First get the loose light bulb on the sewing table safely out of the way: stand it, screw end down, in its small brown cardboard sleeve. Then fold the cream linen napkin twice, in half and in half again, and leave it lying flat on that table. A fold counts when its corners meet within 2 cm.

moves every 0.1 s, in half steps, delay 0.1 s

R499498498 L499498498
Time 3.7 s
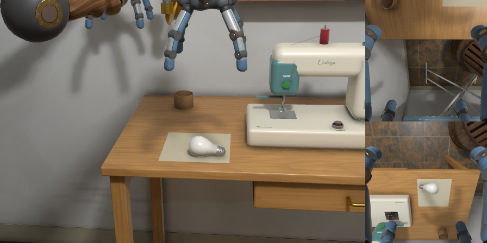C522 R512564501500600500439500579195t500390679i609500679m500609679r391500679e436527437 L450559604500600500561500421195t500610679i610500679m500390679r390500679e377522537

Ri503500499r497500499
Ri513500494r487500494
Ri523500489r477500489
Ri526500486r474500486
Ri521500486r479500486
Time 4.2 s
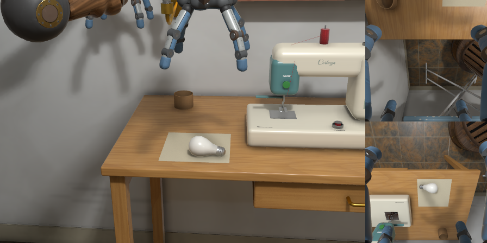C522 R512564501500600500439500579195t500390679i627500671m500609679r373500671e437527437 L450559604500600500561500421195t500610679i610500679m500390679r390500679e377522537

Ri514500489r486500489
Ri505500495r495500495
Ri505500496r495500496
Rt500501500i506500495r494500495 Lt500499500i499500500m500501500r501500500
R503498493501498502500t500506500m500494500 L497500488501500497500t500494500i494500500m500506500r506500500
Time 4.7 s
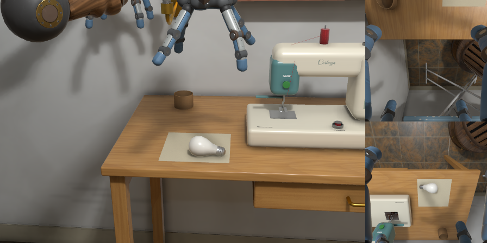C522 R512564501500600500439500579195t500390679i641500662m500609679r359500662e437527437 L450559604500600500561500421195t500610679i610500679m500390679r390500679e377522537

R513496487504494502500t500511500m500489500 L493502476499500496500t500488500i489500500m500512500r512500500
R516494484504492502500t500511500m500489500 L494502473499500496500t500489500i489500500m500511500r512500500
R511494488t500509500m500489500 L494500477t500492500i489500500m500511500r511500500
R506496491501496502500t500506500m500489500 L496498483t500495500i489500500m500511500r511500500
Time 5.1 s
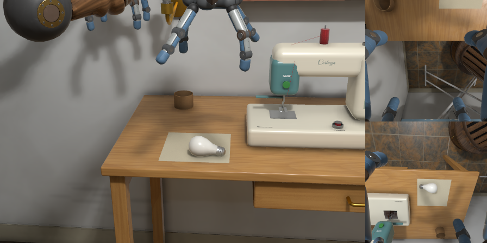C522 R515563499498600502435498576176t500402679i646500658m500598679r354500658e438527437 L450560600503600500561498421175t500597679i598500679m500403679r403500679e375523534

R505498494t500505500m500489500 L495500486499500498500t500495500i489500500m500511500r511500500
R510496493501498502500t500505500m500489500 L497502488t500494500i489500500m500511500r511500500
R515492494503498501500t500507500m500489500e499494527 L497502488501500497500t500493500i489500500m500511500r511500500
R515490494502496499500t500508500m500489500e488492542 L495500486501500497500t500492500i489500500m500511500r511500500
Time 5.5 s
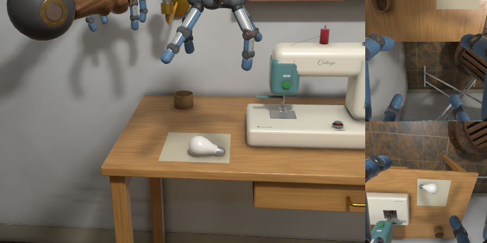C522 R517563498497600503434496575155t500410679i646500658m500584679r354500658e439526438 L449560598504600500561497421154t500590679i584500679m500416679r416500679e373524533

R507494495500496500500t500508500m500489500e484490547 L495498486t500491500i489500500m500511500r511500500
R497500492499496503500t500508500m500489500e479492543 L495500486499500498500t500491500i488500500m500512500r512500500
R497502492t500508500m500489500e483492538 L495500486498500497500t500491500i488500500m500512500r512500500
R502500492501498502500t500508500m500488500e491492533 L495500486t500491500i488500500m500512500r512500500
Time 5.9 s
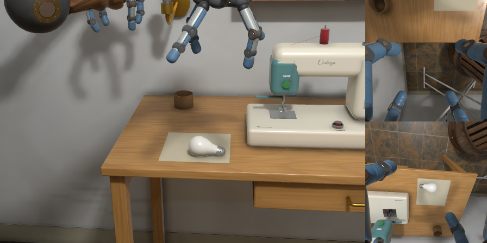C522 R519562497495600504432494573131t500420679i646500658m500571679r354500658e435525446 L449560595506600499561496421129t500579679i570500679m500430679r430500679e371525531

R506496491501496502500t500508500m500488500e496490529 L497500485501500497500t500491500i488500500m500512500r512500500
R507498493t500508500m500488500e499490530 L497500485t500490500i495500500m500505500r505500500
R513496487501494502500t500511500m500494500e499484544 L498502472499500496500t500488500i494500500m500505500r505500500
R531490474505486507500t500512500m500494500e507468578 L497508442498500489500t500488500i496500500m500504500r504500500
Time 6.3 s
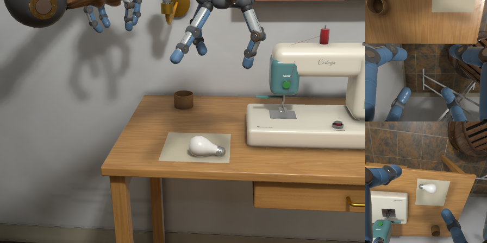C522 R521562495494600505430493571106t500431679i646500658m500557679r354500658e433523452 L448561592508600499561495421106t500567679i559500679m500441679r441500679e369526529

R545486462507480510500t500512500e524450602 L499512416499500484500t500497499i494500499m500507499r507500499
R553486457510476510500t500501499m500497499e543438602 L513516406499500481500t500488497i479500495m500521495r521500495
R554484456508476509500t500508498i498500501m500486497r502500501e561434586 L532518405496500481500t500499500i498500500m500502500r501500500
R554484456507478510500t500504500i500500499m500499500r500500499e572436567 L552520416496500481500t500490499i491500498m500509498r508500498
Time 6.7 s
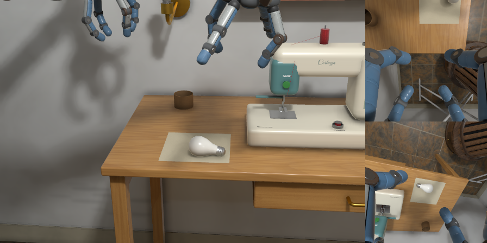C522 R530560487485598510420482558091t500441679i646500658m500552679r354500658e438514470 L451564574520598498560487421080t500554678i546500677m500455677r455500677e358529519

R552486460506480508500i501500499r499500499e574444549 L567522428496500481500t500501501i510500502m500490502r490500502
R542488469503484505500t500501500m500502500e558458528 L578522437498500482500
R524490479501490502500t500502500m500503500e539472515 L583522444498502482500
R509494489500494500500 L583522448498502482500
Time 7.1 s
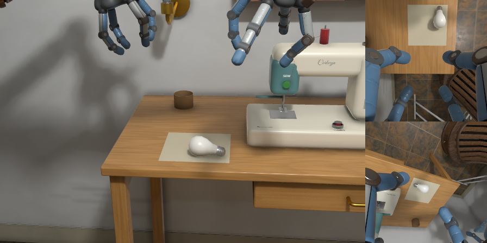C522 R540557481477597512415474546084t500446679i646500657m500550679r354500657e452502481 L465568560531595497558478422084t500553678i551500678m500449678r449500678e354530515

L580522448498500482500
R498496497 L582520446498500479500r499500500
L582520449498500479500
L575518454498500482500
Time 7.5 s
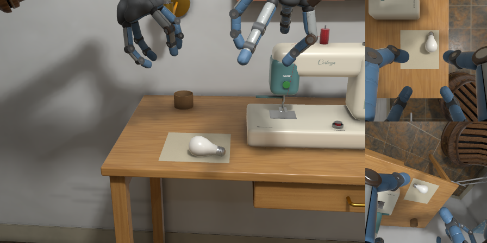C522 R541557480477597512414474543084t500448679i646500657m500552679r354500657e454501482 L486574546544590494554469422089t500554678i554500679m500446679r446500679e358529515

L567516459500500486500
L547512470499500488500
L529506483499500491500
L512502492
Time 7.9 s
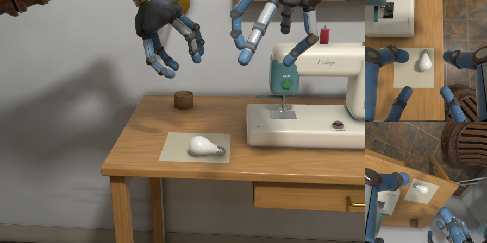C522 R541557479477597512414474543084t500448679i646500657m500552679r354500657e454501482 L500577538551586493551463422089t500554678i554500679m500446679r445500679e363529516

L502498499
hold
hold
hold
hold
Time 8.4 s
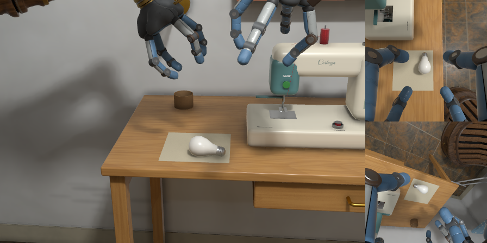C522 R541557479477597512414474543084t500448679i646500657m500552679r354500657e454501482 L501577538552585493551463422089t500554678i554500679m500446679r445500679e363529516

L497498499
R494498499
hold
hold
L497498499
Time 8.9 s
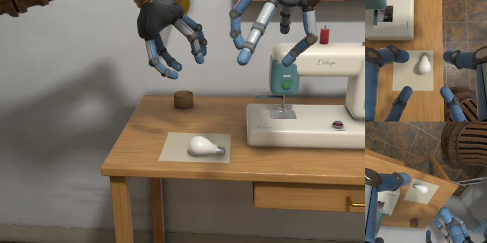C522 R541557479477597512414474543084t500448679i646500657m500552679r354500657e454501482 L501577538552585493551463422089t500554678i554500679m500446679r445500679e363529516

hold
R497502499 L497502499
R497510499e505506504 L497508499e504510502
R497520499e506518505 L497520499e504524502
R497530499e505530504 L497530499e507534503
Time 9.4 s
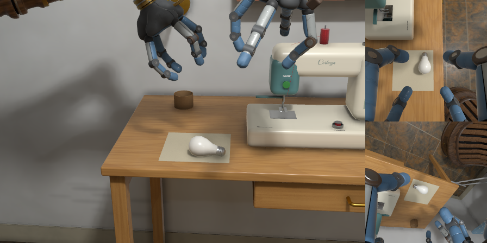C522 R541559479477597512414474543084t500448679i646500657m500552679r354500657e454502482 L501579538553585493551463422089t500554678i554500679m500446679r445500679e363530516

R497538499e504538499 L498538501e506538501
R497546499e503542498 L500548500e504540502
R497548499e503542498 L499550498e504540502
R497544499e504538499 L497542499e504540502
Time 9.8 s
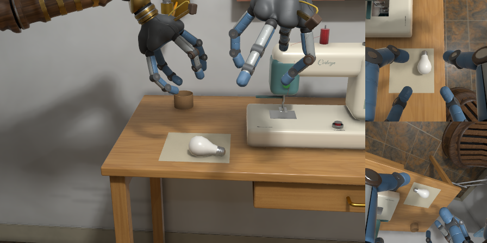C522 R541567479477597512414474543084t500448679i646500657m500552679r354500657e454510482 L501588538552585493551462422089t500554678i554500679m500446679r445500679e363538516

R497538499e506536501 L496538498e504540502
R497536499e506538501 L496538501e504540502
R497538499e504538499 L497540499e504540502
R497538499e506538501 L499536498e507538503
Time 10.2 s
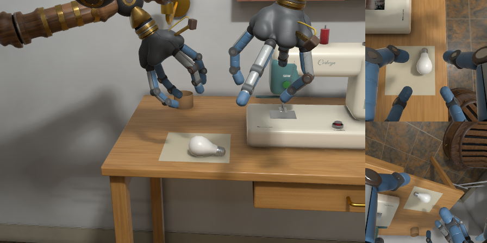C522 R541578479477597512414474543084t500448679i646500657m500552679r354500657e454519482 L501599538553585493551463422089t500554678i554500679m500446679r445500679e363547516

R497538499e504538502 L499536498e507538503
R497538499e504538502 L497538499e504540502
R497540499e504538499 L498540501e504540502
R497536499e506538501 L497536499e504538502
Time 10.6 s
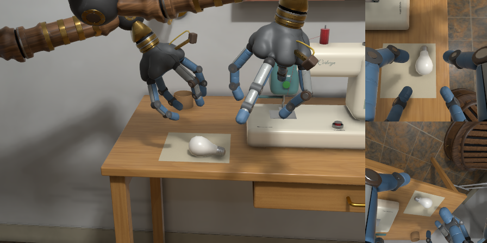C522 R541586479477597512414474543084t500448679i646500657m500552679r354500657e454528482 L501606538552585493551463422089t500554678i554500679m500446679r445500679e363556516

R497538499e504538499 L497538499e504538502
R497538499e506536501 L497538499e504538502
R497536499e504536502 L499536498e506538501
R498536501e506536501 L499536498e506538501
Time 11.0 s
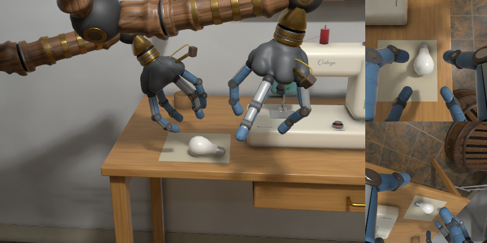C522 R541596479477597512414474543084t500448679i646500657m500552679r354500657e454537482 L501616538553585493551462422089t500554678i554500679m500446679r445500679e363565516

R497536499e504538499 L497538499e504538502
R497536499e504538499 L497538502e504538502
R497532499e505536504 L498532501e505538504
R497522499e506530505 L499522498e507538503
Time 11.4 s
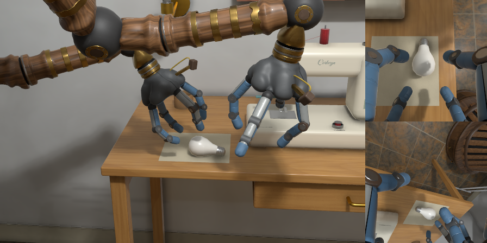C522 R541603479477597512414474543084t500448679i646500657m500552679r354500657e454546482 L501624538552585493551463422089t500554678i554500679m500446679r445500679e363574516

R499510498e505518504 L498510501e506522501
R499502498 L499502498
hold
hold
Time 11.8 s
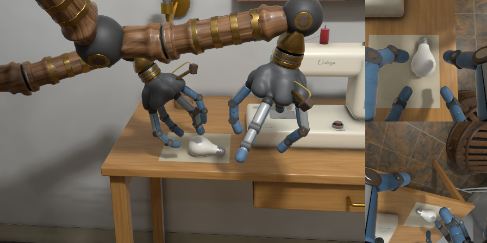C522 R541607479477597512414474543084t500448679i646500658m500552679r354500657e454551482 L501627538553585493551462422089t500554678i554500679m500446679r445500679e363579516

hold
L504512502t500499500i498500500m500502500r502500500
L511524502t500496500i495500500m500505500r505500500
L517530503500502500500
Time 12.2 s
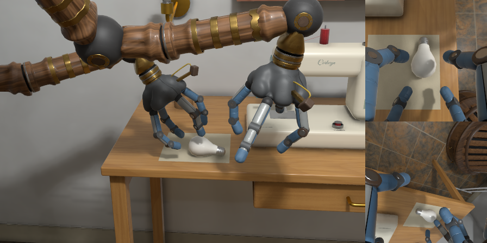C522 R541607479477597512414474543084t500448679i646500658m500552679r354500657e454551482 L501628538552585493551463422088t500554678i554500679m500446679r446500679e364579516

L518532502t500496500i495500500m500505500r505500500
L518528502502502499500t500500501i499500500m500501500r501500500
L513522501t500497500i495500499m500505499r505500499
L506512501t500498500i499500500m500501500r502500500
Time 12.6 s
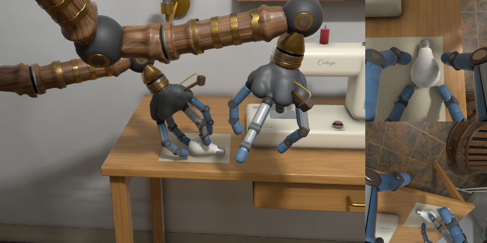C522 R541607479477597512414474543084t500448679i646500658m500552679r354500657e454551482 L506635539552585493550463422079t500550679i549500679m500451679r451500679e368578517

Lt500497499i497500499m500503499r503500499
Lt500494498i492500498m500508498r508500498
Lt500499500i498500500m500502500r502500500
Lt500497499i495500499m500505499r505500499
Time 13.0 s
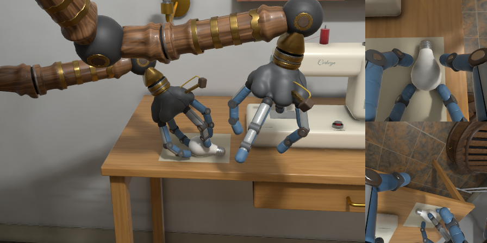C522 R541607479477597512414474543084t500448679i646500658m500552679r354500657e454551482 L507637539552585493550463421068t500545678i543500677m500457677r457500677e369578518

Lt500499502i500500502m500500502r500500502
Lt500492501i494500501m500506501r506500501
Lt500490501i491500501m500509501r509500501
Lt500488500i489500500m500510500r511500500
Lt500497498i495500498m500505498r505500498
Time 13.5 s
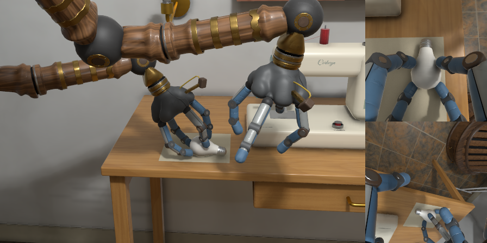C522 R541607479477597512414474543084t500448679i646500658m500552679r354500657e454551482 L507637539552585493550463421055t500537679i537500679m500463679r463500679e368578518

Lt500494496i490500495m500510495r510500495
Lt500491495i486500493m500515493r514500493
Lm500513494
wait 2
L499484498502504499500
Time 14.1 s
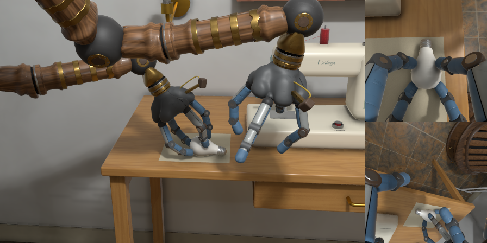C522 R541607479477597512414474543084t500448679i646500658m500552679r354500657e454551482 L507637539552585493550463421052t500536678i536500678m500464678r464500678e369578518

L497468499506510498500
L496454505512514499500
L496450508514518500500
L495460511517522500500
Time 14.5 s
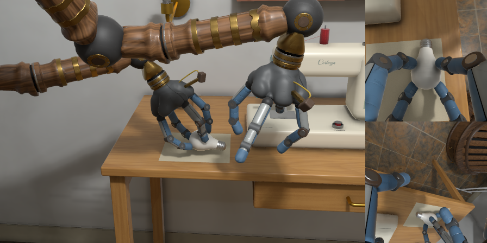C522 R541607479477597512414474543084t500448679i646500658m500552679r354500657e454551482 L507631539553585494544467417052t500536678i536500678m500464678r464500678e368578518

L493474514520526501500
L492480517522528500500
L491482518522528500500
L489486520522528500500
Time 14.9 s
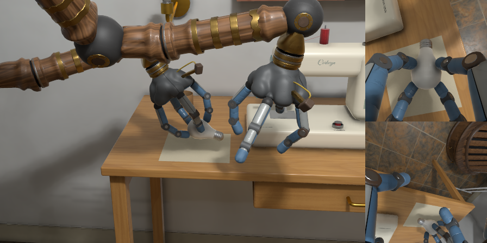C522 R541607479477597512414474543084t500448679i646500658m500552679r354500657e454551482 L505624542552586497527480406052t500536678i536500678m500464678r464500678e369578518

L489486522523528499500
L490486524523526499500
L490488524522526500500
L489488522522528500500
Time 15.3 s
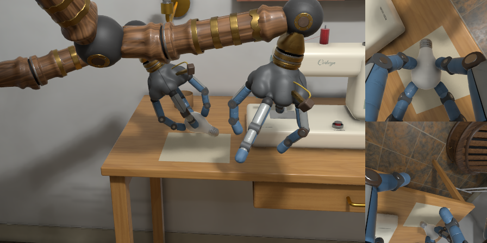C522 R541607479477597512414474543084t500448679i646500658m500552679r354500657e454551482 L504621548552586501505497400052t500536678i536500678m500464678r464500678e368578519

L489486522521528498500
L489486522521528498500
L489488522522526500500
L490488524522526500500
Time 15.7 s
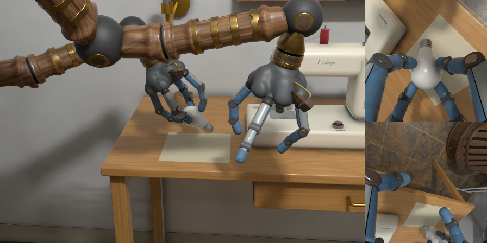C522 R541607479477597512414474543084t500448679i646500658m500552679r354500657e454551482 L502619552553585503486512402052t500536678i536500678m500464678r464500678e366578519

L490488524523528499500
L489488522523528499500
L489488522522528500500
L488490525522526500500
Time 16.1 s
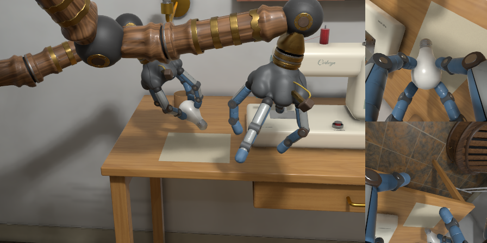C522 R541607479477597512414474543084t500448679i646500658m500552679r354500657e454551482 L499617558554584506463530412052t500536678i536500678m500464678r464500678e365578519

L488492525523526499500
L488492525523528499500i487501494m500512495
L486490526522528500500
L485490527522528500500
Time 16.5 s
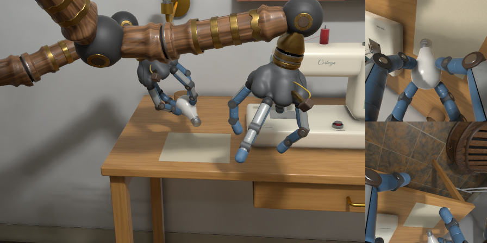C522 R541607479477597512414474543084t500448679i646500658m500552679r354500657e454551482 L497615564556582509446545429052t500536678i536500678m500464678r464500678e363579519

L486492529522528500500
L485494532522526500500
L485494532522526497500
L484494533522528497500
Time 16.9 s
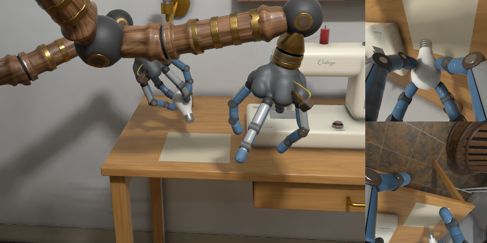C522 R541607479477597512414474543084t500448679i646500658m500552679r354500657e454551482 L494613571558581510433555450052t500537678i536500678m500464678r464500678e361579519

L484496533522528500500
L484496533522528500500
L484496533522528500500
L485496532522528500500
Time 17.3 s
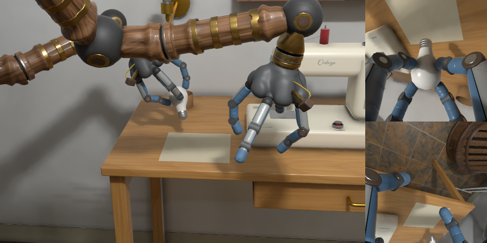C522 R541607479477597512414474543084t500448679i646500658m500552679r354500657e454551482 L491612578561578511425562476052t500537678i536500678m500464678r464500678e359579520

L484496533523526499500
L484496533523526499500
L485498532522528500500
L487498531522528500500
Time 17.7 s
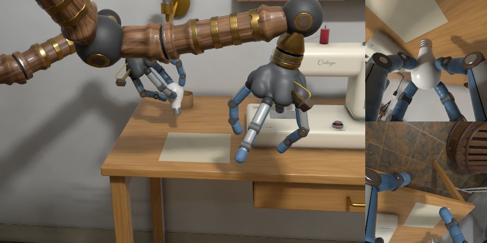C522 R541607479477597512414474543084t500448679i646500658m500552679r354500657e454551482 L488612586564576511423564504052t500537678i536500678m500464678r464500678e358579520

L488496532521528498500
L489494534522528497500
L492494534523526499500
L495496535519522499500
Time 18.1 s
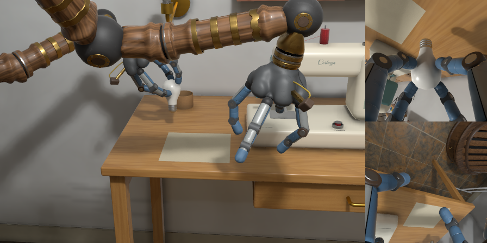C522 R541607479477597512414474543084t500448679i646500658m500552679r354500657e454551482 L486611592567574509427562528052t500537678i536500678m500464678r464500678e359579522

L497496538514518500500
L503496554512514499500
L508494572510512500500
L515492579507510500500
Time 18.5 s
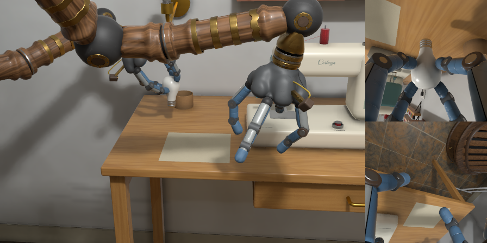C522 R541607479477597512414474543084t500448679i646500658m500552679r354500657e454551482 L486611601568573508433557548052t500536678i536500678m500464678r464500678e362578527

L521492580507510500500
L522492579510510500500
L522490579510510500500
L521490577509508499500
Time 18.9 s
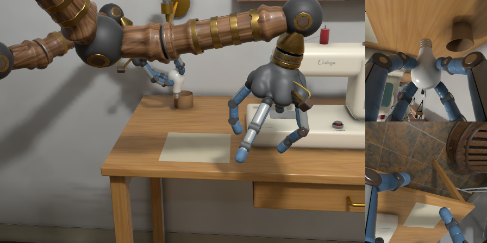C522 R541607479477597512414474543084t500448679i646500658m500552679r354500657e454551482 L490610619569572506438554557052t500537678i536500678m500464678r464500678e371573541

L520492571507508500500
L513494554506506501500
L509494535504504499500
L503496515
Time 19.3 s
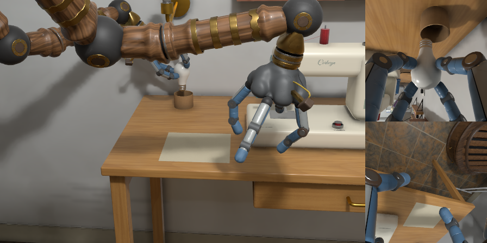C522 R541607479477597512414474543084t500448679i646500658m500552679r354500657e454551482 L495609637569572505443550565052t500537678i536500678m500464678r464500678e379566553

hold
hold
hold
hold
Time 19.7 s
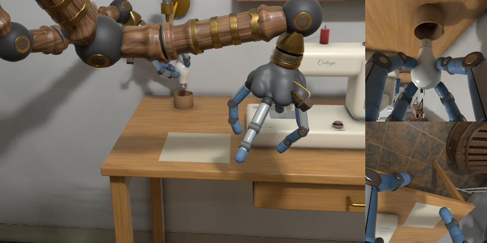C522 R541607479477597512414474543084t500448679i646500658m500552679r354500657e454551482 L496608639570571505444550566052t500537678i536500678m500464678r464500678e380565555

hold
L501498497
hold
L499496496
hold
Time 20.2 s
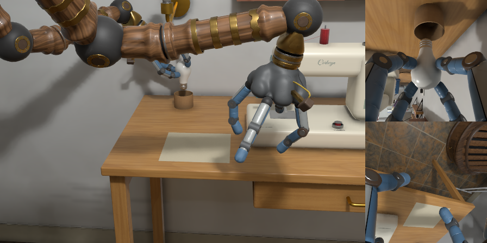C522 R541607479477597512414474543084t500448679i646500658m500552679r354500657e454551482 L496609639570571506444550566052t500537678i536500678m500464678r464500678e380565555

hold
hold
L499514498503500501500
L499530498
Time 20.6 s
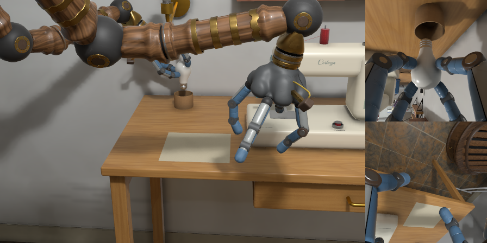C522 R541607479477597512414474543084t500448679i646500658m500552679r354500657e454551482 L496608639570571506444550566052t500537678i536500678m500464678r464500678e380565555

L499544498504500499500
L499552498506500498500
L498546497
L498530497
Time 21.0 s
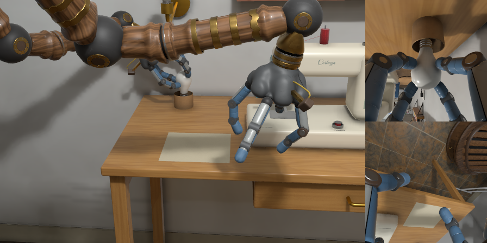C522 R541607479477597512414474543084t500448679i646500658m500552679r354500657e454551482 L496618639570571508444548568052t500537678i536500678m500464678r464500678e379565554

L499520498
L499516498t500494498i490501497m500509497r510501496
L499508498t500498499i497500499m500503499r504500499
Lt500501500i501500500m500499500r499500500
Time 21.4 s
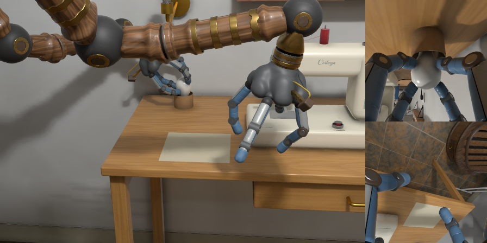C522 R541607479477597512414474543084t500448679i646500658m500552679r354500657e454551482 L496624639570571508444548568053t500537678i536500678m500464678r464500678e379565554

Lt500501500i501500500m500499500r499500500
Lt500502500i502500500m500498500r498500500
Lt500502500i502500500m500498500r498500500
Lt500505500i505500500m500494500r494500500
Lt500505500i505500500r494500500
hold
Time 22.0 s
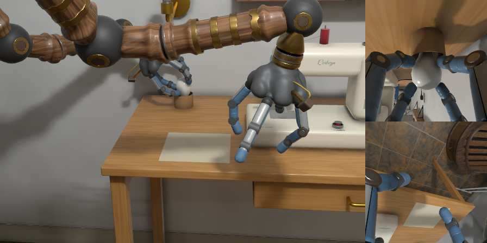C522 R541607479477597512414474543084t500448679i646500658m500552679r354500657e454551482 L496625639570571508444548568063t500542679i541500678m500459678r458500679e379566553

Li503500500m500498500
hold
Lm500499500
hold
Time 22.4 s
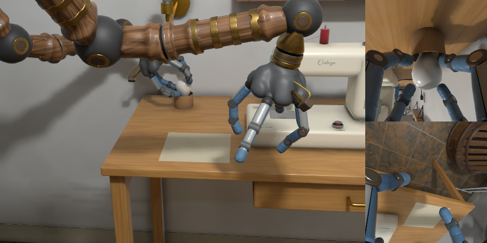C522 R541607479477597512414474543084t500448679i646500658m500552679r354500657e454551482 L496625639570571508444548568068t500544679i545500679m500456678r455500679e379566553

hold
L496492498t500506500i506500500m500494500r494500500
R498500501 L493488497t500508500i508500500m500492500r493500500
R491504511499498498500 L491488497
R481510525499496496500 L491486497i503500500
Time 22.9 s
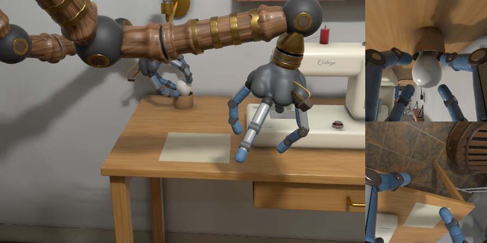C522 R541607480477597512414474544084t500448679i646500658m500552679r354500657e454551482 L495624639570571508444548568078t500549679i549500679m500451679r451500679e379566553

R469520543498492494500 L483480497
R457528558497490492500e447512507 L472470498
R451532570499488491500e438512508 L459460494
R449534574498486489500e439514503 L451452492
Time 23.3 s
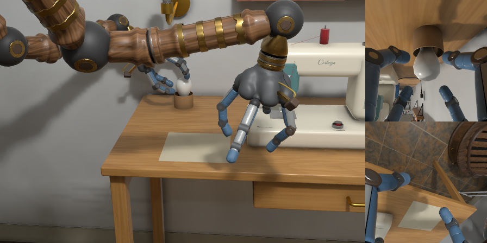C522 R535611489481598509410479539084t500448679i646500658m500552679r354500657e444554483 L491619639570571508444547568085t500552679i552500679m500448679r448500679e376567551

R449534574498486489500e441514499 L442454489
R449536574498488489500e446512498 L435458486
R449536574498486489500e450510498 L423468480
R449534574498486489500e456508496 L413474475
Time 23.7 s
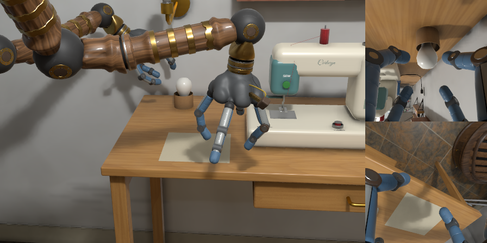C522 R523620506488599505406487530084t500448679i646500658m500552679r354500657e430557482 L479610637570571509444547568085t500552679i552500679m500448679r448500679e369572546

R449534574499488491500e461506495 L409478473
R449534571499486491500e464502498 L409480473
R452532569498486489500e468500500 L415482475
R456530564499488491500e476500500 L427484477
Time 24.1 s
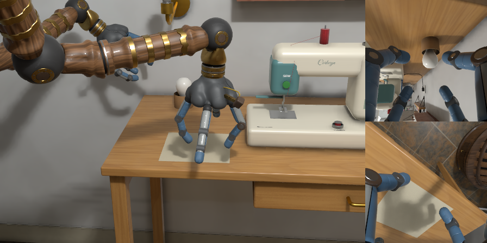C522 R512628522494600502402494520084t500448679i646500658m500552679r354500657e420559481 L459604631570571509443547568085t500552679i552500679m500448679r448500679e359576536

R467524547500492493500e484500501 L447488483
R479514529499494496500 L466492489
R490506514 L483496492
R497500502
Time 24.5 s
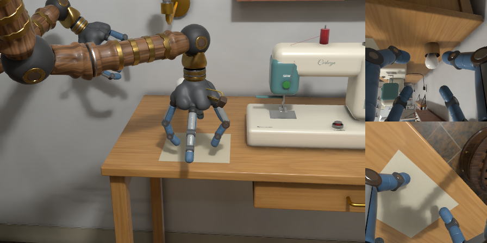C522 R505633534500600499401500513084t500448679i646500658m500552679r354500657e415559481 L446602628570571509444547568085t500552679i552500679m500448679r448500679e354578530

hold
hold
hold
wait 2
R501498494
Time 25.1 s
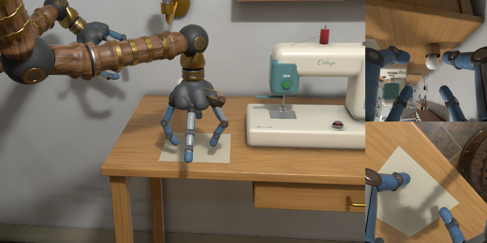C522 R505633534500600500401500513084t500448679i646500658m500552679r354500657e415559481 L446602628570571508444548568085t500552679i552500679m500448679r448500679e354578530

hold
hold
hold
R501508497
R501520497
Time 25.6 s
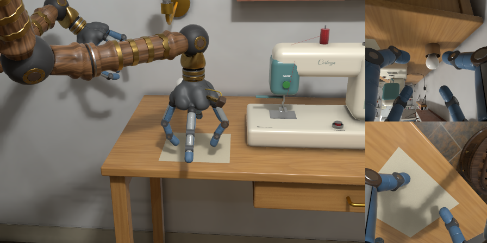C522 R505633534500600500401500513084t500448679i646500658m500552679r354500657e415559481 L446602628570571508444548568085t500552679i552500679m500448679r448500679e354578530

R500530500
R500534500
R499528498
R501518497502500499500
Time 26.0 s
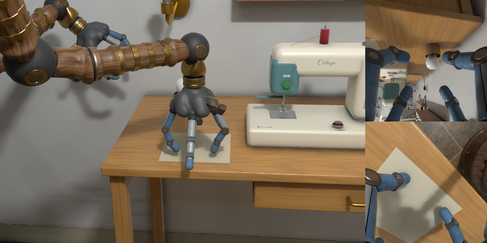C522 R505640534500600499401500513084t500448679i646500658m500552679r354500657e417560480 L446602628570571508444548568085t500552679i552500679m500448679r448500679e354578530

R501512497
R499510498
R499506498
hold
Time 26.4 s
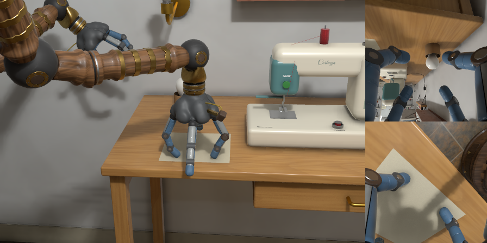C522 R505643534500600500401500513084t500448679i646500658m500552678r354500658e417560479 L446602628570571508444548568085t500552679i552500679m500448679r448500679e354578530

hold
R495502489m499501501e496500501
R491502480e488506493
R486502473m500502501e487510485
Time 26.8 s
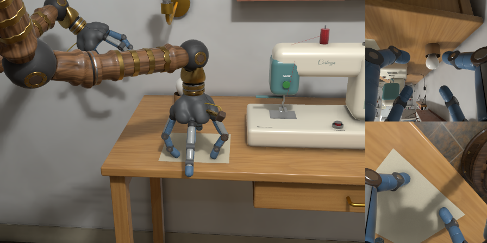C522 R504643533500600500401500513083t500448679i646500658m499551678r354500657e417560479 L446602628570571508444548568085t500552679i552500679m500448679r448500679e354578530

R486502469
R485502467t500499500m502503501
R485502467
R485502467
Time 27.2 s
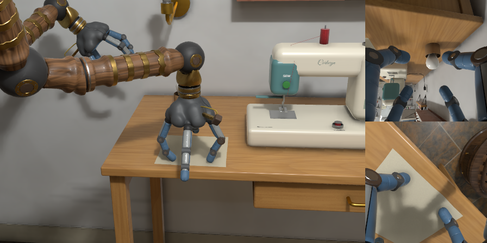C522 R501643528500600500401500513084t500448679i646500658m499551678r354500657e413563474 L446602628570571508444548568085t500552679i552500679m500448679r448500679e354578530

R486502469m503503502
R485502467t500501500e485512479
R485502467m503504502
R485504471
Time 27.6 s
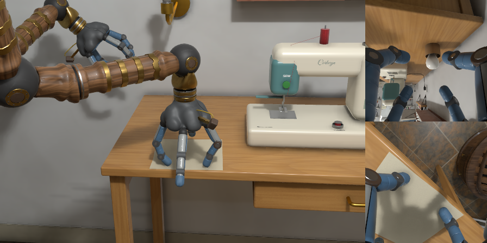C522 R498643521500600501401500513084t500448679i646500658m499551679r354500657e409567468 L446602628570571508444548568085t500552679i552500679m500448679r448500679e354578530

R489504476
R494504485
R497502492m503504501
R499492496m503505501
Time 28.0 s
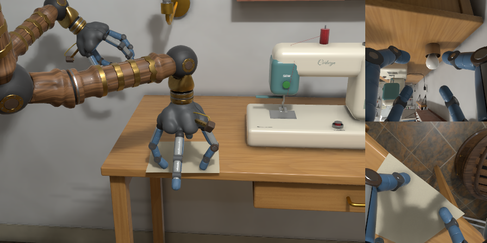C522 R497643518500600501401500513084t500448679i646500658m500551679r354500658e408569464 L446602628570571508444548568085t500552679i552500679m500448679r448500679e354578530

R499482496499502498500t500502500m501498500
R498480494501510502500t500508500m499489499
R498486494503520505500t500512500m498486499e497486524
R500490493503528508500t500512500m499487499e497482531
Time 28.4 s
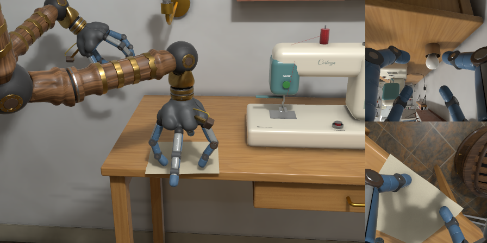C522 R497640517499600501402499518075t500453679i646500658m501548679r354500658e407569464 L446602628570571508444548568085t500552679i552500679m500448679r448500679e354578530

R500490493504530509500t500512500m499487500e500484529
R500490490506530508500t500511500m500488500e501486526
R500490490505530507500t500507497i498500502m500490496r502500502e498486526
R499490488503530508500t500501500i500500499m500498500r500500499
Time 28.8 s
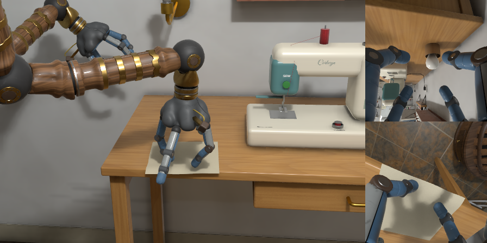C522 R497638516493600506409492540045t500468679i646500658m500533679r354500658e406566469 L446602628570571508444548568085t500552679i552500679m500448679r448500679e354578530

R498490489504530509500t500503499i499500500m500495498r501500500
R500492490504530509500t500512496i497500502m500484493r503500502
R500494490504530509500t500501501i503500497m500499501r497500497
R499494488504530509500t500504499i504500497m500493498r496500497e499482527
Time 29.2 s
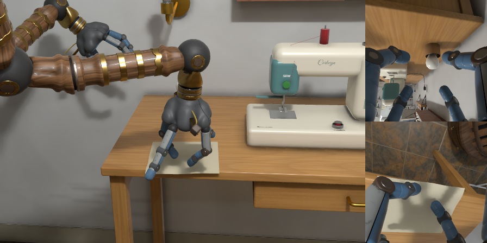C522 R496636514488599511422484560025t500476675i639500663m500522674r361500663e405563474 L446602628570571508444548568085t500552679i552500679m500448679r448500679e354578530

R499494488506530508500t500494503i503500498m500509505r497500497e496482527
R499496488509530506500t500496502i505500496r495500496e496486519
R498496487513528505500i504500497r496500496e493488514
R497498485516526506500e492488513
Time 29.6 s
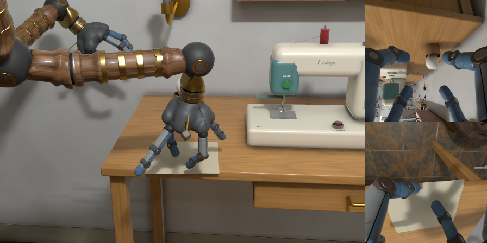C522 R496635513486597520439476576037t500471679i643500660m500528678r356500660e404559479 L446602628570571508444548568085t500552679i552500679m500448679r448500679e354578530

R498498487516526506500e493488514
R498500487516526506500e491488516
R498500487516528506500e492486517
R497502485516526506500e492486517
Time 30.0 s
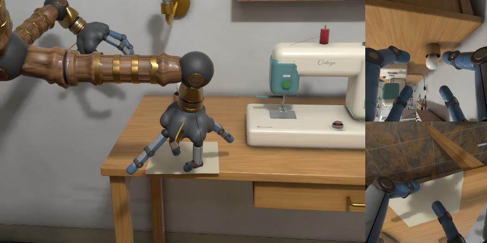C522 R496635511488593535457463583040t500470679i645500659m500530679r354500657e401557482 L446602628570571508444548568085t500552679i552500679m500448679r448500679e354578530

R497502485515526504500e494484516
R497502485515528504500e495484518
R497502485518528505500e496484519
R497504485518526505500e501484519
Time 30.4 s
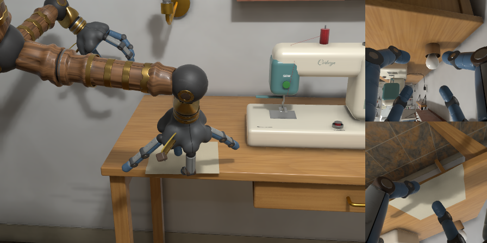C522 R495636508493587548477452584040t500470679i645500659m500530679r354500657e399553486 L446602628570571508444548568085t500552679i552500679m500448679r448500679e354578530

R497504488516526506500
R498506489516526506500
R498506489516526506500
R498506489516526506500
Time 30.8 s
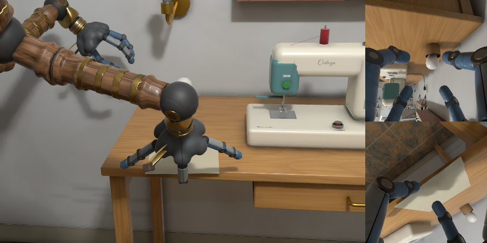C522 R495636507500581559494441581040t500470679i645500659m500530679r354500657e399549490 L446602628570571508444548568085t500552679i552500679m500448679r448500679e354578530

R496508491518526505500
R496514491523516501500
R499522491529504497500
R500528493531500496500
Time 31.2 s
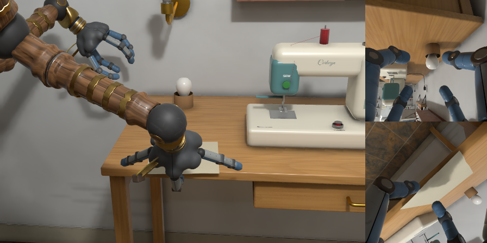C522 R495639506509570571509428569040t500470679i645500659m500530679r354500657e400547492 L446602628570571508444548568085t500552679i552500679m500448679r448500679e354578530

R499530496531500496500e539528476
R499528498531500496500
R500524500527500496500
R499514498516500499500
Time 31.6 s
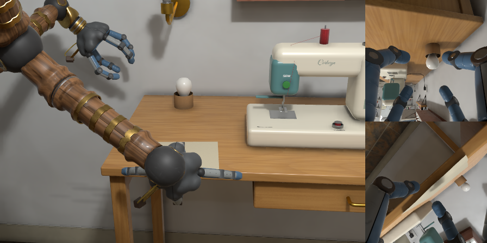C522 R495645506511551585506414551040t500470679i645500659m500530679r354500657e408554487 L446602628570571508444548568085t500552679i552500679m500448679r448500679e354578530

R498504497
hold
hold
R502498506t500503500m500497500
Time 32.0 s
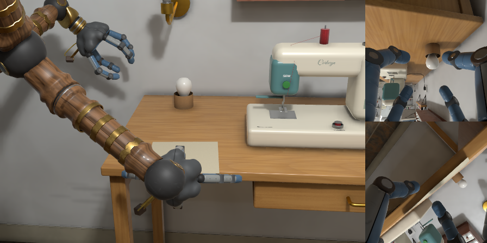C522 R495646506511547588506412546040t500470679i645500659m500530679r354500657e410556484 L446602628570571508444548568085t500552679i552500679m500448679r448500679e354578530

R502498513t500509500m500491500
R502498518t500512500m500488500
R502498518t500502499i500500499m500497499r501500501
R501496516t500502499i499500500m500497499r503500502
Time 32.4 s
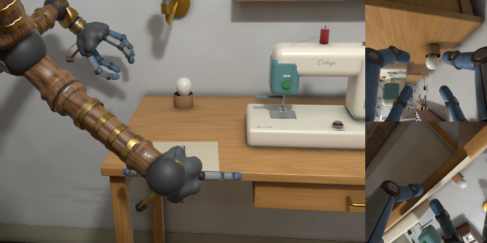C522 R496646509511547588506412546025t500478679i645500659m500523680r354500657e410555485 L446602628570571508444548568085t500552679i552500679m500448679r448500679e354578530

R502496513t500501500i502500498m500498500r500500501
R501498509t500503500i503500497m500497500r501500501
Ri504500497r501500501
Rt500502500i505500496m500498500r499500499
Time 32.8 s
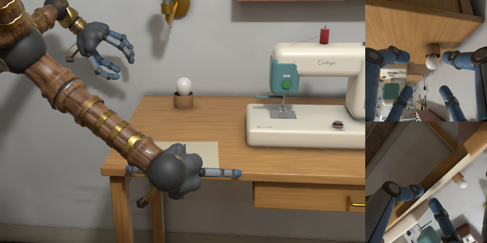C522 R496646512511547588506412547019t500481679i641500662m500519679r355500658e410554486 L446602628570571508444548568085t500552679i552500679m500448679r448500679e354578530

Rt500501500i504500496m500499500r499500500
Ri501500499m500499500r501500501
Rt500504500i502500498m500495500r499500499
Rt500505500r499500499
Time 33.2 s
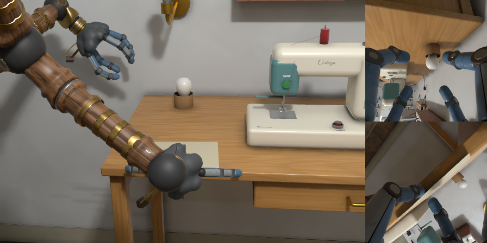C522 R496645512511547588506412547016t500482679i642500661m500518679r356500659e410554486 L446602628570571508444548568085t500552679i552500679m500448679r448500679e354578530

Rt500505500m500495500
Rt500505500m500494500
Rt500505500m500494500
Rt500505500m500494499
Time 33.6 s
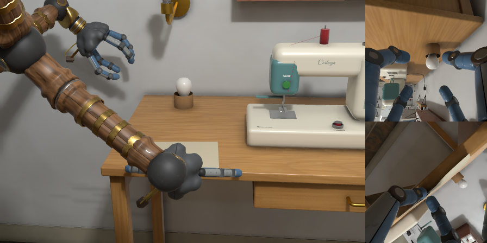C522 R496645512511547588506412547005t500488679i643500661m500513679r354500658e410554486 L446602628570571508444548568085t500552679i552500679m500448679r448500679e354578530

R501496497497500499500t500505500m500493501
R501482502488500501500t500506499m500492500
R500466507478500503500t500508499
R499456513469500504500t500506498i502500498r501500501
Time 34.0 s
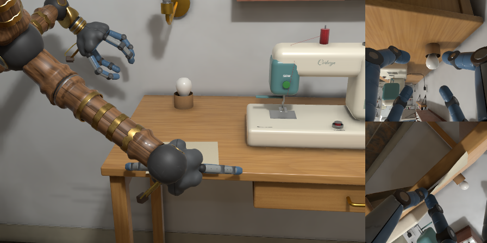C522 R496643513510552585507415552000t500491681i643500661m500509683r354500658e408553488 L446602628570571508444548568085t500552679i552500679m500448679r448500679e354578530

R500452517465500505500t500505497m500491497r502500502e462452543
R502454521465500505500i501500499r503500503e466450543
R502458525465500505500t500505497r503500503
R501462530462500504500
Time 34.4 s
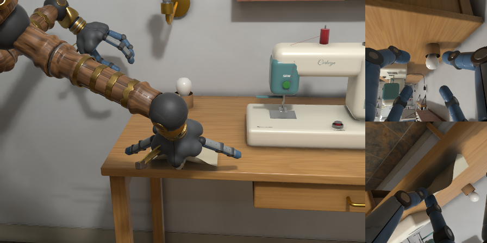C522 R496634516508573568510431572000t500490682i641500662m500509683r356500659e400543496 L446602628570571508444548568085t500552679i552500679m500448679r448500679e354578530

R501464533462500504500r501500500
R502470535463500503500r499500499
R503476539465500505500r499500499
R501484550465498505500e503460529
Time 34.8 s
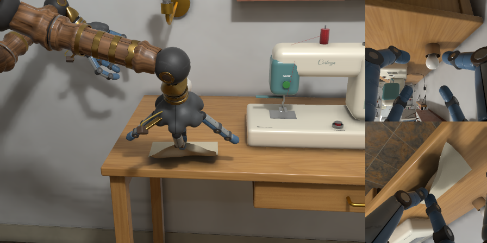C522 R496628523506589545511454588000t500491681i641500662m500509683r360500663e394534502 L446602628570571508444548568085t500552679i552500679m500448679r448500679e354578530

R503490561463496503500e512462528
R503498568463496503500e521470524
R502504571463498503500e532478522
R501510569463498503500e544484518
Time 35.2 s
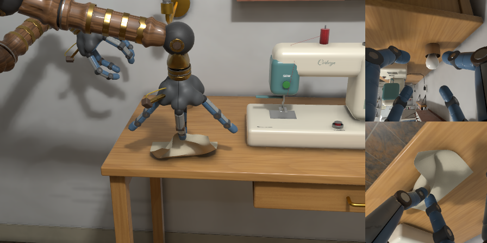C522 R497627537501598520510480598000t500491681i641500662m500509683r360500663e396526508 L446602628570571508444548568085t500552679i552500679m500448679r448500679e354578530

R502514564465496502500e556492515 L501496497
R504516553465494502500
R503518544467496501500
R503520537470496501500
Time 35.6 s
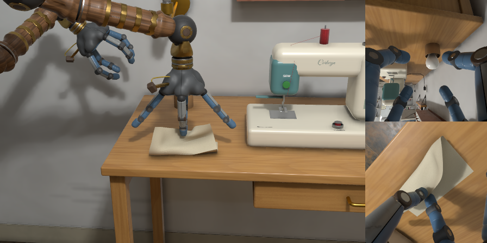C522 R497630548499600495508505600000t500491681i641500662m500509683r360500663e408524512 L446602628570571508444548568085t500552679i552500679m500448679r448500679e354578530

R503518532475496502500t500506497i503500497r496500497
R502510518486498500500t500503498i504500497m500495498r496500496
Rt500495498i505500496m500504499
R496498498t500486499m500511496r497500497
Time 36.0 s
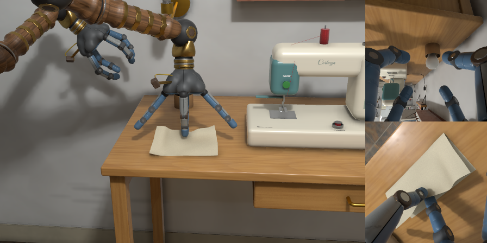C522 R498634555499597475506525597000t500490681i642500661m500509683r357500660e423525512 L446602628570571508444548568085t500552679i552500679m500448679r448500679e354578530

Rt500487498m500518498
Rt500492499i502500498m500514498
Rm500507499r499500499
hold
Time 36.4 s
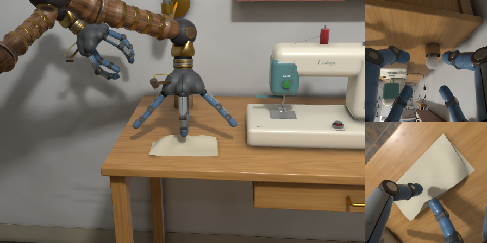C522 R498634555499597476506524597024t500478679i644500659m500522680r355500658e423525512 L446602628570571508444548568085t500552679i552500679m500448679r448500679e354578530

hold
R500488500503500501500i503500497
R501476504506500501500
R499468506507496500500
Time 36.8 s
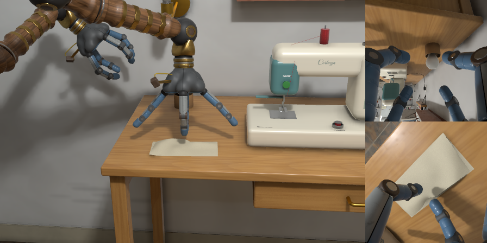C522 R498632556499597477506523597025t500477679i644500660m500522679r354500657e422525512 L446602628570571508444548568085t500552679i552500679m500448679r448500679e354578530

R497466499509494499500e475484510
R497474488507486500500
R496488476504474499500
R494496470501470502500
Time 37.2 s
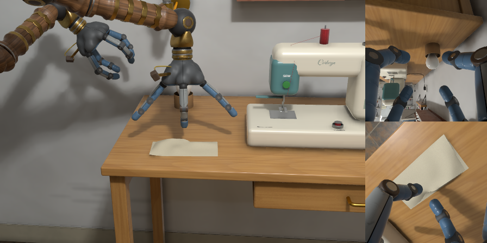C522 R498627556500598482500518598025t500477679i644500660m500522679r354500657e415522513 L446602628570571508444548568085t500552679i552500679m500448679r448500679e354578530

R494498466501470502500
R494500466500468500500
R492502467500468500500e470512489
R492500467500470500500
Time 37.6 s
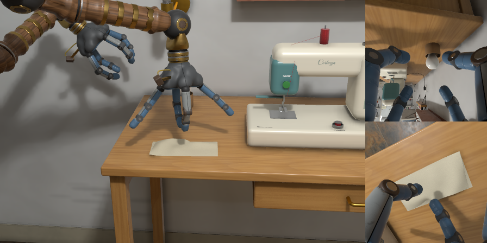C522 R497627549504599484475516596025t500477679i644500660m500522679r354500657e407525511 L446602628570571508444548568085t500552679i552500679m500448679r448500679e354578530

R494500466500470500500
R494500466500470500500
R494500466500470500500
R494500466501470502500
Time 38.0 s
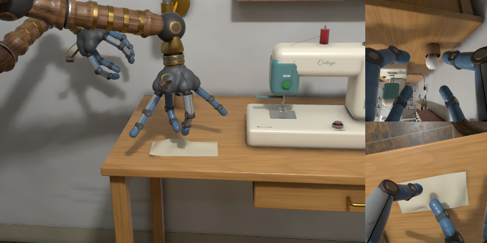C522 R495627542507599486453516587025t500477679i644500660m500522679r354500657e400529507 L446602628570571508444548568085t500552679i552500679m500448679r448500679e354578530

R492500464501470502500e477514484
R494500466500470500500e477514484
R492500467500470500500e479518480
R493500468500472500500e481520479
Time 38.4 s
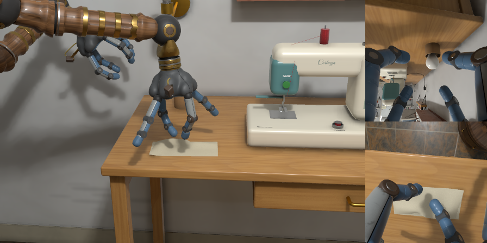C522 R494627535510599489434515573025t500477679i644500660m500522679r354500657e394533503 L446602628570571508444548568085t500552679i552500679m500448679r448500679e354578530

R494500470501474502500e486518483
R496500481501484502500
hold
hold
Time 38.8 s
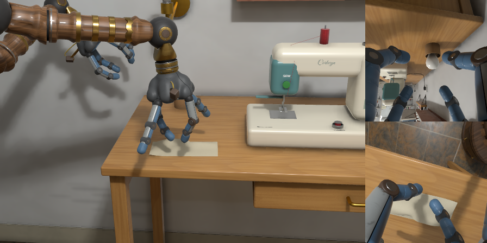C522 R493627530511599492421514560025t500477679i644500660m500522679r354500657e389537499 L446602628570571508444548568085t500552679i552500679m500448679r448500679e354578530

hold
hold
R506500501502512499500
R513504508503524501500
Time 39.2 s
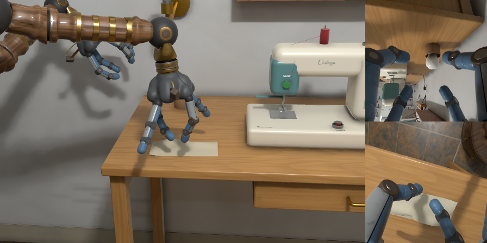C522 R493627530511599491421514560025t500477679i644500660m500522679r354500657e390537499 L446602628570571508444548568085t500552679i552500679m500448679r448500679e354578530

R515506511504530502500
R518506512504532502500
R518506512504534499500e535480522
R516506513504534499500
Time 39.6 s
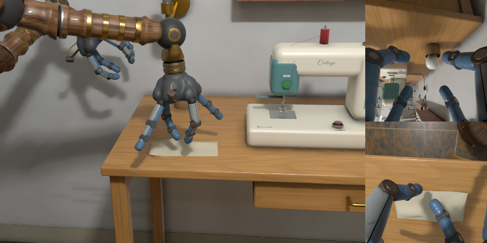C522 R497629533508599491439512578025t500477679i644500660m500522679r354500657e395534503 L446602628570571508444548568085t500552679i552500679m500448679r448500679e354578530

R516506513506534501500
R516504513506534501500
R517504515506532501500
R519506514504532499500
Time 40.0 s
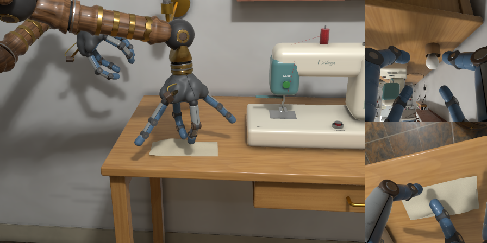C522 R500631537505600493461508592025t500477679i644500660m500522679r354500657e402530507 L446602628570571508444548568085t500552679i552500679m500448679r448500679e354578530

R518506512504534499500e537484516
R516506513504532502500e537482516
R516506513504532502500e537486511
R517506510506534501500e534490508
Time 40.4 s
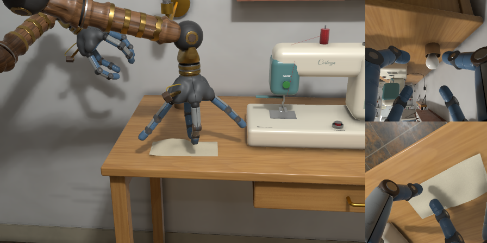C522 R504633540503600494486506599025t500477679i644500660m500522679r354500657e409527510 L446602628570571508444548568085t500552679i552500679m500448679r448500679e354578530

R516504513506534501500e532490507
R516506513504532499500e534490508
R516506513504532499500
R515506511506532501500
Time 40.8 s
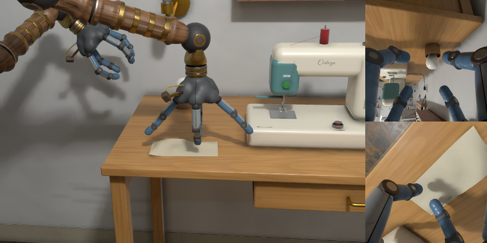C522 R508634544501600497512503599025t500477679i644500660m500522679r354500657e416524512 L446602628570571508444548568085t500552679i552500679m500448679r448500679e354578530

R514512510504528502500
R513518508503524501500
R507526503
R502530499
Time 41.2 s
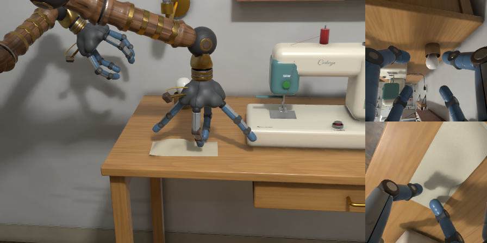C522 R511638547500600499532501595025t500477679i644500660m500522679r354500657e422524512 L446602628570571508444548568085t500552679i552500679m500448679r448500679e354578530

R498524497502500499500
R498516497
R499508498
hold
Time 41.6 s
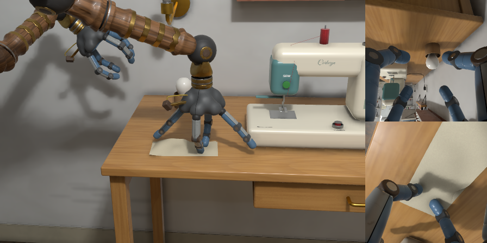C522 R511643547500600499532500595025t500478679i644500660m500522678r354500657e424527510 L446602628570571508444548568085t500552679i552500679m500448679r448500679e354578530

hold
Rm500500501
hold
R502502489501506502500
R506502481501512502500
R511502473500516500500m499501501e511496502
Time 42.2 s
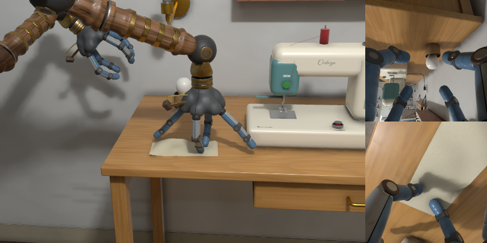C522 R511643546500600500534500594024t500478679i644500660m501521679r354500657e424527510 L446602628570571508444548568085t500552679i552500679m500448679r448500679e354578530

R512502468500520500500t500499501m498502501
R511502466500522500500
R510502464500522500500m498503501
R507502464498522501500
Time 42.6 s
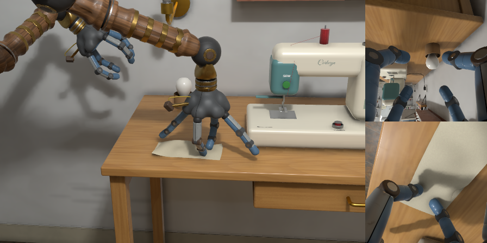C522 R514643541500600500548500588023t500479678i644500660m500521679r354500657e425526511 L446602628570571508444548568085t500552679i552500679m500448679r448500679e354578530

R504502463498524501500t500498501
R502502464500524500500t500498501
R500502464499524498500
R497502463497526499500t500497501e499494503
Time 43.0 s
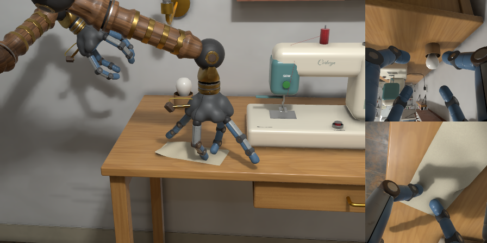C522 R515643535500600500561500579024t500479679i644500660m500522679r354500657e424526511 L446602628570571508444548568085t500552679i552500679m500448679r448500679e354578530

R494502463498526501500
R491502465500526500500m499501501
R489502469500526500500
R485502471498528501500
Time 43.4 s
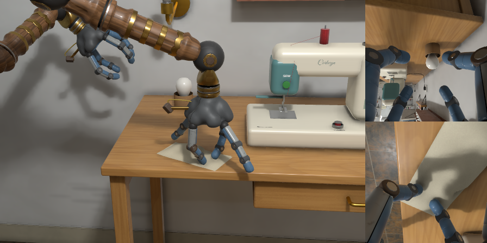C522 R514643527500600500577500564025t500478679i644500660m500523679r354500657e422524512 L446602628570571508444548568085t500552679i552500679m500448679r448500679e354578530

R482504474498530501500
R480504477498532501500
R478502481498532501500e493488507
R474504486500530500500e491484508
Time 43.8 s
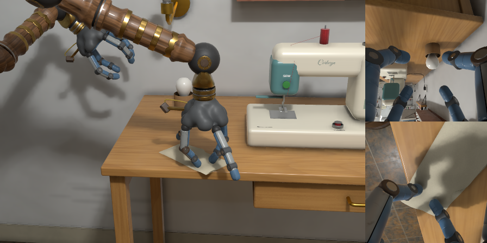C522 R511643523500600500589500545025t500478679i644500660m500522679r354500657e419523513 L446602628570571508444548568085t500552679i552500679m500448679r448500679e354578530

R470504491500530500500t500498501e487488506
R468502493499530503500m500501501
R468502493499530503500
R467504494498530501500
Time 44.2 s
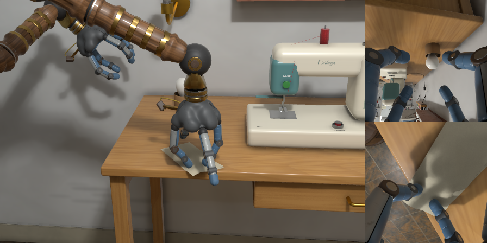C522 R505643521500600500597500523026t500477679i644500660m499523679r354500657e415519515 L446602628570571508444548568085t500552679i552500679m500448679r448500679e354578530

R465504495498528501500
R464504498500528500500
R464504498500528500500m501501500
R466504499499526503500
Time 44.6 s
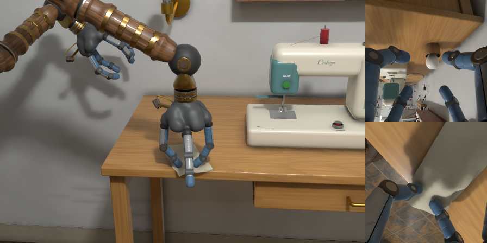C522 R498643520501600500600499500025t500478679i644500660m500522679r354500657e410516516 L446602628570571508444548568085t500552679i552500679m500448679r448500679e354578530

R466504499499526503500t500498501e491480508
R466502499498528501500
R465502502500528500500
R467502505500528500500m499500501
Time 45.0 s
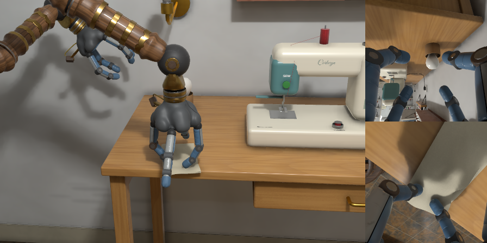C522 R491643521500600500598500479025t500478679i644500660m501523679r354500657e406512517 L446602628570571508444548568085t500552679i552500679m500448679r448500679e354578530

R468502507501528502500
R471502510501524502500
R475504510498520501500
R485504506498514501500
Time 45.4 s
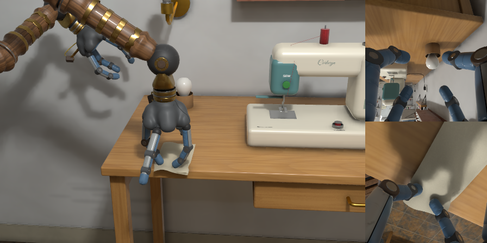C522 R485643523500600500592500460025t500477679i644500660m500522679r354500657e402509518 L446602628570571508444548568085t500552679i552500679m500448679r448500679e354578530

R493502500
R497494499
R499482498t500497501m499503500
R501480494501490497500t500493500m500508500
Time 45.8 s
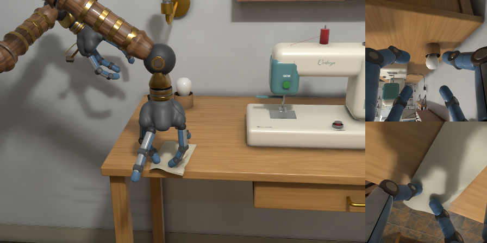C522 R483642524500600500589500454026t500476679i644500660m500522679r354500657e402507519 L446602628570571508444548568085t500552679i552500679m500448679r448500679e354578530

R502486489501478494500
R503490483500470493500t500496499m500505500e480510492
R506490484499466491500e477510491
R506490484499464491500e471520486
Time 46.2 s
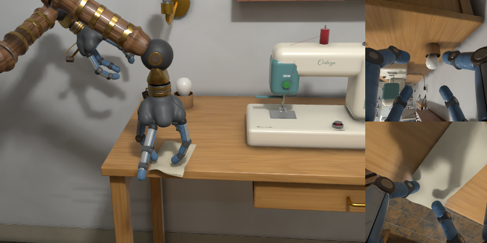C522 R484639522503600500594497467040t500470679i644500660m500529679r354500657e397507518 L446602628570571508444548568085t500552679i552500679m500448679r448500679e354578530

R506492484500464490500e470524484
R508492483500464490500e470524481
R506490484499464491500
R505490482499464491500
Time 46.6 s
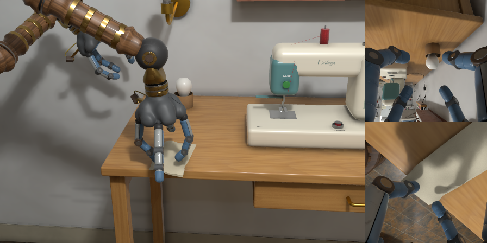C522 R486638520510600501599490491040t500470679i644500660m500530679r354500657e390512514 L446602628570571508444548568085t500552679i552500679m500448679r448500679e354578530

R505492482502464492500
R505494482502464492500
R503496483500464490500
R503496483503466491500
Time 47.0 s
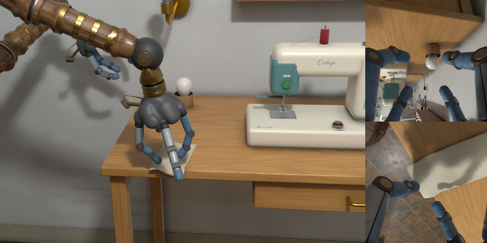C522 R487635516516599505596483523040t500470679i644500660m500530679r354500657e383519508 L446602628570571508444548568085t500552679i552500679m500448679r448500679e354578530

R503496483508468490500
R500500483512468489500
R500502483514468488500
R500500486515468490500
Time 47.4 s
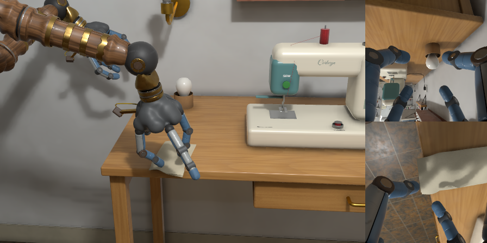C522 R488635513521597515585474546040t500470679i644500660m500530679r354500657e376529499 L446602628570571508444548568085t500552679i552500679m500448679r448500679e354578530

R500500486515466490500
R499502484515466490500e489554445
R499502484515468490500
R500504486515468490500e500548447
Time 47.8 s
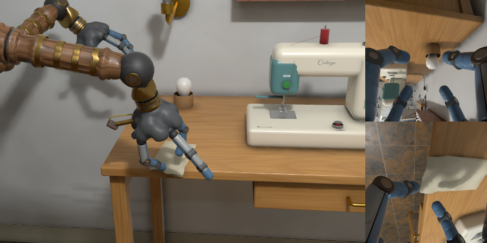C522 R488635511523592530568462563040t500470679i644500660m500530679r354500657e372541487 L446602628570571508444548568085t500552679i552500679m500448679r448500679e354578530

R502504484517466489500e510532469
R500504483517468489500e515524480
R500504486515468490500e519520489
R498504487515466490500e525522490
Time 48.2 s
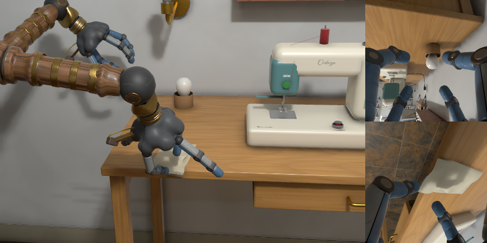C522 R488636509521586546547450573040t500470679i644500660m500530679r354500657e373549478 L446602628570571508444548568085t500552679i552500679m500448679r448500679e354578530

R500506486515468490500e532522493
R501506487515468490500e533528485
R500508490516468492500e531538467
R500512490519474492500e534532475
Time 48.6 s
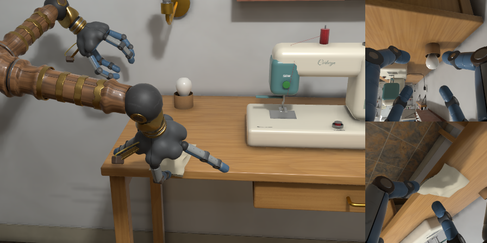C522 R488637507514579560523439576040t500470679i644500660m500530679r354500657e378554476 L446602628570571508444548568085t500552679i552500679m500448679r448500679e354578530

R499518488526482492500e537518494
R499526491533492495500e537516497
R499532496535498495500e537522487
R499532498534500496500
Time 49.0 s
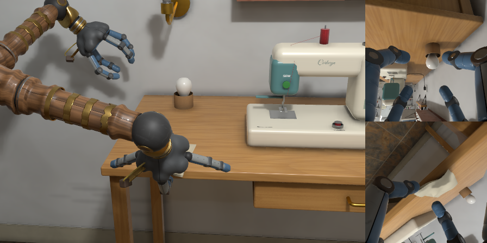C522 R488640506509566575508425565040t500470679i644500660m500530679r354500657e385559472 L446602628570571508444548568085t500552679i552500679m500448679r448500679e354578530

R501530497531500496500
R501520497521500498500
R501506497
hold
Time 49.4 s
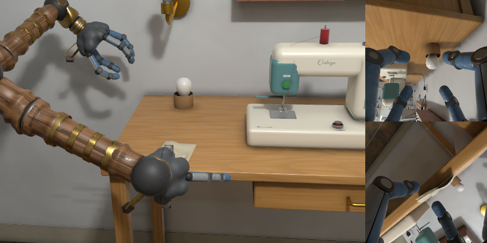C522 R488646507511548587506413548040t500470679i644500660m500530679r354500657e392564468 L446602628570571508444548568085t500552679i552500679m500448679r448500679e354578530

hold
R501498504t500501500i502500498m500498500
R503498512t500507500m500492500
R507498517t500512500m500487500
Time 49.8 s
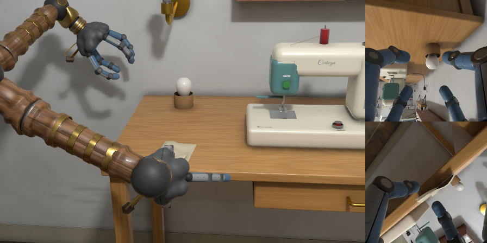C522 R488646508511547587506412547040t500470679i643500660m500529679r354500657e392563468 L446602628570571508444548568085t500552679i552500679m500448679r448500679e354578530

R507498517t500511500i503500497m500492499
R506498515t500501499i502500498r501500502
R505498514t500501500i503500497m500497500r500500501
R503498508t500501500m500498500r501500501
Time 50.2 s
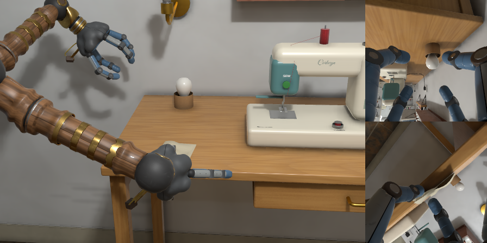C522 R489646511510547587506412547018t500481679i642500661m500519679r354500657e392563469 L446602628570571508444548568085t500552679i552500679m500448679r448500679e354578530

Ri503500497r501500501
Ri504500496r499500499
Rt500505500m500495500
hold
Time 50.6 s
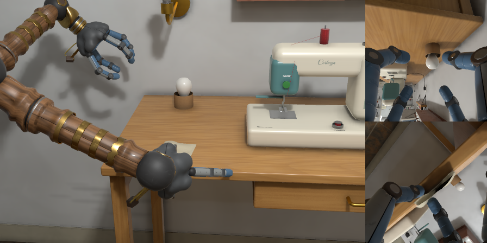C522 R490646513511548587506412547016t500482679i641500662m500517679r354500658e393563470 L446602628570571508444548568085t500552679i552500679m500448679r448500679e354578530

Rt500505500m500495500
Rt500505500m500494500
Rt500505500m500494500
Rt500505500m500494500
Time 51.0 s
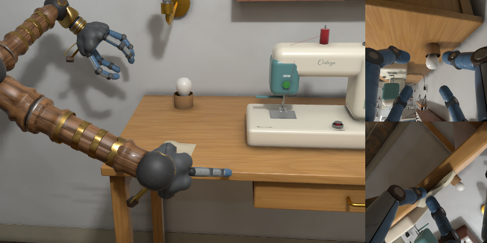C522 R490646513511548587506412547006t500487679i641500662m500513679r356500660e393563470 L446602628570571508444548568085t500552679i552500679m500448679r448500679e354578530

Rt500505500m500493501
Rt500506500m500492500
Rt500508500m500492498
Rt500505499r498500498
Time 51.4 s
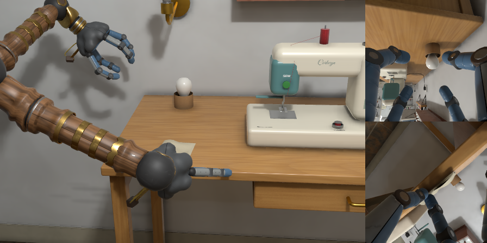C522 R490645513511548587506412547000t500492680i641500662m500509683r356500660e393563470 L446602628570571508444548568085t500552679i552500679m500448679r448500679e354578530

R500490500496500501500t500503497i504500497m500493497r499500499
R501472504484500501500i503500497
R500458510473500504500r499500499
R502452513466500504500i501500499
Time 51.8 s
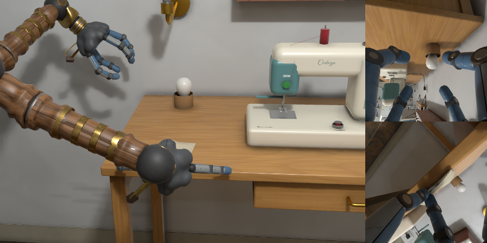C522 R490644513510550586507414550000t500493681i642500661m500509683r357500661e390561471 L446602628570571508444548568085t500552679i552500679m500448679r448500679e354578530

R505452518463500503500i499500501
R506456523463500506500
R506460527463500506500i498500502r498500498
R509464530463500503500
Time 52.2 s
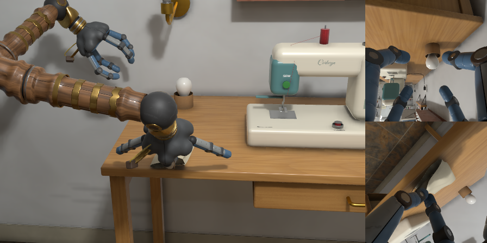C522 R490634517508573568509432573000t500492681i643500660m500507683r359500662e385556477 L446602628570571508444548568085t500552679i552500679m500448679r448500679e354578530

R508468533463500503500
R508472536465500505500i501500499e515476536
R509480542465502505500
R513488551465504505500t500502498i502500498m500496497
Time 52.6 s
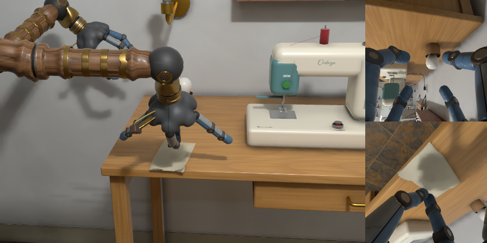C522 R492628523506588548511452587000t500492681i642500661m500507683r360500663e386551483 L446602628570571508444548568085t500552679i552500679m500448679r448500679e354578530

R515494558465504505500m500498496r495500495
R516502562465504505500t500502498i502500498m500499496
R516508562465504505500r494500495e558464550
R513514559466504504500e565464550
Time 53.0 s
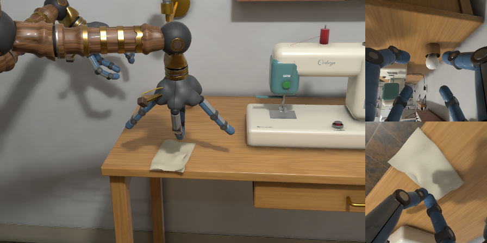C522 R495627536502598519515481597000t500492680i644500659m500508682r360500663e395545493 L446602628570571508444548568085t500552679i552500679m500448679r448500679e354578530

R510518554466504504500t500501499m500496497
R507524546466506504500i499500501r498500498
R505524540469506504500i498500502m500495497
R505524535475504505500t500501500r501500501
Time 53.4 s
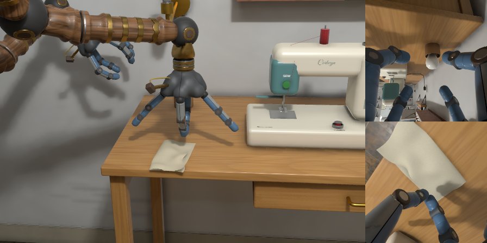C522 R498632548498600491519509598000t500493678i645500659m500510680r355500659e411538502 L446602628570571508444548568085t500552679i552500679m500448679r448500679e354578530

R502520525481504504500m500496498
R501510512491502501500t500496501i500500499m500501499r501500500
Rt500486502i502500498m500509499r499500499
Rt500487500i503500497m500512499r497500498
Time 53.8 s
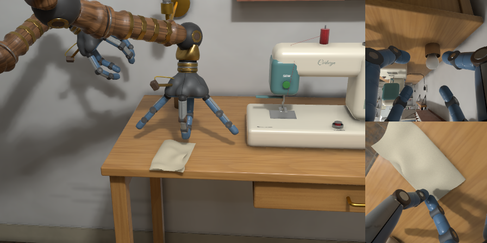C522 R499636553495597475522525594000t500493679i643500660m500510680r356500659e427533506 L446602628570571508444548568085t500552679i552500679m500448679r448500679e354578530

Rt500489499
Rr497500497
hold
hold
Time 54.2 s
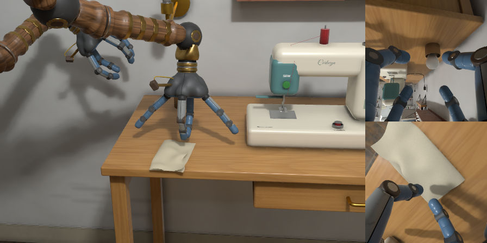C522 R499636553495597476522525594022t500479679i645500658m500521679r355500658e427533506 L446602628570571508444548568085t500552679i552500679m500448679r448500679e354578530

R501494497
R499482503504500499500
R499470506509498499500t500496500m500504499
R497464502511494498500t500493500m500508499
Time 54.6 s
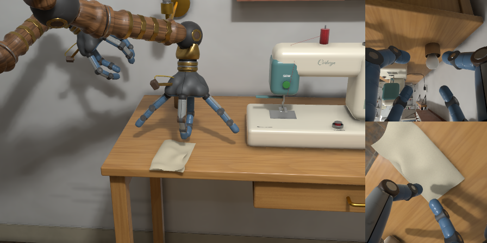C522 R499635554495597477522523595025t500478679i646500658m500522679r354500657e425533506 L446602628570571508444548568085t500552679i552500679m500448679r448500679e354578530

R497466495509490499500m500507500
R493478483507480500500e469504497
R491490472506470501500e467510491
R489494469504468502500
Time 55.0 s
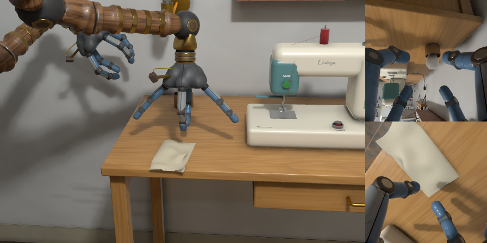C522 R498628553498599484513516598038t500471679i646500657m500529679r354500657e417534506 L446602628570571508444548568085t500552679i552500679m500448679r448500679e354578530

R489494469504468502500
R490494468504468502500
R489496466504468502500
R489496466504470502500
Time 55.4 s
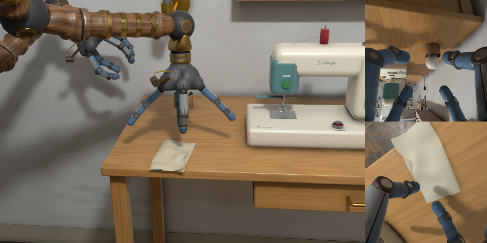C522 R496627547500599488487512598039t500471679i646500657m500529679r354500657e409539501 L446602628570571508444548568085t500552679i552500679m500448679r448500679e354578530

R490494468504470502500
R490494468504468502500e479520480
R487496467504468502500e481520479
R487496467504468502500e483522475
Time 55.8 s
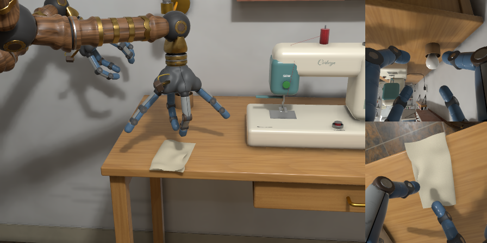C522 R494626541501600491466509594039t500471679i646500657m500529679r354500657e402545495 L446602628570571508444548568085t500552679i552500679m500448679r448500679e354578530

R490496468507470503500
R490496468505470504500
R490494468504468502500
R490496468504468502500
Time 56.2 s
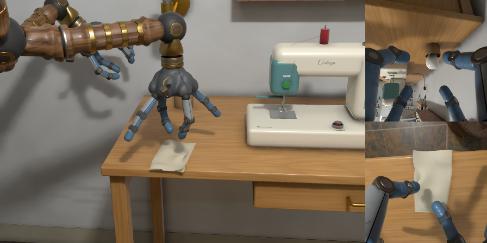C522 R492626535501600495444505583039t500471679i646500657m500529679r354500657e398550489 L446602628570571508444548568085t500552679i552500679m500448679r448500679e354578530

R489496466504470502500e492520471
R491496470504472502500e493518476
R492496474504478502500
R495498486501488502500
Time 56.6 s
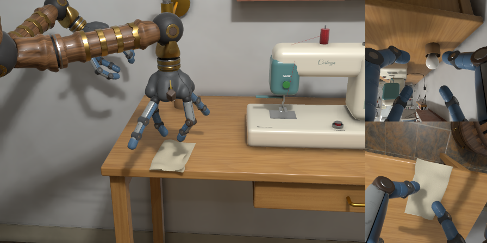C522 R489625527501600499424502565039t500471679i646500657m500529679r354500657e395556481 L446602628570571508444548568085t500552679i552500679m500448679r448500679e354578530

hold
hold
R499498498
R499502498501498502500
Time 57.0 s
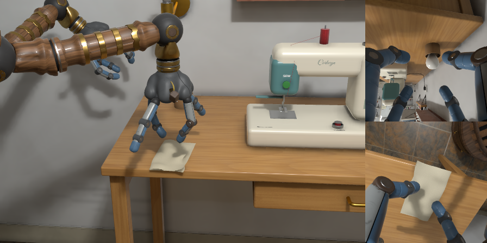C522 R489624526501600499420501561039t500471679i646500657m500529679r354500657e395557479 L446602628570571508444548568085t500552679i552500679m500448679r448500679e354578530

R497512499501494502500
R497526499500488500500
R497538502502482499500
R496548505502478499500e510512483
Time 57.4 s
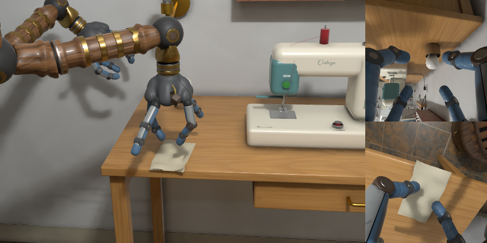C522 R488627526500600500418500558039t500471679i646500657m500529679r354500657e396559478 L446602628570571508444548568085t500552679i552500679m500448679r448500679e354578530

R496550505500478500500
R496546505500480500500
R497536502502484499500
R497524499502490499500
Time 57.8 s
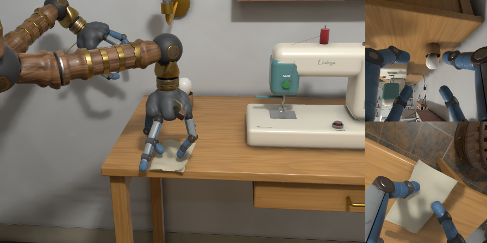C522 R488639528500600499409500542039t500471679i646500657m500529679r354500657e399562474 L446602628570571508444548568085t500552679i552500679m500448679r448500679e354578530

R499516498
R501512497
hold
hold
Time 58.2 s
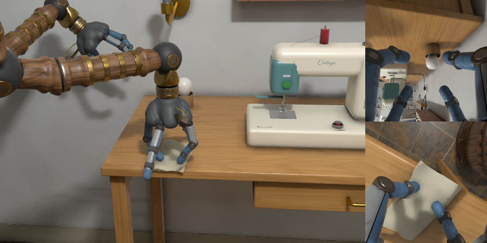C522 R487643528500600499407501538039t500471678i646500657m500529679r354500657e400563472 L446602628570571508444548568085t500552679i552500679m500448679r448500679e354578530

Rt500499501
R499502496
R499502491
R497502485m501501500
R496502481t500498501e495502496
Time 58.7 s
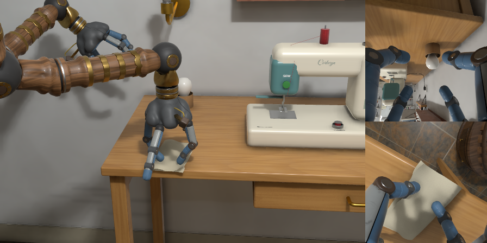C522 R487643528501600500407501538038t500471679i646500657m499529679r354500657e400563471 L446602628570571508444548568085t500552679i552500679m500448679r448500679e354578530

R495502479e493502497
R495502482t500497501
R497502485
R498502489m500501501
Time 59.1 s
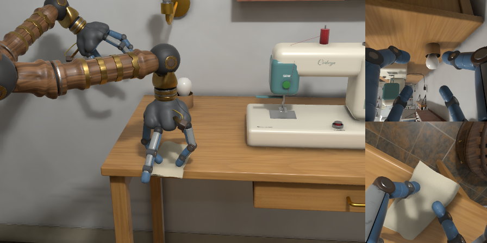C522 R487643524501600500407501538039t500471678i646500657m500530679r354500657e398564469 L446602628570571508444548568085t500552679i552500679m500448679r448500679e354578530

R498498494t500497501
R499488496
R501480494501504502500t500498501
R500480490503514505500t500501500
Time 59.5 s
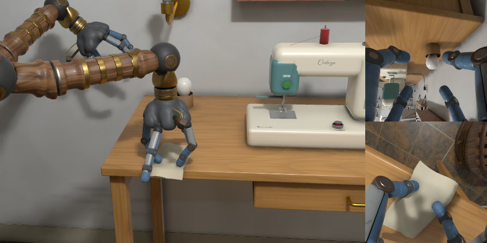C522 R487641524500600500408501538042t500468679i646500657m500530679r354500657e398565469 L446602628570571508444548568085t500552679i552500679m500448679r448500679e354578530

R502486484506522508500m500499500
R504488481508528509500e499484523
R505488479508532509500
R504486478507534510500
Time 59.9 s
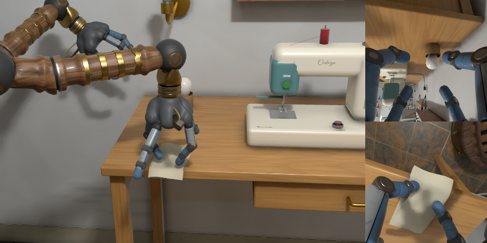C522 R487638521495600505416493554041t500470679i646500657m500530679r354500657e397563472 L446602628570571508444548568085t500552679i552500679m500448679r448500679e354578530

R504488478507534510500
R506488477507532510500
R504490478507532510500e499482527
R503492479508532509500e496482527
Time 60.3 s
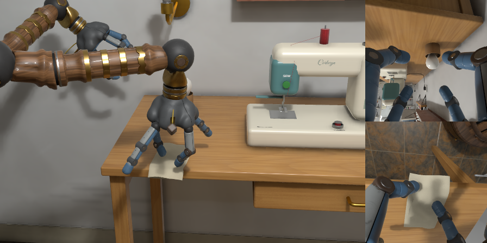C522 R488636517491599512431485571040t500470679i646500657m500530679r354500657e396560476 L446602628570571508444548568085t500552679i552500679m500448679r448500679e354578530

R501494480510530508500e496484522
R500496478514530507500
R498500479519528506500
R498500479521528505500
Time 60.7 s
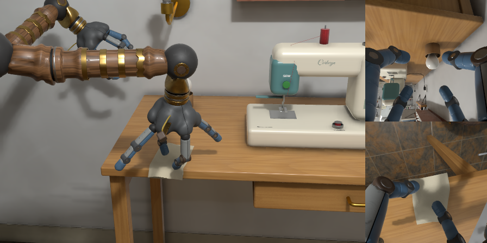C522 R488635513489596525455472585040t500470679i646500657m500530679r354500657e394556481 L446602628570571508444548568085t500552679i552500679m500448679r448500679e354578530

R499500481521528505500
R498502482521526505500
R496504481519526504500
R496504481519528504500e495480521
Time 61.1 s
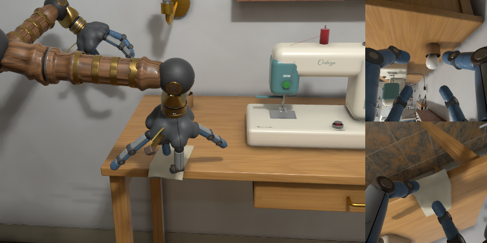C522 R488635510492590542474457587040t500470679i646500657m500530679r354500657e391553484 L446602628570571508444548568085t500552679i552500679m500448679r448500679e354578530

R495504482522528504500e500478524
R498506482522528504500
R498506482521528505500
R495508486521528505500
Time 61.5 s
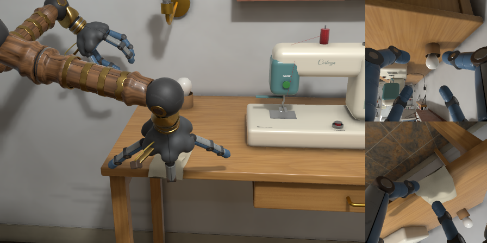C522 R488636507500583556492444583040t500470679i646500657m500530679r354500657e390549488 L446602628570571508444548568085t500552679i552500679m500448679r448500679e354578530

R497510488522524504500
R497516488526516502500
R498524489532508500500
R500530493534502496500
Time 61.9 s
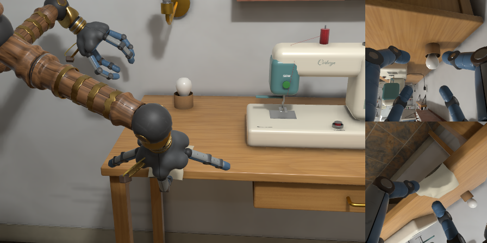C522 R487639505509570571508428569040t500470679i646500657m500530679r354500657e392547490 L446602628570571508444548568085t500552679i552500679m500448679r448500679e354578530

R499534496534500496500
R499532498532500497500
R499526498525500498500
R499514496513500498500
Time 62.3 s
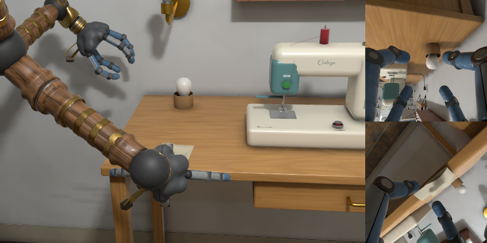C522 R488646505511550586507414550040t500470679i646500657m500530679r354500657e400555484 L446602628570571508444548568085t500552679i552500679m500448679r448500679e354578530

hold
R499498498
hold
hold
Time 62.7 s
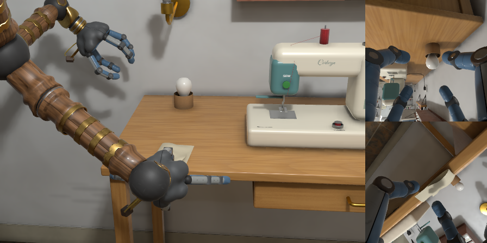C522 R487646505511547588506412547040t500470679i646500657m500530679r354500657e402557482 L446602628570571508444548568085t500552679i552500679m500448679r448500679e354578530

R502504506
R504506517t500498500m500503500
R506506523
R504506524e507494510
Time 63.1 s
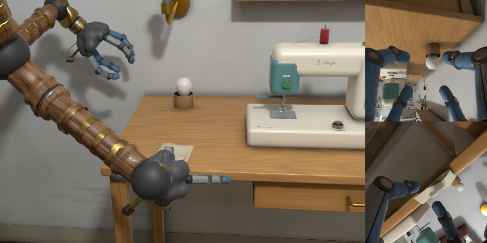C522 R488647508511547588506412547042t500469679i646500657m500531679r354500657e402556482 L446602628570571508444548568085t500552679i552500679m500448679r448500679e354578530

R503502522e506492513
R504498524
R503498522
R501498519t500502499m500498499
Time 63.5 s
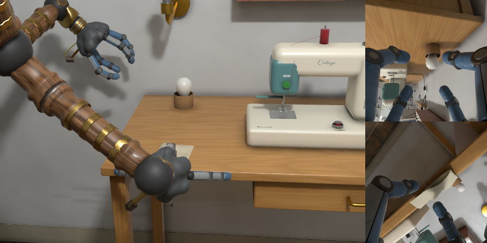C522 R489648514511547588506412547045t500468679i646500657m500532679r354500657e403555484 L446602628570571508444548568085t500552679i552500679m500448679r448500679e354578530

hold
R500496500t500503500m500496500
R499494496t500503499i499500501m500495498r501500501
R498494494t500509496i496500504m500486494r506500505
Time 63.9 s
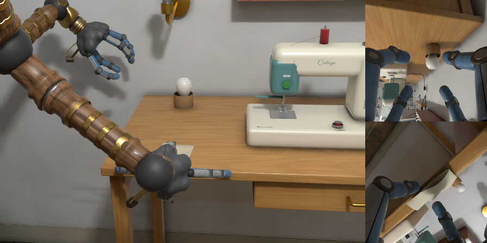C522 R489648516511547587506412547040t500470679i646500657m500530679r354500657e403554485 L446602628570571508444548568085t500552679i552500679m500448679r448500679e354578530

R500494493t500504500i501500500m500496500r500500501
R500494493t500503499i499500501m500496499r501500501
R498494494t500509495i495500504m500487493r504500503
R497494492t500501502i501500499m500500502r498500498
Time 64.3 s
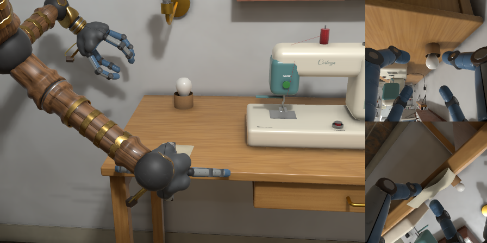C522 R489647515511547587507412547026t500476677i644500659m500522676r356500659e402554485 L446602628570571508444548568085t500552679i552500679m500448679r448500679e354578530

R499494491m500503504
R499496491t500497504m500505505
R500498493t500504501m500499502
R500498493t500503499m500497499
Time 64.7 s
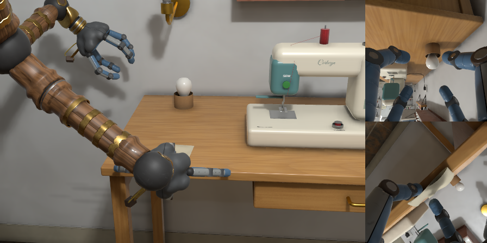C522 R489646514511547587507412547025t500477679i645500658m500521678r355500658e402554485 L446602628570571508444548568085t500552679i552500679m500448679r448500679e354578530

Rt500511494i496500503m500485492r504500504
Rt500503499i501500500m500496499r499500500
Rt500508496i496500503m500489494r504500504
Rt500512494i493500505m500484490r506500505
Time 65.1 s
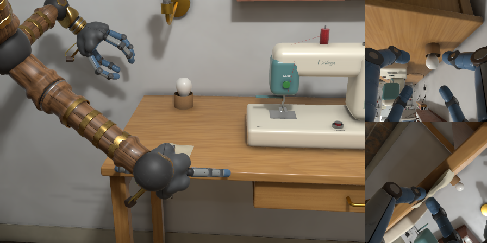C522 R489646513511547587507412547008t500485676i644500659m500513675r355500658e402554485 L446602628570571508444548568085t500552679i552500679m500448679r448500679e354578530

Rt500497502i502500498m500504502r499500499
Rt500498501i499500501m500501501r499500499
Rt500501500i495500504m500497499r504500503
Rt500496503i504500497m500507505r497500497
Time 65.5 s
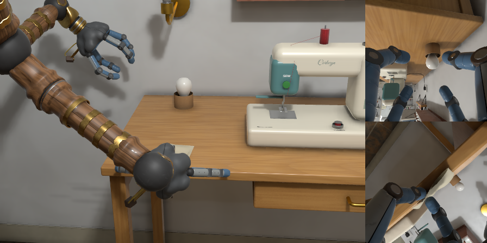C522 R489646513511547587507412547004t500487676i642500661m500511674r357500660e402554485 L446602628570571508444548568085t500552679i552500679m500448679r448500679e354578530

Rm500508505
hold
hold
hold
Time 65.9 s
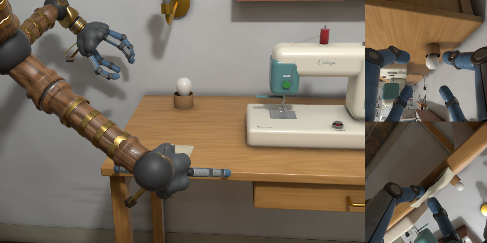C522 R489646513511547587507412547015t500482679i646500658m500517679r354500657e402554485 L446602628570571508444548568085t500552679i552500679m500448679r448500679e354578530

hold
Rt500505500m500496500
Rt500506500m500495500
Rt500506500m500495500
Rt500506500m500494500
Rt500506500m500494500
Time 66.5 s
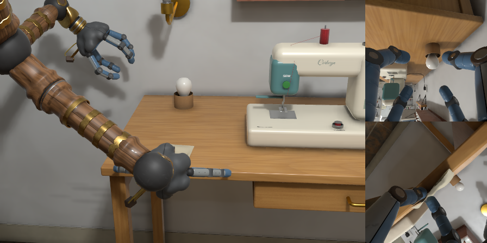C522 R489646513511547587507412547004t500489679i646500658m500513679r354500657e402554485 L446602628570571508444548568085t500552679i552500679m500448679r448500679e354578530

Rt500506499m500494499
R500492500496500501500t500507500m500492501
R501476504484500501500m500491500
R500462507475500502500t500506497i499500501m500493497r502500501
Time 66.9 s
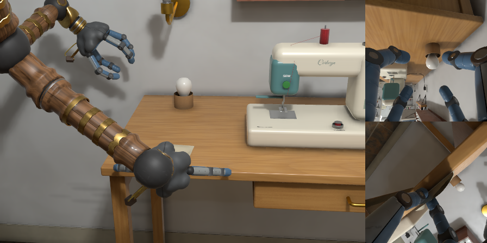C522 R489645513511548587507413548000t500491681i646500658m500511682r354500657e401554486 L446602628570571508444548568085t500552679i552500679m500448679r448500679e354578530

R501454512469500504500t500507497i498500502m500491496r503500503
R502452518465500505500i497500503r503500503e467452540
R506454523463500503500e473450538
R508458526463500503500t500507497i499500501r502500502
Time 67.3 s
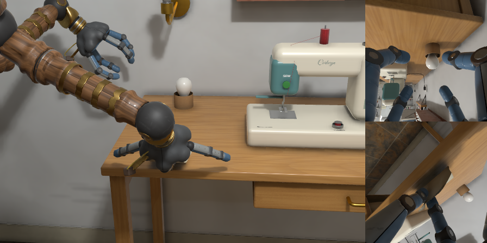C522 R489637516509567574509426566000t500492682i644500659m500511684r356500659e394545493 L446602628570571508444548568085t500552679i552500679m500448679r448500679e354578530

R508462529463500506500
R508466533463500506500r501500501
R509472535463500503500r499500499
R511478538463500503500
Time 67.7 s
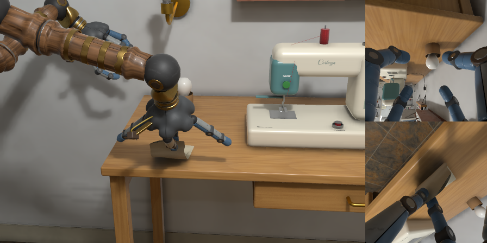C522 R491629522506585552511447584000t500493682i643500660m500511684r358500661e389535500 L446602628570571508444548568085t500552679i552500679m500448679r448500679e354578530

R513486544463502506500
R514494549463504506500r501500500e528462534
R514500553463504503500r502500501e534466532
R514506553463504503500
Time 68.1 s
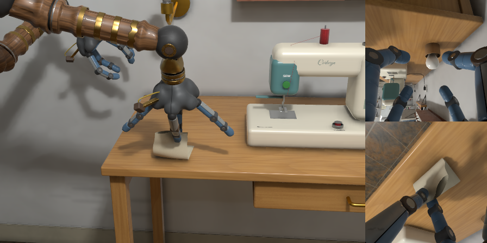C522 R494627532503597524514476596000t500493682i643500660m500512684r358500661e392527506 L446602628570571508444548568085t500552679i552500679m500448679r448500679e354578530

R513512551465504505500
R512518550465504505500
R510524546466506506500
R507526542467506505500
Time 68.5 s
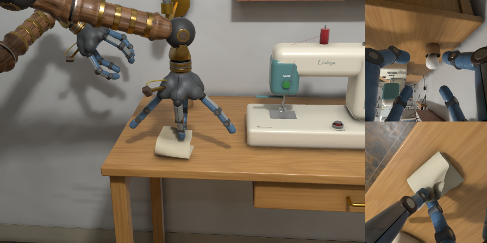C522 R496631543499600496518504598000t500493682i643500660m500512684r359500661e403524511 L446602628570571508444548568085t500552679i552500679m500448679r448500679e354578530

R508526536472504505500
R504522527479502505500t500505498m500490496
R501510512489502502500t500499499i501500499m500496497r498500499
Rt500496495i502500498m500505496r496500497
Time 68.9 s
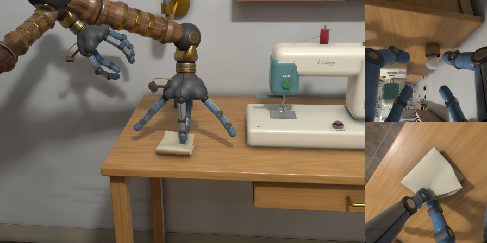C522 R498636550495597475520525595000t500493682i643500660m500512684r359500661e422525512 L446602628570571508444548568085t500552679i552500679m500448679r448500679e354578530

Rt500485497m500512496r496500497
Rt500484498i504500497m500516498
Ri504500496m500509498
Rt500497500i503500498
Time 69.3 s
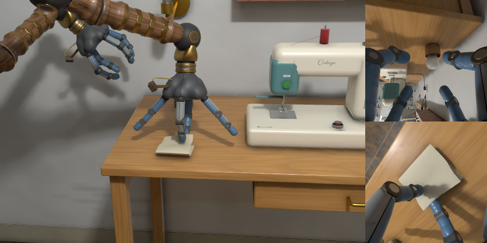C522 R497636550495597476521525595020t500481679i643500660m500520680r354500658e423525511 L446602628570571508444548568085t500552679i552500679m500448679r448500679e354578530

Rm500499499
R499494498502500499500
R499482503504500499500
R499470506508498497500t500496500m500504500
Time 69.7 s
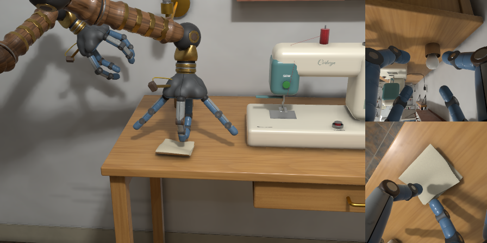C522 R498636550495597476521524595026t500477679i645500658m500523679r354500657e423525512 L446602628570571508444548568085t500552679i552500679m500448679r448500679e354578530

R498466501511494498500t500493500m500507500e473482511
R497468495510490500500
R494476485507480500500
R491488477506472501500
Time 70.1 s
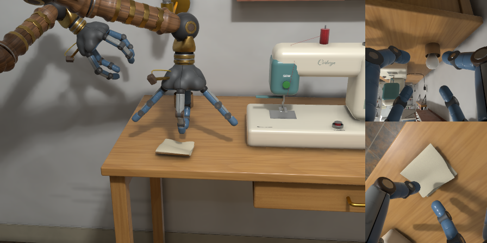C522 R497629551497598483517517597037t500472679i645500659m500528679r354500657e416521514 L446602628570571508444548568085t500552679i552500679m500448679r448500679e354578530

R490494471504468502500
R489494469504468502500
R489496469504468502500e473508492
R489496469504468502500e473506492
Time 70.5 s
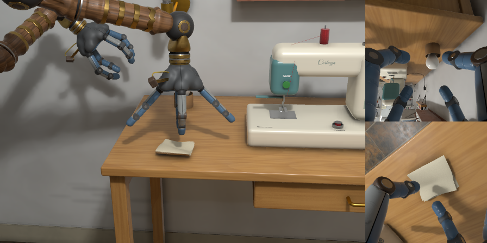C522 R495627546499599487493513599039t500471679i645500659m500530679r354500657e407524512 L446602628570571508444548568085t500552679i552500679m500448679r448500679e354578530

R489496469506470501500e472510490
R489494469504470502500e473510489
R489494469504468502500
R489496469504468502500
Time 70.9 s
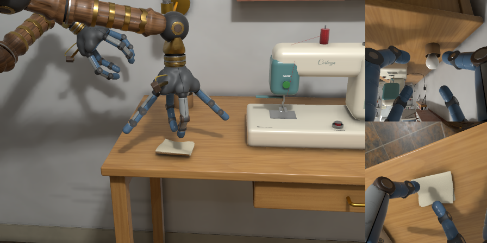C522 R493626539501600491466509594039t500471679i645500659m500530679r354500657e400525510 L446602628570571508444548568085t500552679i552500679m500448679r448500679e354578530

R489496469504470502500
R491494470504470502500
R490494471506468501500
R489496469506468501500e483514485
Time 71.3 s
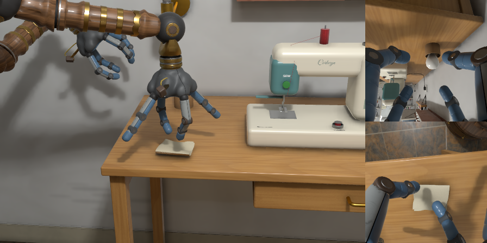C522 R491626534501600494446506584039t500471679i645500659m500530679r354500658e394529506 L446602628570571508444548568085t500552679i552500679m500448679r448500679e354578530

R489496469504470502500e487512487
R490494471504470502500e488516486
R490496471504472502500e490518485
R493496476504478502500e494514487
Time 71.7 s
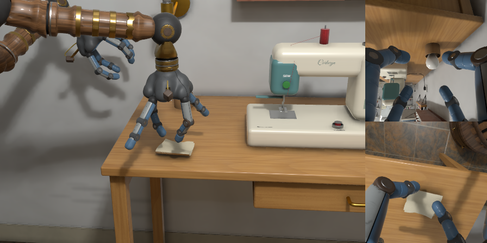C522 R488625527501600499425502567039t500471679i645500659m500530679r354500658e389533502 L446602628570571508444548568085t500552679i552500679m500448679r448500679e354578530

R495498486501488502500
hold
hold
hold
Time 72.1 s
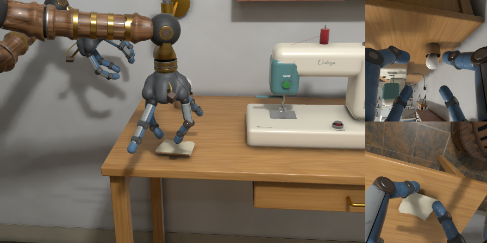C522 R487624525500600500420500560039t500471679i645500659m500530679r354500658e387535500 L446602628570571508444548568085t500552679i552500679m500448679r448500679e354578530

R503506508500492500500t500496500m500503500
R505514518500482500500t500493500m500507500
R507520524500474500500m500506500
R507524529502470499500
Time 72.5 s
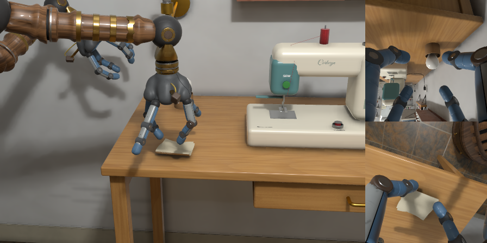C522 R488627528500600499415501553048t500466679i645500659m500534679r354500658e389536499 L446602628570571508444548568085t500552679i552500679m500448679r448500679e354578530

R507524532503470501500e525512498
R507524532503472501500e527508501
R505526525502474499500
R505528518502478499500
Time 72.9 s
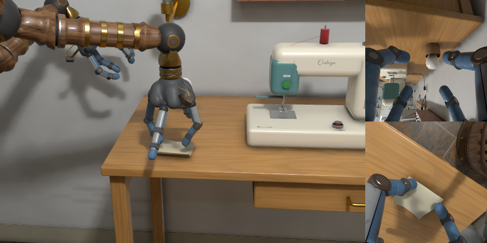C522 R490632535500600500406500535053t500464679i645500659m500536679r354500658e394539498 L446602628570571508444548568085t500552679i552500679m500448679r448500679e354578530

R504528509502488499500
R502530503
R498528501
R499522498
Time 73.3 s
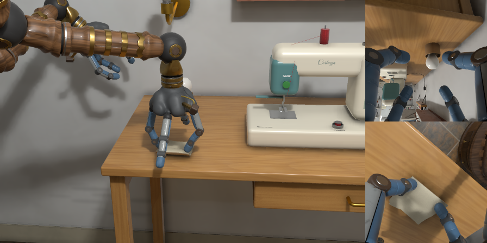C522 R491640538500600499403500524053t500464679i645500659m500536679r354500658e398543496 L446602628570571508444548568085t500552679i552500679m500448679r448500679e354578530

R499512496
R499500496e505494507
R501486497
R500474500
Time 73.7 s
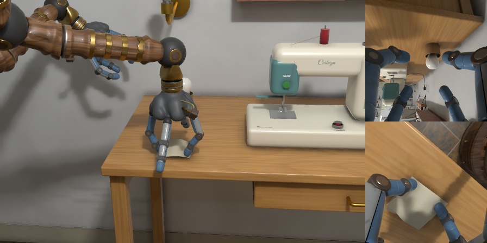C522 R490641538500600500403500525052t500464679i645500659m500536679r354500658e398543496 L446602628570571508444548568085t500552679i552500679m500448679r448500679e354578530

R501466509500502500500
R505466521
R511478541500506500500
R514494556500508500500
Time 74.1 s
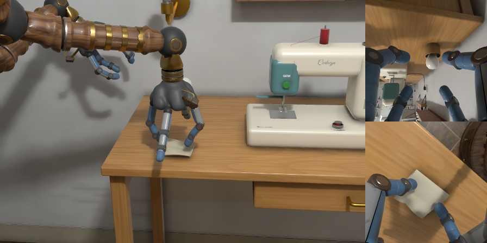C522 R491635542501600500403500526052t500464679i645500659m500536679r354500658e398541498 L446602628570571508444548568085t500552679i552500679m500448679r448500679e354578530

R513502554500508500500e541476525
R509508542e535482520
R504516524502502499500
R502524506502502499500
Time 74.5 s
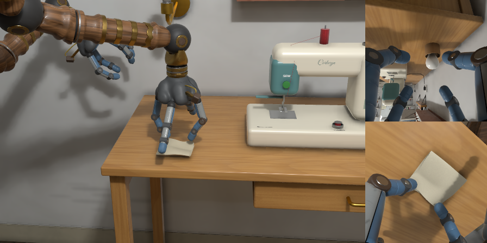C522 R494637553500600499405500531052t500464679i645500659m500536679r354500658e406536503 L446602628570571508444548568085t500552679i552500679m500448679r448500679e354578530

R499526498
R499524496
hold
R499500498
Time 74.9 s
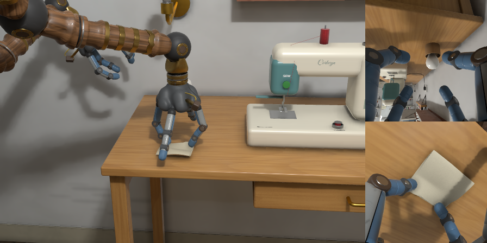C522 R494642553500600499405500531052t500464679i645500659m500536679r354500658e409538502 L446602628570571508444548568085t500552679i552500679m500448679r448500679e354578530

R499484498
R501470497
R501458494e492484513
R503452486e490480514
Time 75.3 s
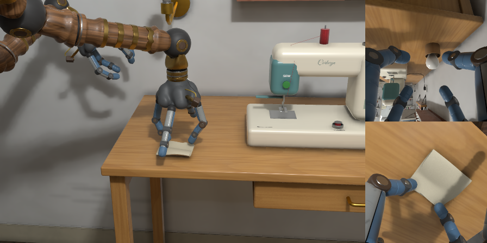C522 R494638553501600500405501532052t500464679i645500659m500536679r354500658e407538502 L446602628570571508444548568085t500552679i552500679m500448679r448500679e354578530

R507452468502506503500
R515454451503512508500
R522456432504516509500
R525456420505518511500e511490509
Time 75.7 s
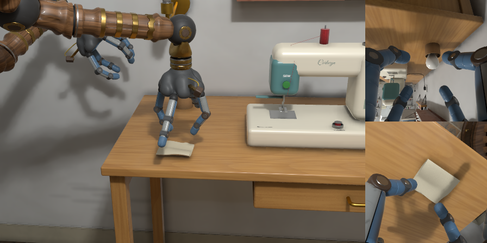C522 R496627545497600502407497537053t500464679i645500659m500536679r354500658e404535504 L446602628570571508444548568085t500552679i552500679m500448679r448500679e354578530

R525458415505518511500e519486514
R526456417505518511500e526486514
R527456416505518511500e532488512
R526458414503518512500e538488513
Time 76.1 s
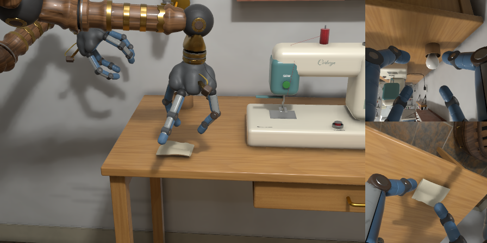C522 R502618528491599508414488549053t500464679i645500659m500536679r354500658e406532506 L446602628570571508444548568085t500552679i552500679m500448679r448500679e354578530

R525456415503518512500e545488513
R524456418505516511500e548488511
R524460421504516509500e552490508
R523464427504516509500e552490506
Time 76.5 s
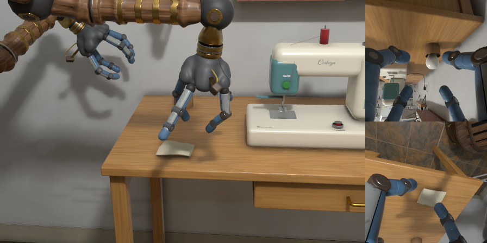C522 R507609512485598513421480558053t500464679i645500659m500536679r354500658e413530508 L446602628570571508444548568085t500552679i552500679m500448679r448500679e354578530

R518472444503512508500e544492504
R511480463502506506500
R505490482499502503500
hold
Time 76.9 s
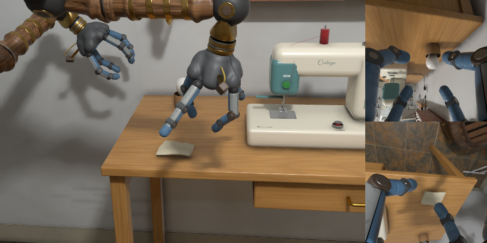C522 R510603500481597518428474565053t500464679i645500659m500536679r354500658e422528509 L446602628570571508444548568085t500552679i552500679m500448679r448500679e354578530

hold
hold
hold
hold
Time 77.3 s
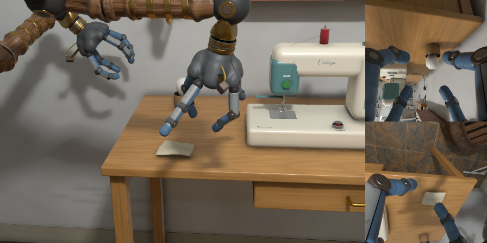C522 R511603500481597517428475565053t500464679i645500659m500536679r354500658e422528509 L446602628570571508444548568085t500552679i552500679m500448679r448500679e354578530

hold
hold
hold
hold
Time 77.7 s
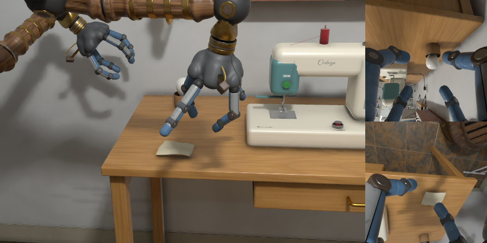C522 R511603500481597517428475565053t500464679i645500659m500536679r354500658e422528509 L446602628570571508444548568085t500552679i552500679m500448679r448500679e354578530

hold
hold
hold
hold
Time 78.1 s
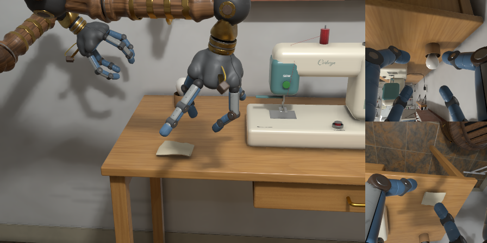C522 R511603500481597517428475565053t500464679i645500659m500536679r354500658e422528509 L446602628570571508444548568085t500552679i552500679m500448679r448500679e354578530

done
